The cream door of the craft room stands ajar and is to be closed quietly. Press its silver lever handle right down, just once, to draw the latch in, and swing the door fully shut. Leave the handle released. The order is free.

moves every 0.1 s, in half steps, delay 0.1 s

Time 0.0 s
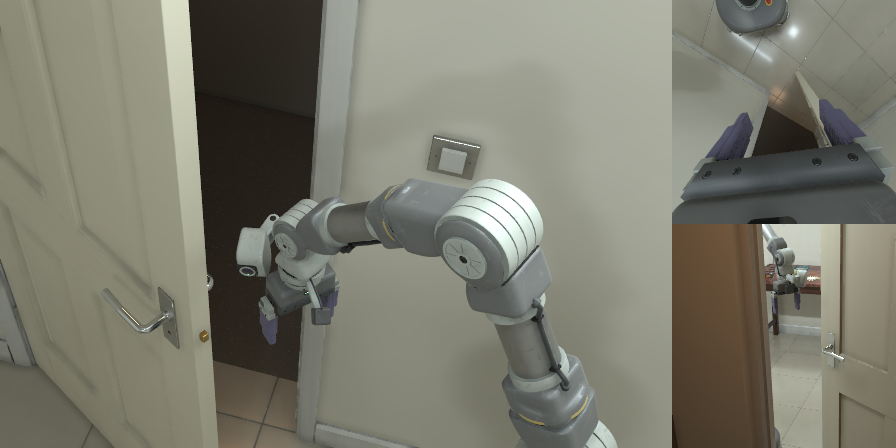C549 R502803456500600500414500449094e552691413

hold
R488506496503504505500
R469516489510512512493
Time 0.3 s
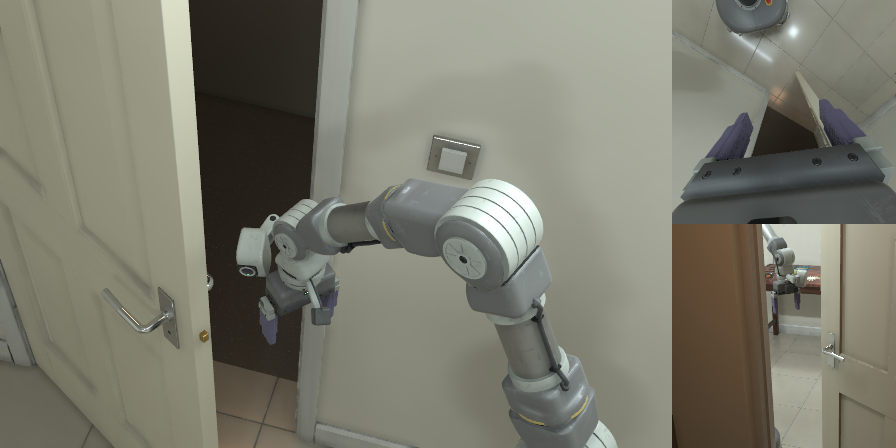C549 R501803456500600500414500449094e552691413

R438526482519522523500
R411534476523528534486
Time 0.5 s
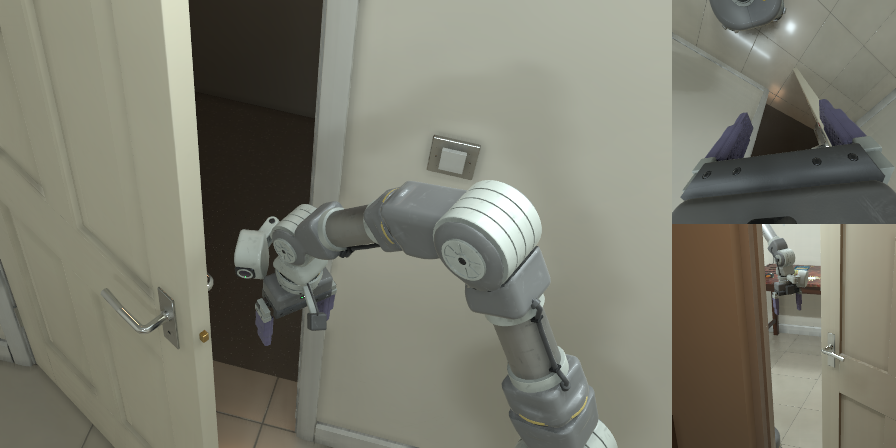C549 R499805455496600503412498452092e551692413

R385538472525530546500
R367540471524530554494
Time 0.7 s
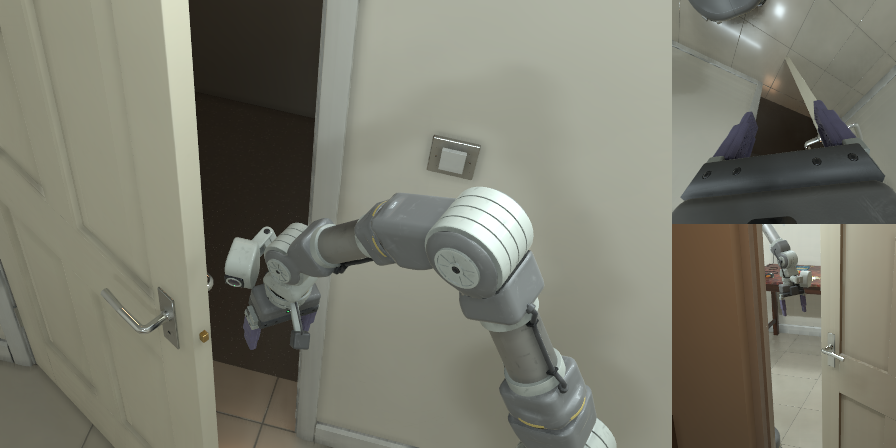C549 R491808453487599511409493460080e549692411

R352540473523528560500
R342538475520526564493
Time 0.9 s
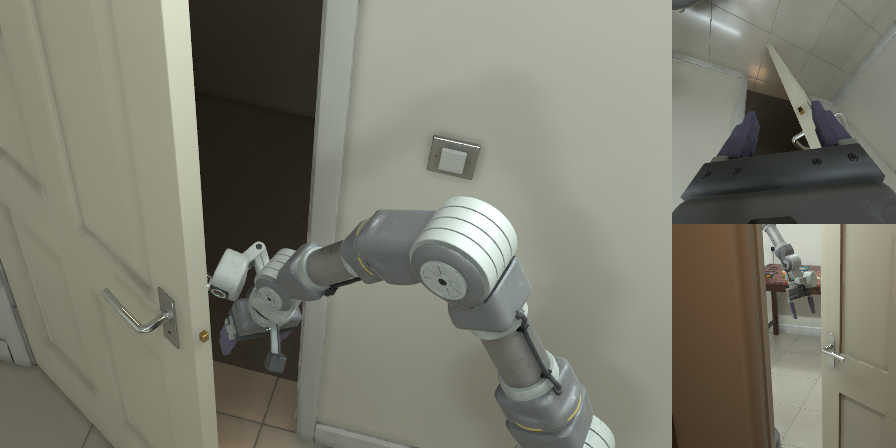C549 R479812451473594519408480467074e545694408

R337536482522522566500
R333532492524520567493
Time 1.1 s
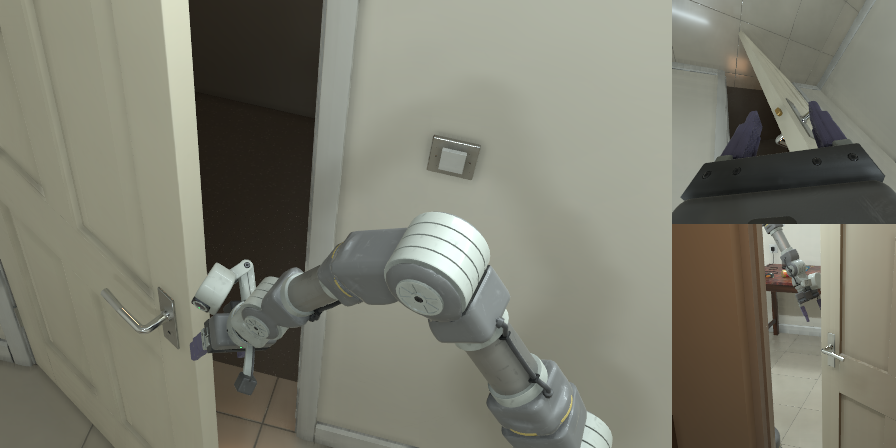C549 R466815449459587527410466473067e538697405

R338530501528518565500
R345530510532518566500
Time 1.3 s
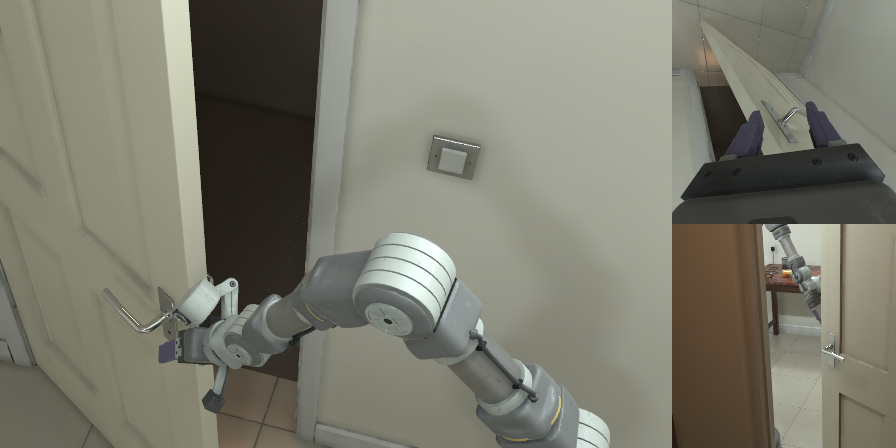C549 R452818448445576535416451475060e529703403

R362532517535520562500
R379534523537522561500
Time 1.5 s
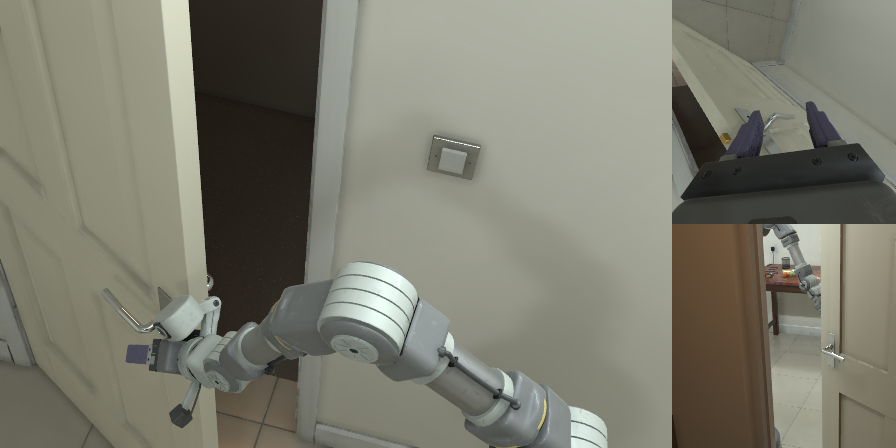C549 R439821449435561545425439474060e520712399

R401534527539526559500
R422534530540530557500
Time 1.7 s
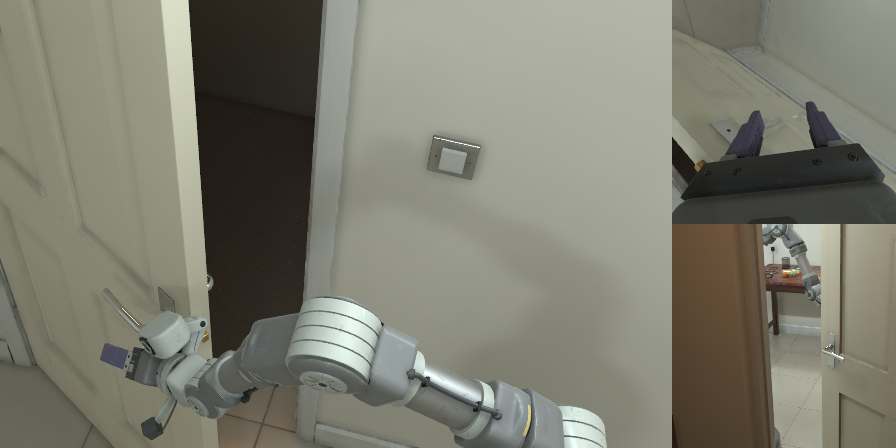C549 R428824452429545555434430472060e511723395

R449534530536536552500
R472532534530542551500
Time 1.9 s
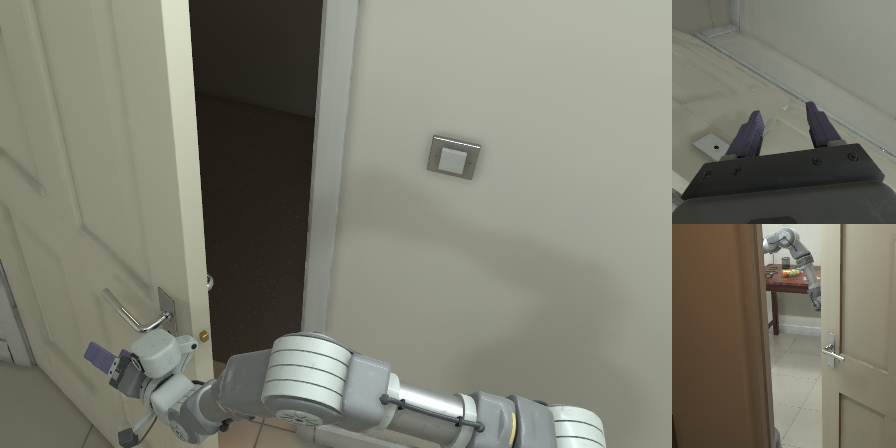C549 R422827454429526565444423470060e504737391

R497530534524546550500
R515526533516550549500
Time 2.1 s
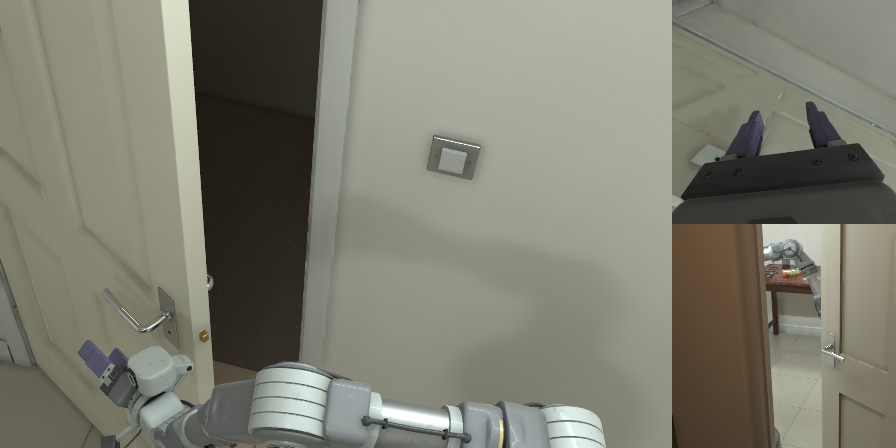C549 R419829457434511575452418469060e500750389

R530520531508552550500
R538514528500552549500
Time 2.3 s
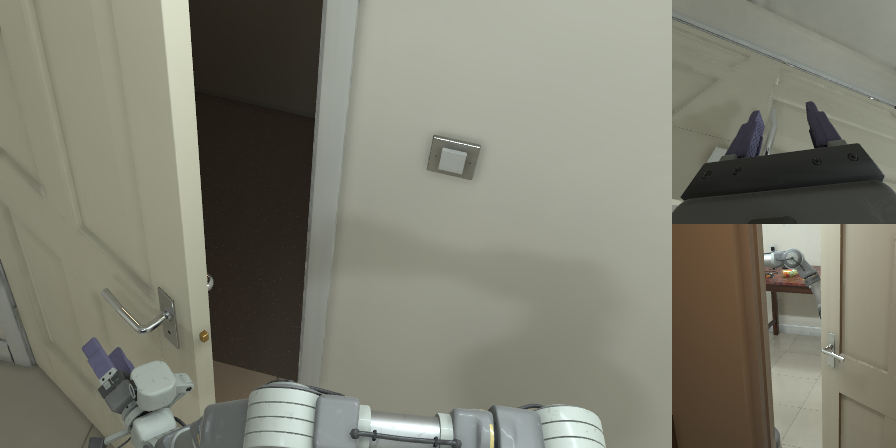C549 R420831460445498584460413472060e498762389

R539508524494548548500
R535502520491540543500
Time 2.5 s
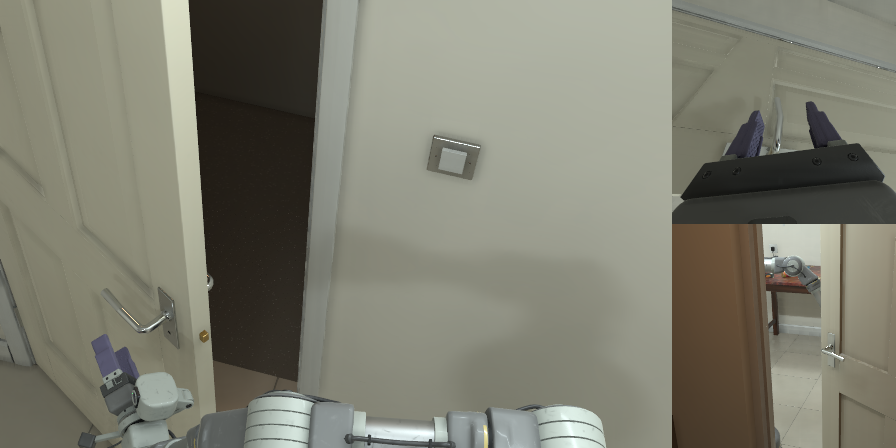C549 R424832462459491591469408478060e497770390

R528496515490532535500
R520494511492524527500
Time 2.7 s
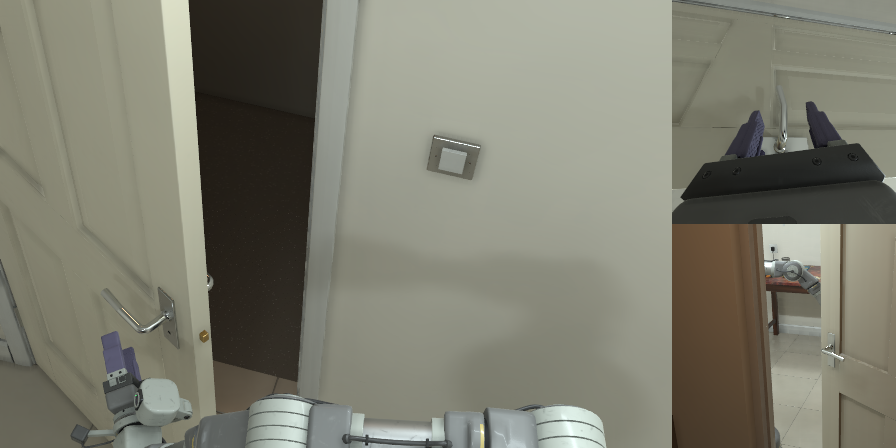C549 R426833464472490595479404483060e497775392

R513496506495516517500
R508496503498508510500
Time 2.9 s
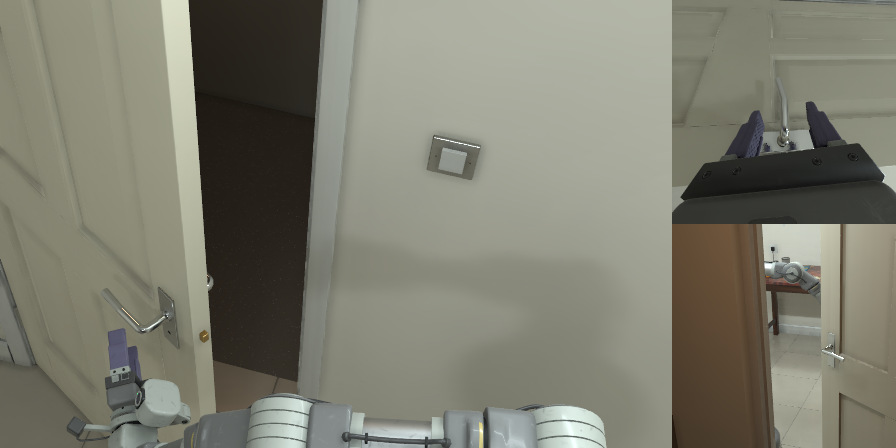C549 R428832465479490597485402487060e498777393

hold
hold
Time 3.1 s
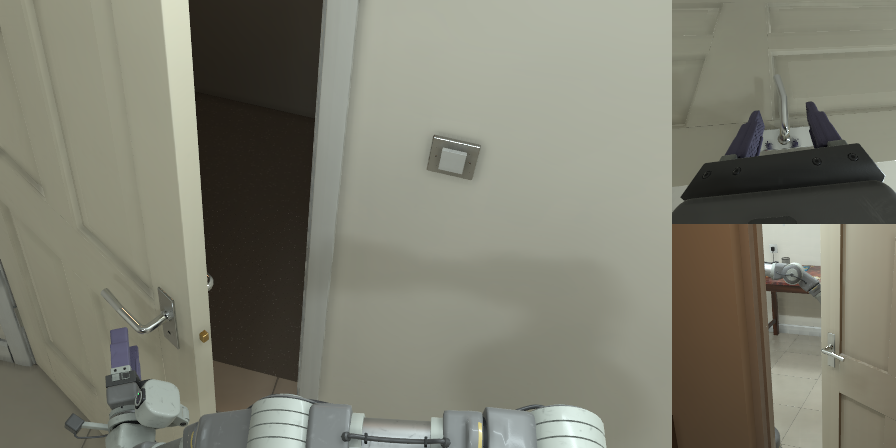C549 R429832465481490598488402488060e498778394

hold
R493496531
R486494565
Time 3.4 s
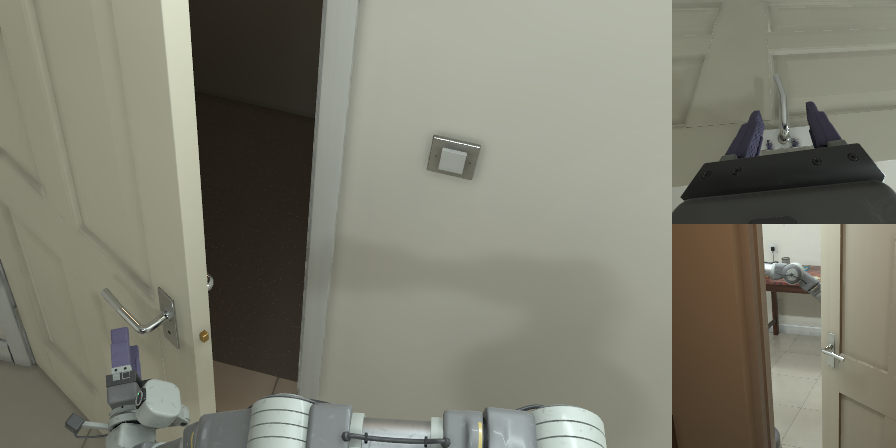C549 R429832465481490598488402487060e498778394

R479492592
R475494593
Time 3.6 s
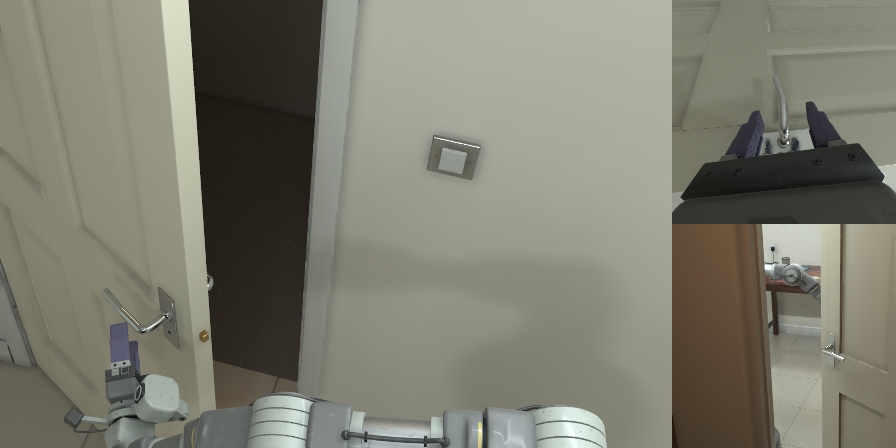C549 R428832469482490598488402487060e498780396

R480494576
R485494556500498500492
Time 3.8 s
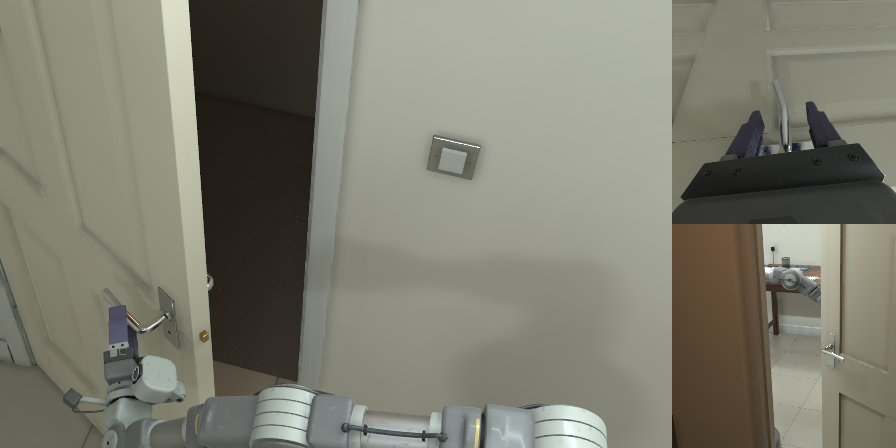C549 R426831477482490598488402488060e500784401

R490496537
R493498521
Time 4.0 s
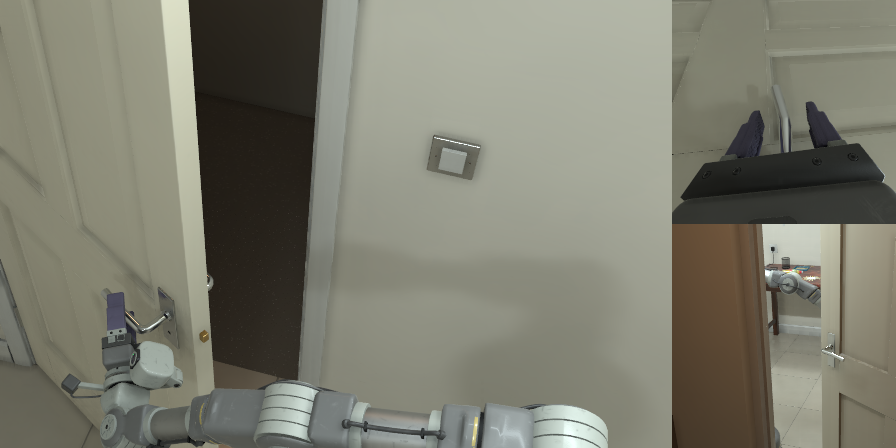C549 R424831483482490598488402488060e501788405

R496498510
hold
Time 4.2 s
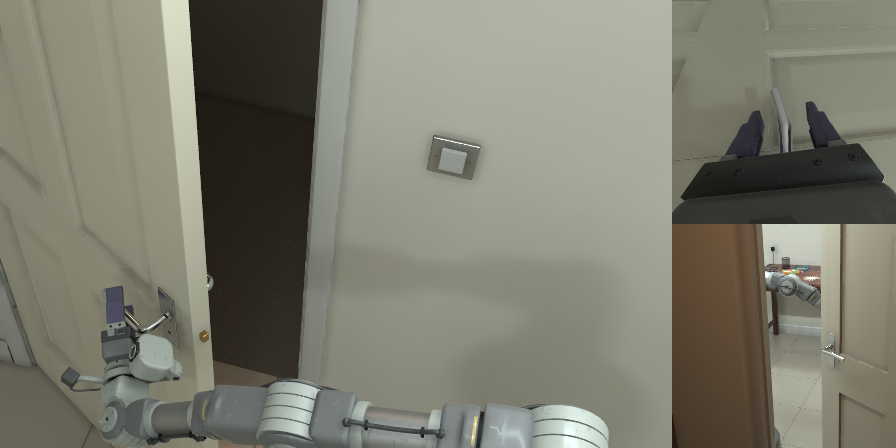C549 R424830485482490598488402488060e502790406

R500498500
R500498500500500500460
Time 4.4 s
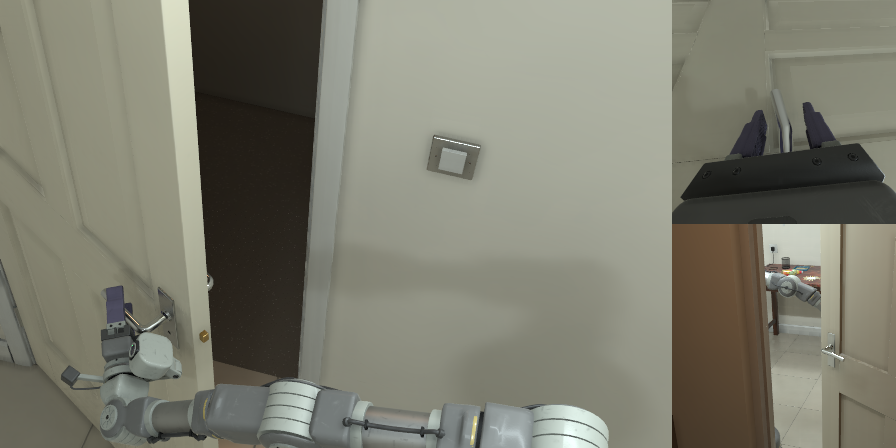C549 R424831486481490598488402488052e502790406

R500500502500500500460
R500500502500500500469
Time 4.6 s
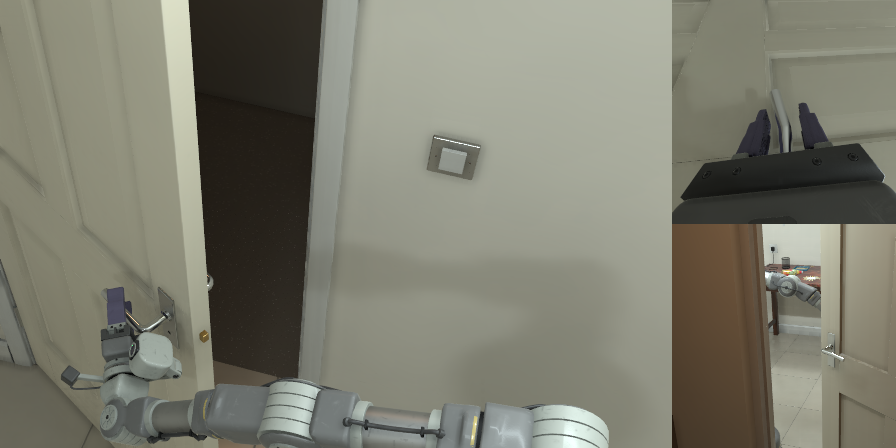C549 R423830486481490598488402488031e502790406

hold
hold
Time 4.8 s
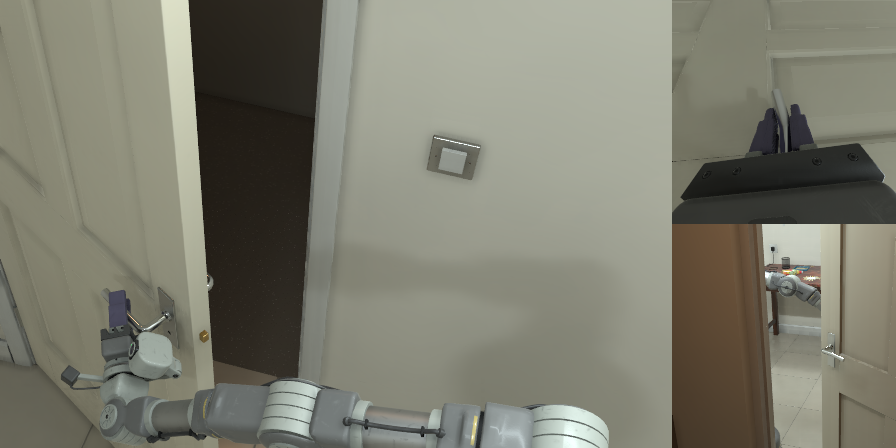C549 R424831486482492598486402489020e502789407

hold
R500502502500498500500
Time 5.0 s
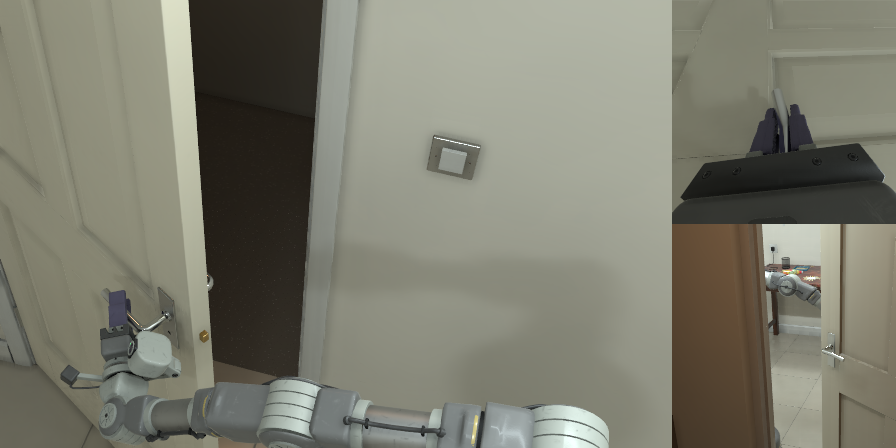C549 R424831486482493598485402490020e502789407

R500506502495498495500
R503516505488498488500
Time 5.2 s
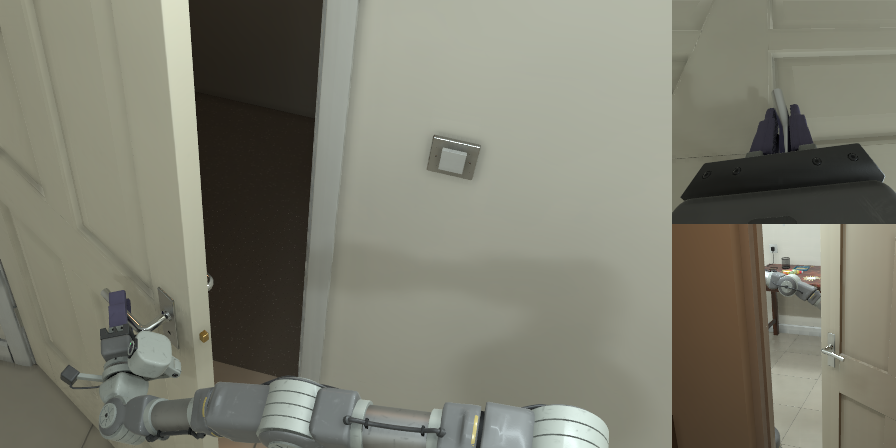C549 R424831486482493598485402490020e502789407

R509524509479496478500
R518530517474494474500
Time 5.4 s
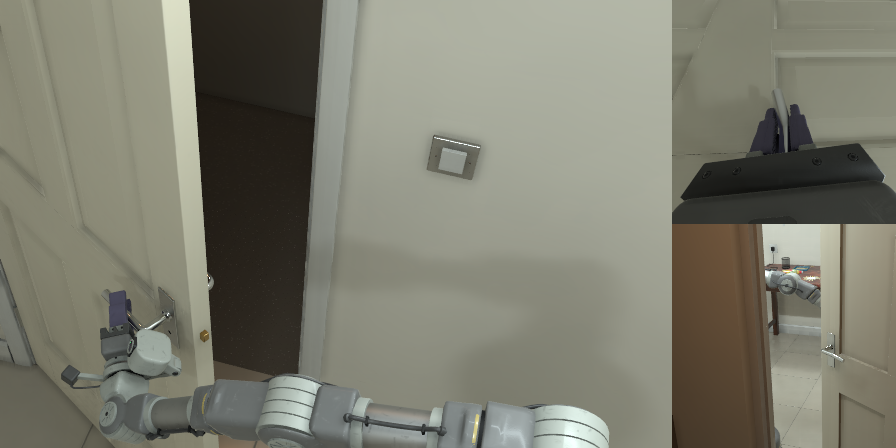C549 R424832486481497598481402493020e501787407

R530534525472492471500e496414514
R545534535470490471500
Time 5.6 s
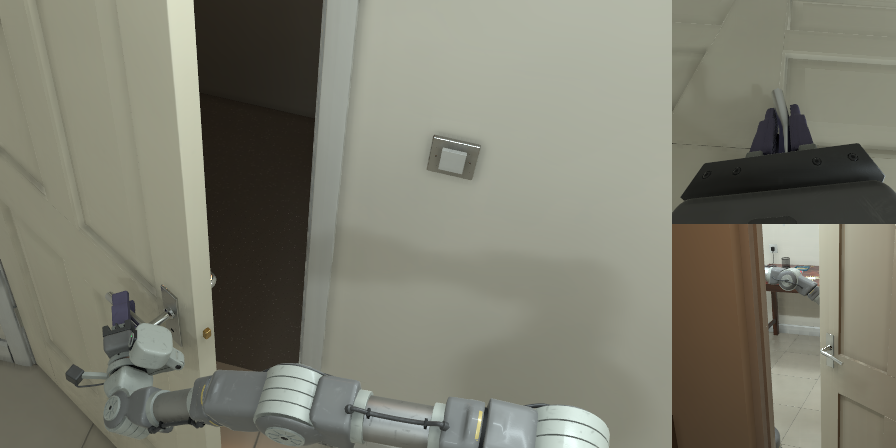C549 R425834487480506598474404500020e501781408

R559534548470488469500
R573534560472484469500
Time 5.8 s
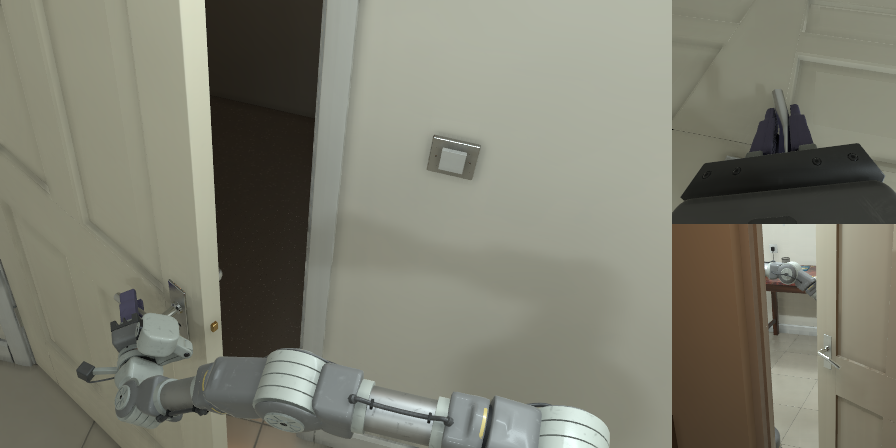C549 R429837490477515596465407507020e500773409

R584532572472482469500
R593532580473482467500
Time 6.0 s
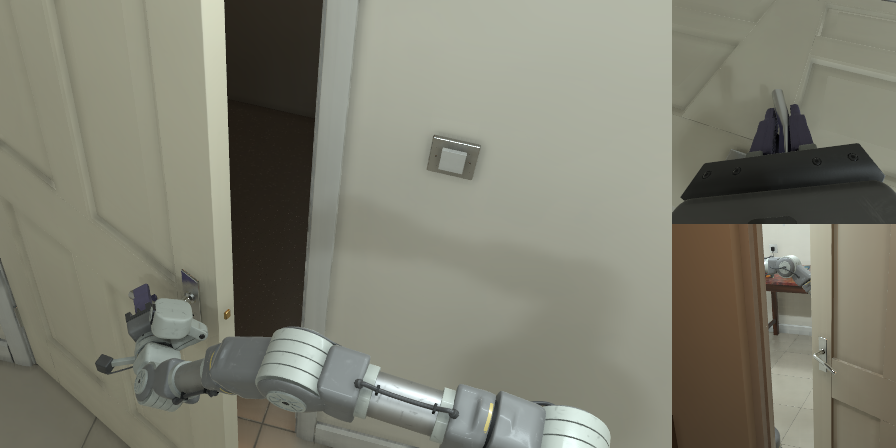C549 R435839495473525593456411511020e501765412

R596530584475482466500
R593530590479484466500
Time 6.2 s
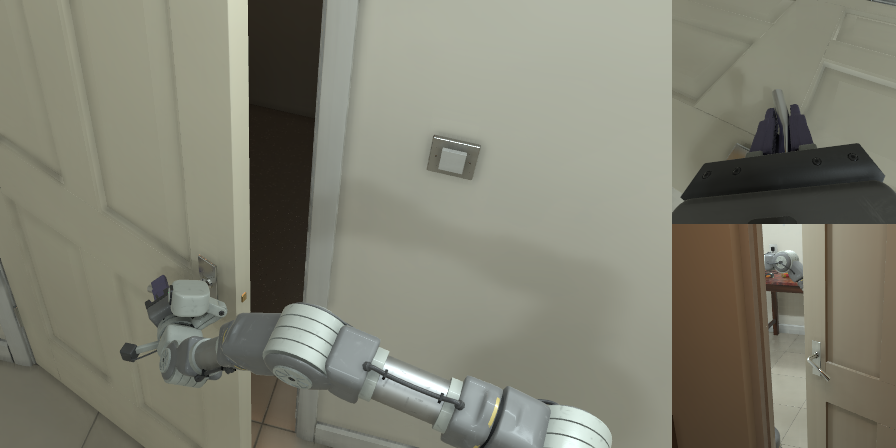C549 R442841502470535589447416515020e504758417

R589528593481484469500
R584524596484482473500
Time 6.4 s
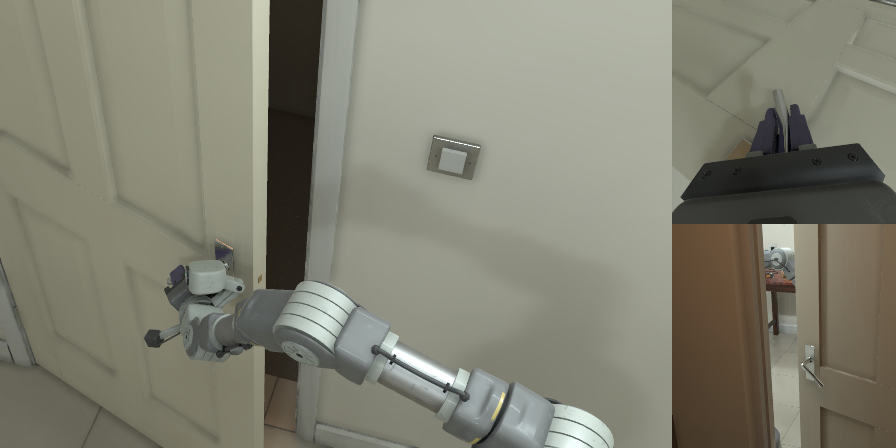C549 R449843510469543585438423517020e507754423

R577520599489482478500
R571516600494482485500
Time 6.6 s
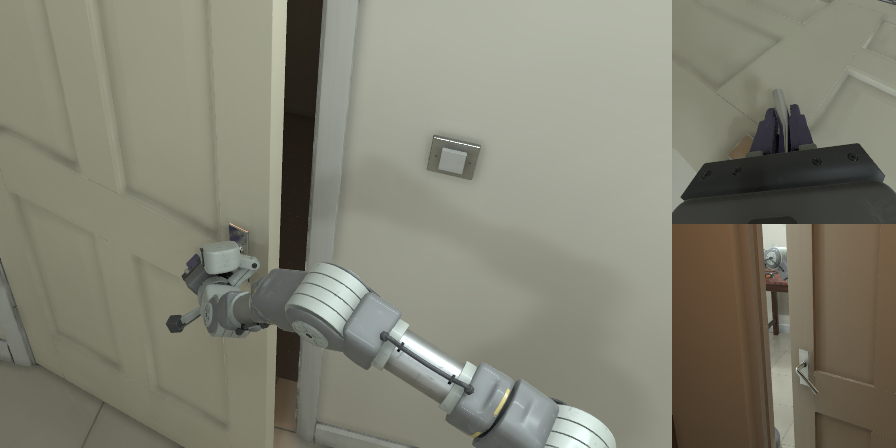C549 R456845518467549581433428516020e511752429

R567514600496482487500
R561514599495482491500
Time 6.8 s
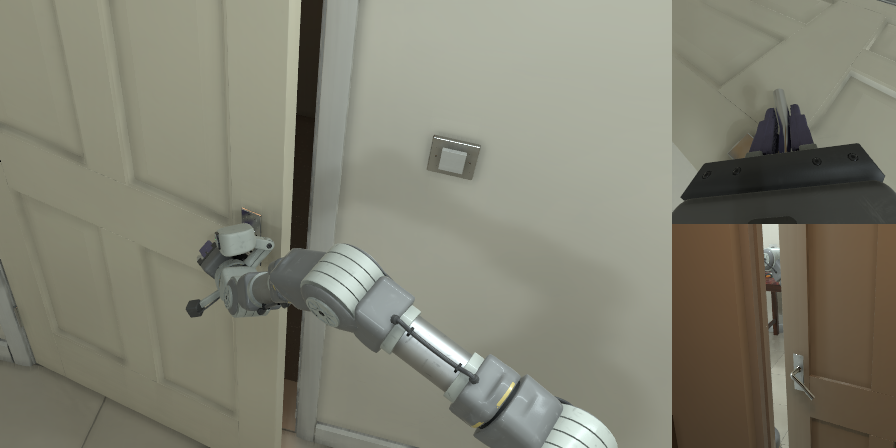C549 R461845526463550579430430512020e516751437

R555512598495482493500
R547510588497486493500
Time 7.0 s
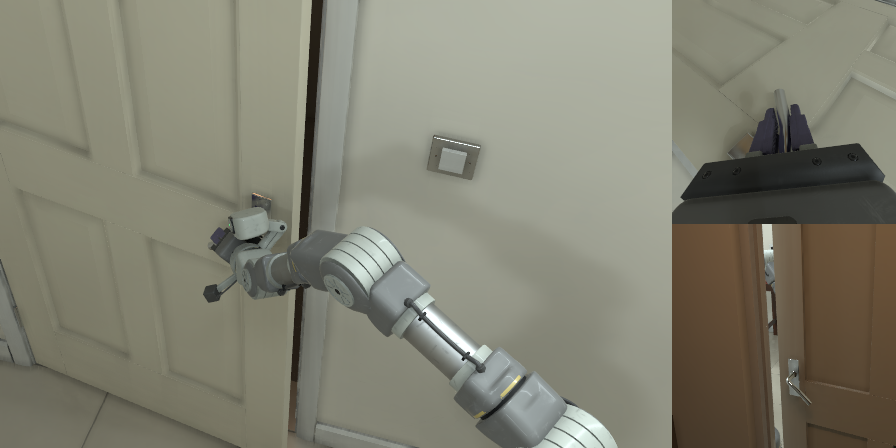C549 R465845535459551576429430508021e522751445

R541506573499488494500
R533506558499492494500
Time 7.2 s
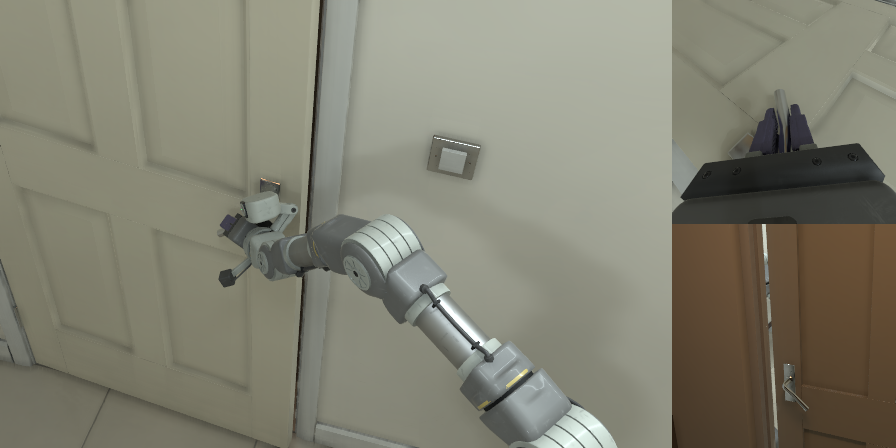C549 R469845543455551573428430505021e530753453

R527508545499494494500
R523508534499496494500
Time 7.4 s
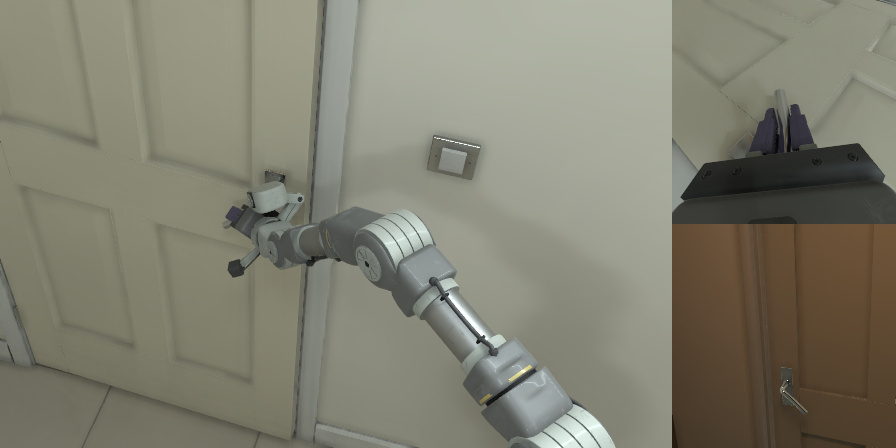C549 R471845548453551572428430503020e535755457

R518508525
R516508517501498494500
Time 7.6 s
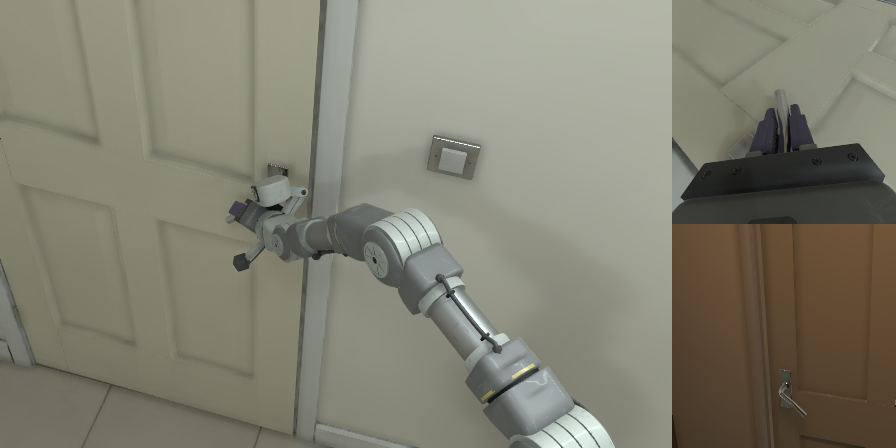C549 R472845551452551571428431501020e538757460

R514508514
R514508512
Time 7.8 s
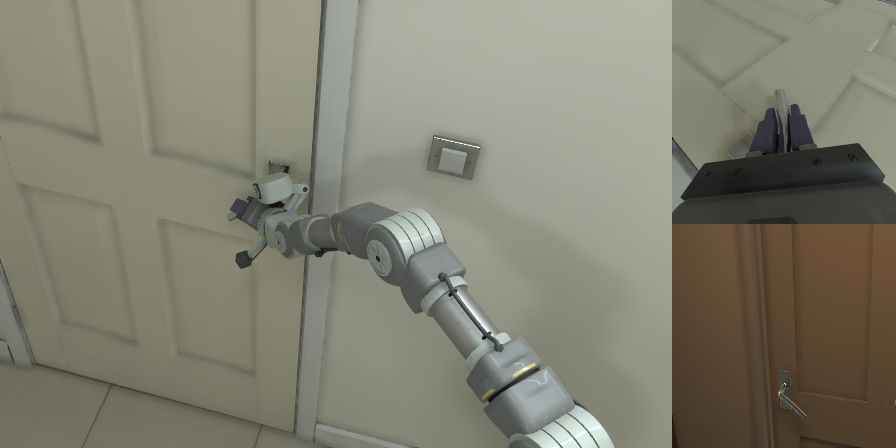C549 R472845552451551571428431500020e539758461

R514508512499500496500
hold
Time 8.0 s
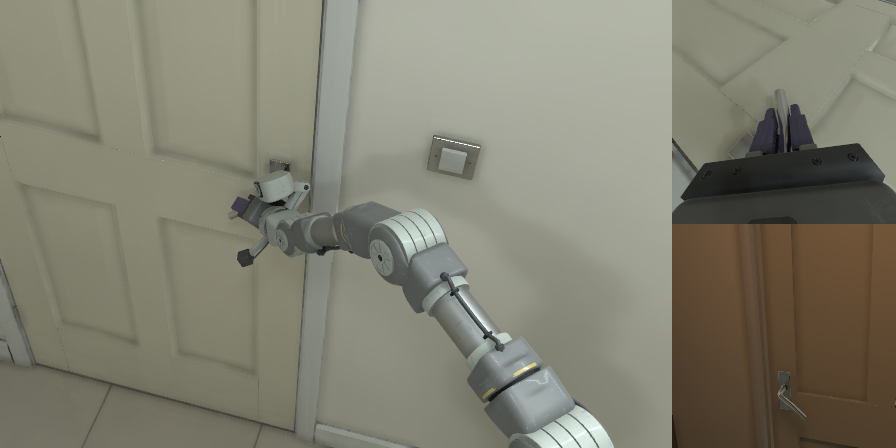C549 R473845554451551571428431500020e540759462

hold
hold
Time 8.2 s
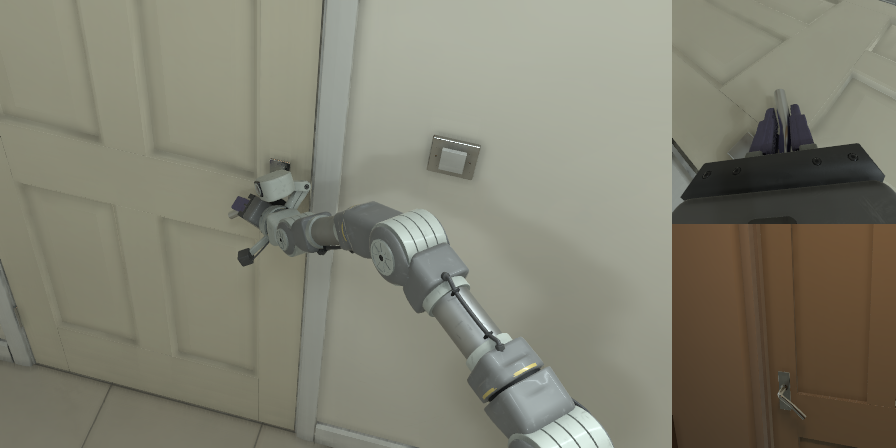C549 R473845554451551570428431500020e541759462

hold
R505502505501500506500
R499496506503500519500
R494488509507500530500
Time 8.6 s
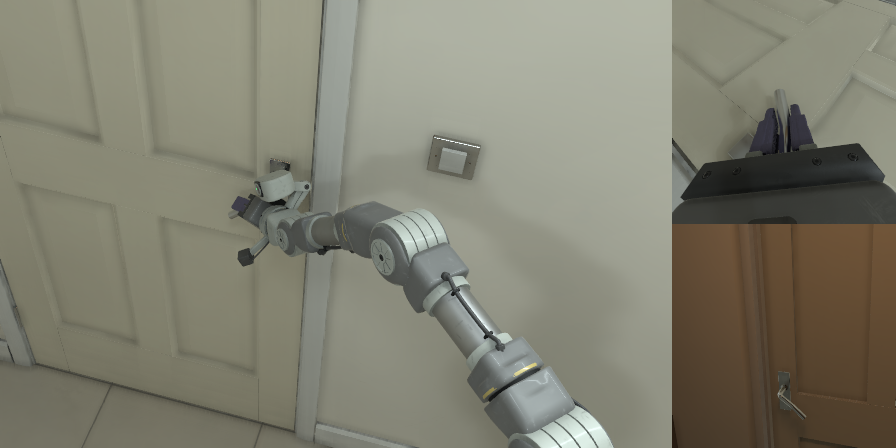C549 R473845554450550570429430499020e542760463

R493482509508500538500
R492476511510500542500
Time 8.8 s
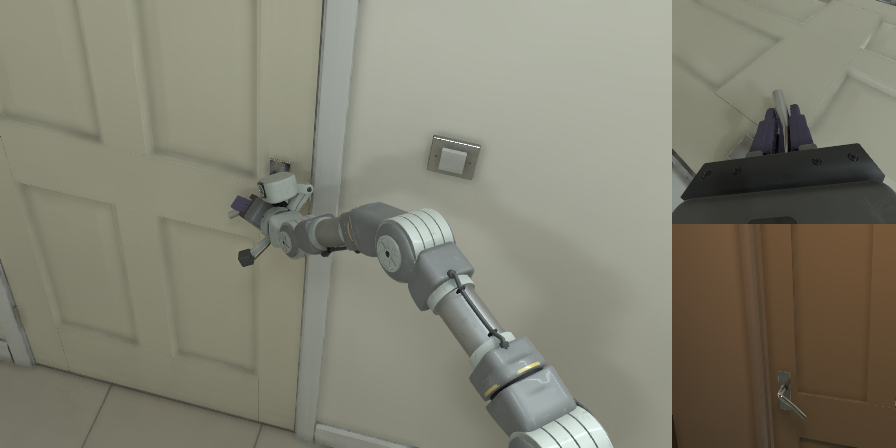C549 R472844554447546571433425498020e544761464

R493474509509500544500
R493472509511500546500
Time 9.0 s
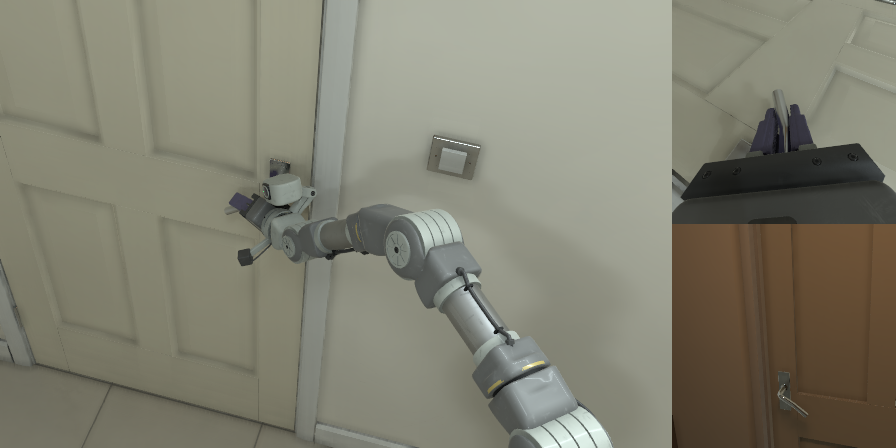C549 R471842554442538572442419496020e548763467

R494472509511500544500e528544515
R497472508511500544500
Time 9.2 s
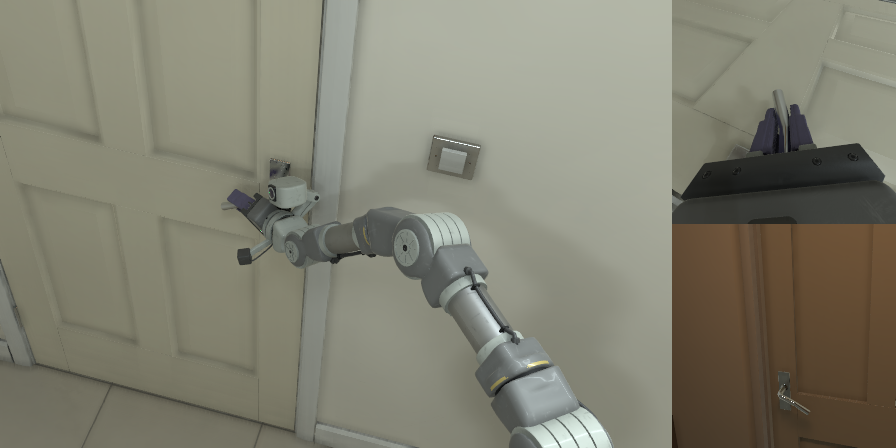C549 R470840554438529573452413494020e551766468

R499472508511500544500
R501472508509500544500
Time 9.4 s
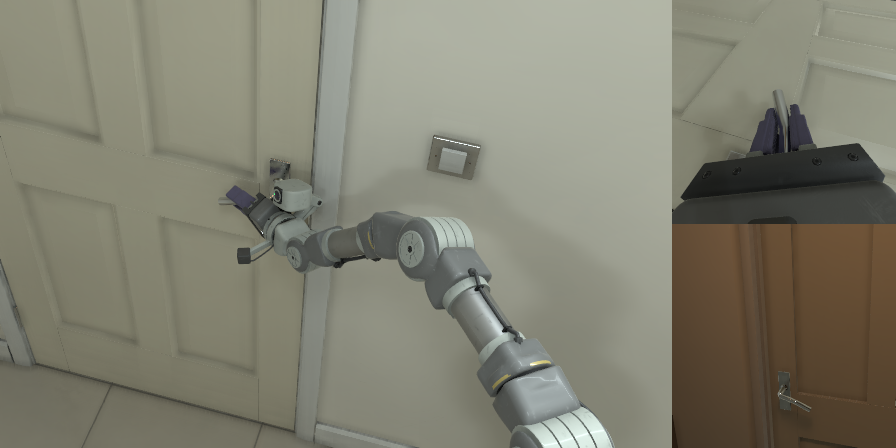C549 R469837555435519574463408491020e553769469

R503472509509500544515
R505476507510500540508
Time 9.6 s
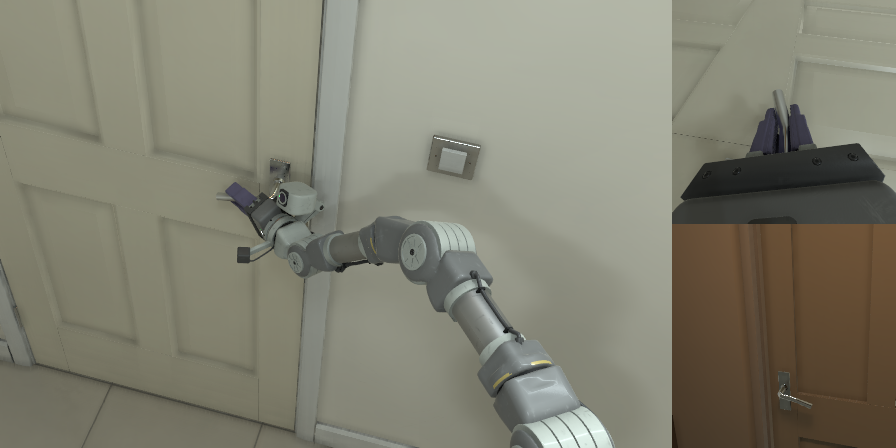C549 R468835555434509574474404488020e554773470

R507480507509500536540
R505486505506500525500
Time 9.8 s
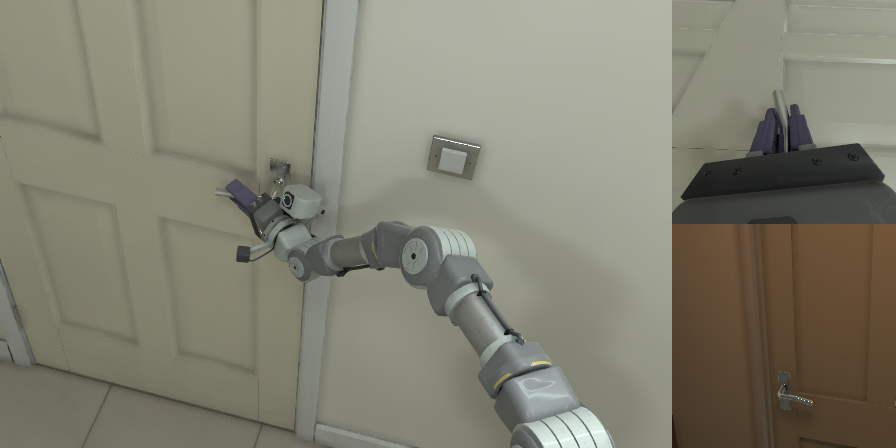C549 R468833555433500574485402486028e555776470

R502488500
hold
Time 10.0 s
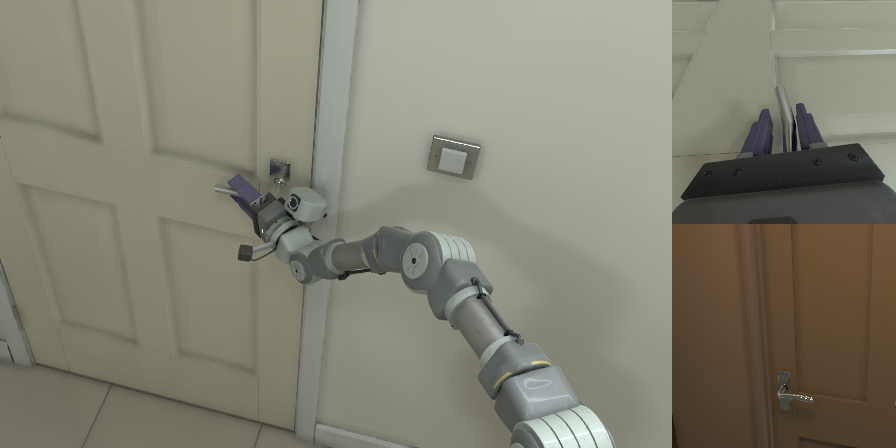C549 R469832556434492574494401484031e555780470

hold
hold
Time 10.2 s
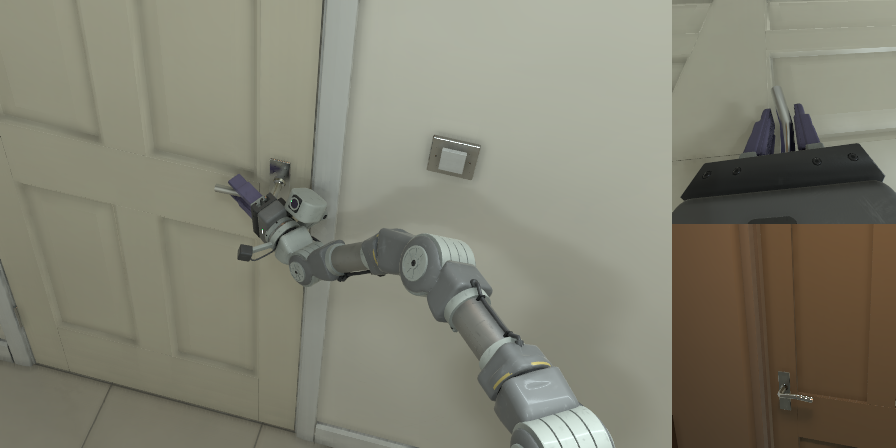C549 R469831556434491574496401484040e555781470

hold
hold
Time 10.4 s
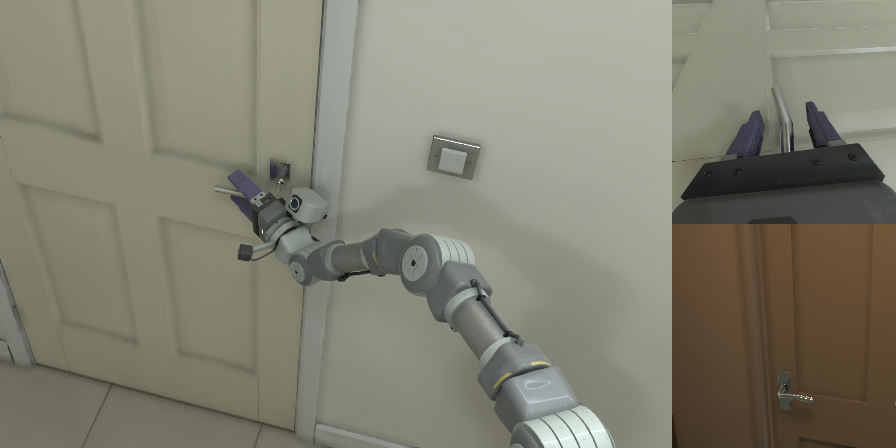C549 R469831556434490574496401484060e555781470

R501500496
R504500476
R510502449
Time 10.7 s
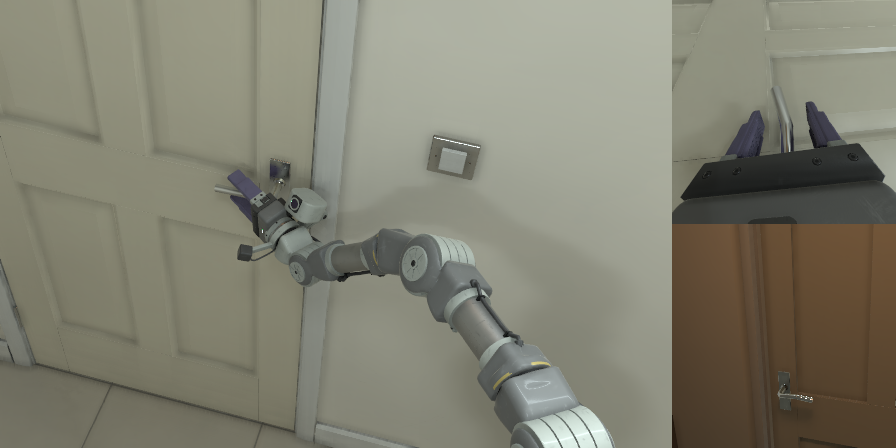C549 R469831556434490574496401484060e555781470

R517502420
R522504398
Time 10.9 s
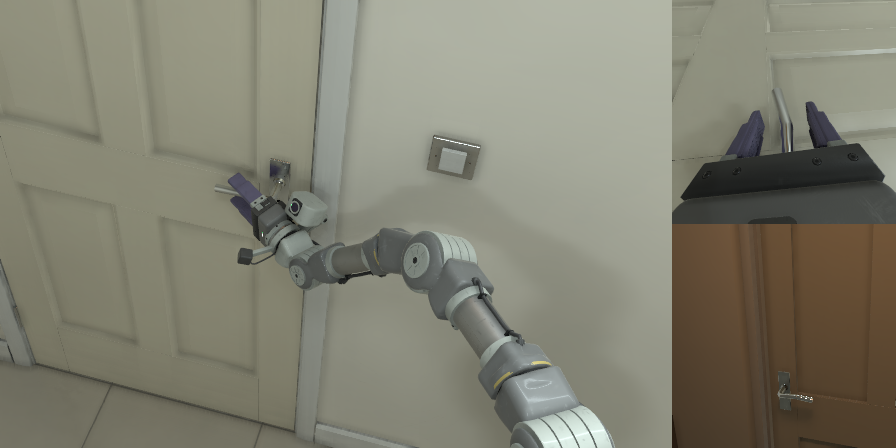C549 R469831553434490574496401484060e556778470

R524504384502500500500
R525504382
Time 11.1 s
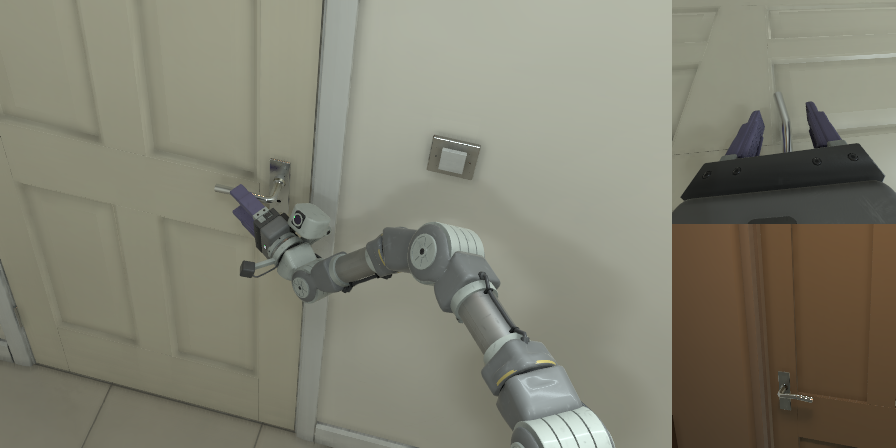C549 R471832544434491574496401484060e558774471

R520504398
R516502424
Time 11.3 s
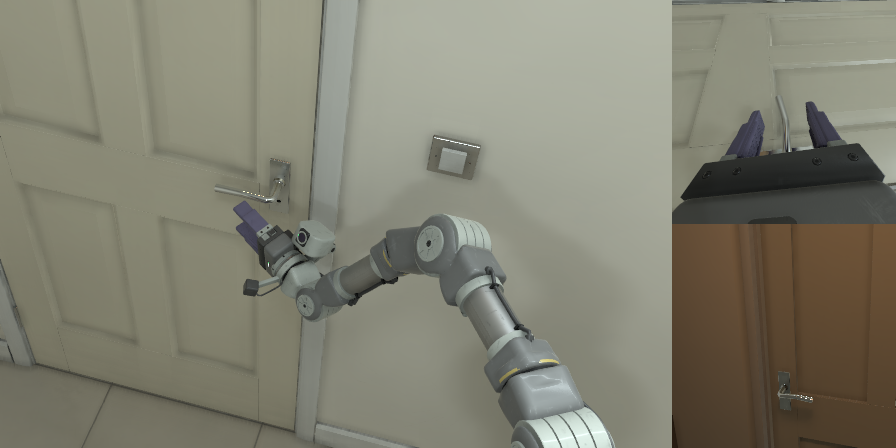C549 R473832534434490575496402483060e560771472

R511500455
R505500479
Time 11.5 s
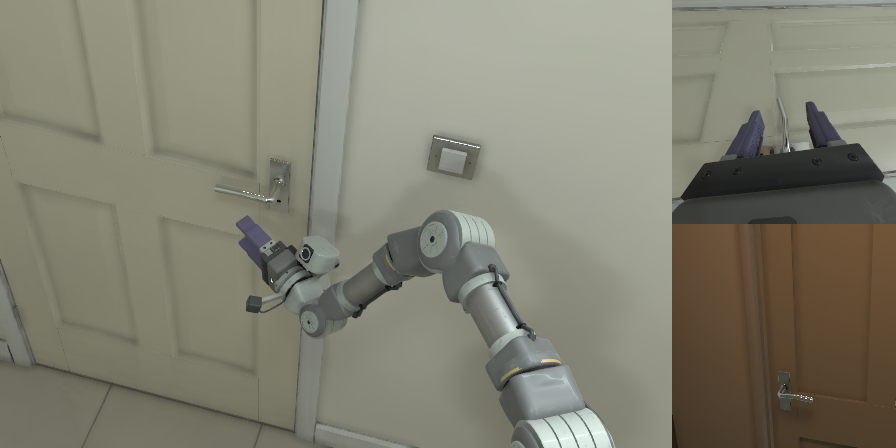C549 R475833527434490575495402483060e561769472

hold
hold
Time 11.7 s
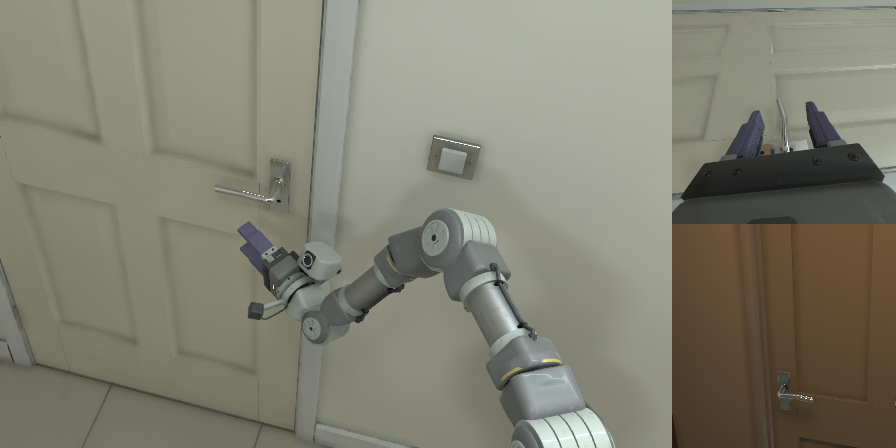C549 R476832524434490575496402483060e561768472

hold
hold
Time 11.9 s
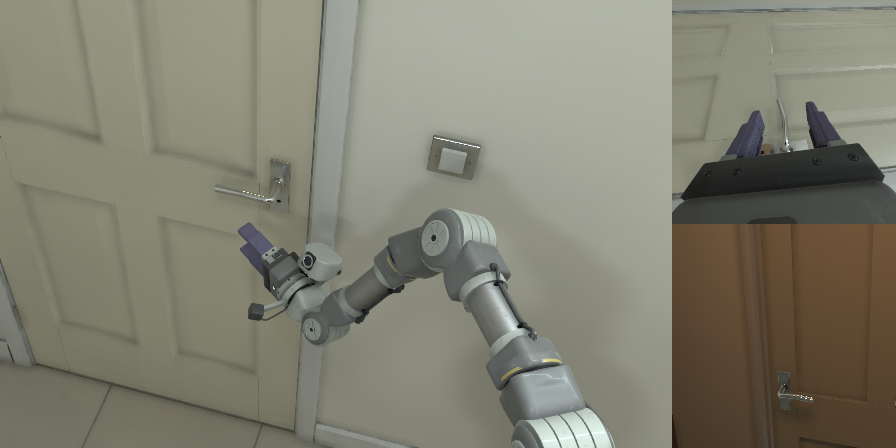C549 R476833524434490574496402483060e561769472

hold
hold
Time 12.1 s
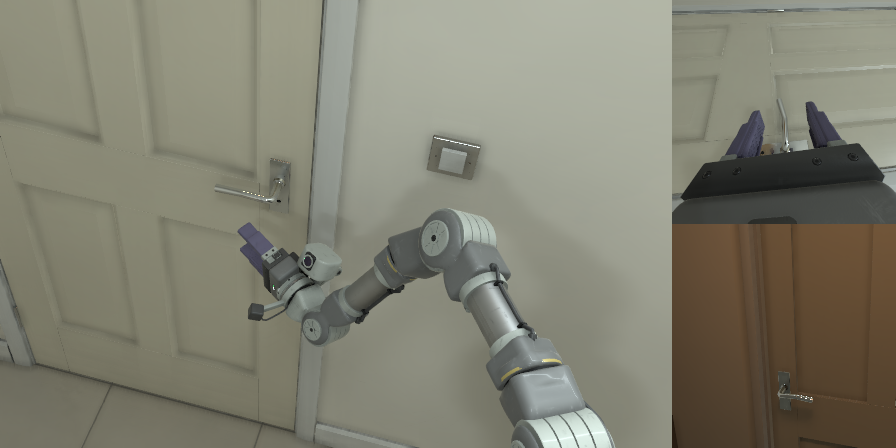C549 R476833524434490574496402483060e561769472

hold
hold
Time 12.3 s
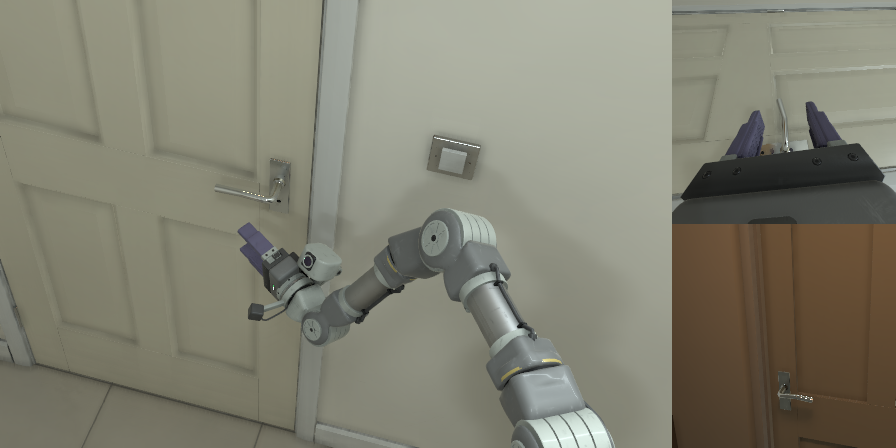C549 R476833524434490574496402483060e561769472

hold
hold
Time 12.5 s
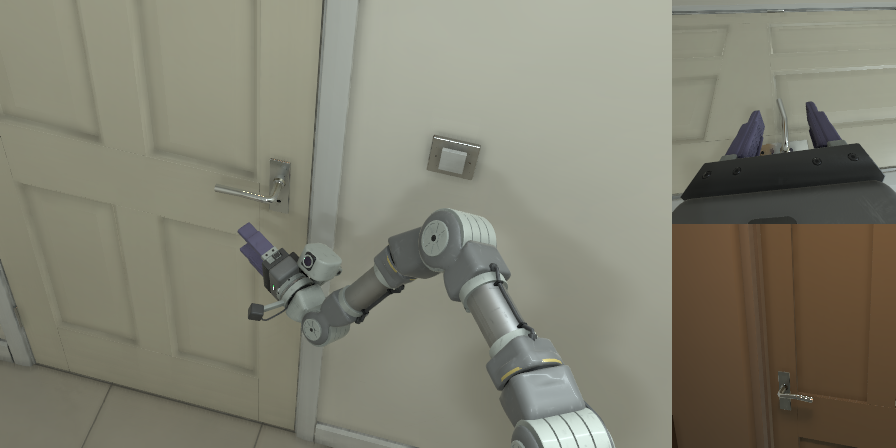C549 R476833524434490574496402483060e561769472

done
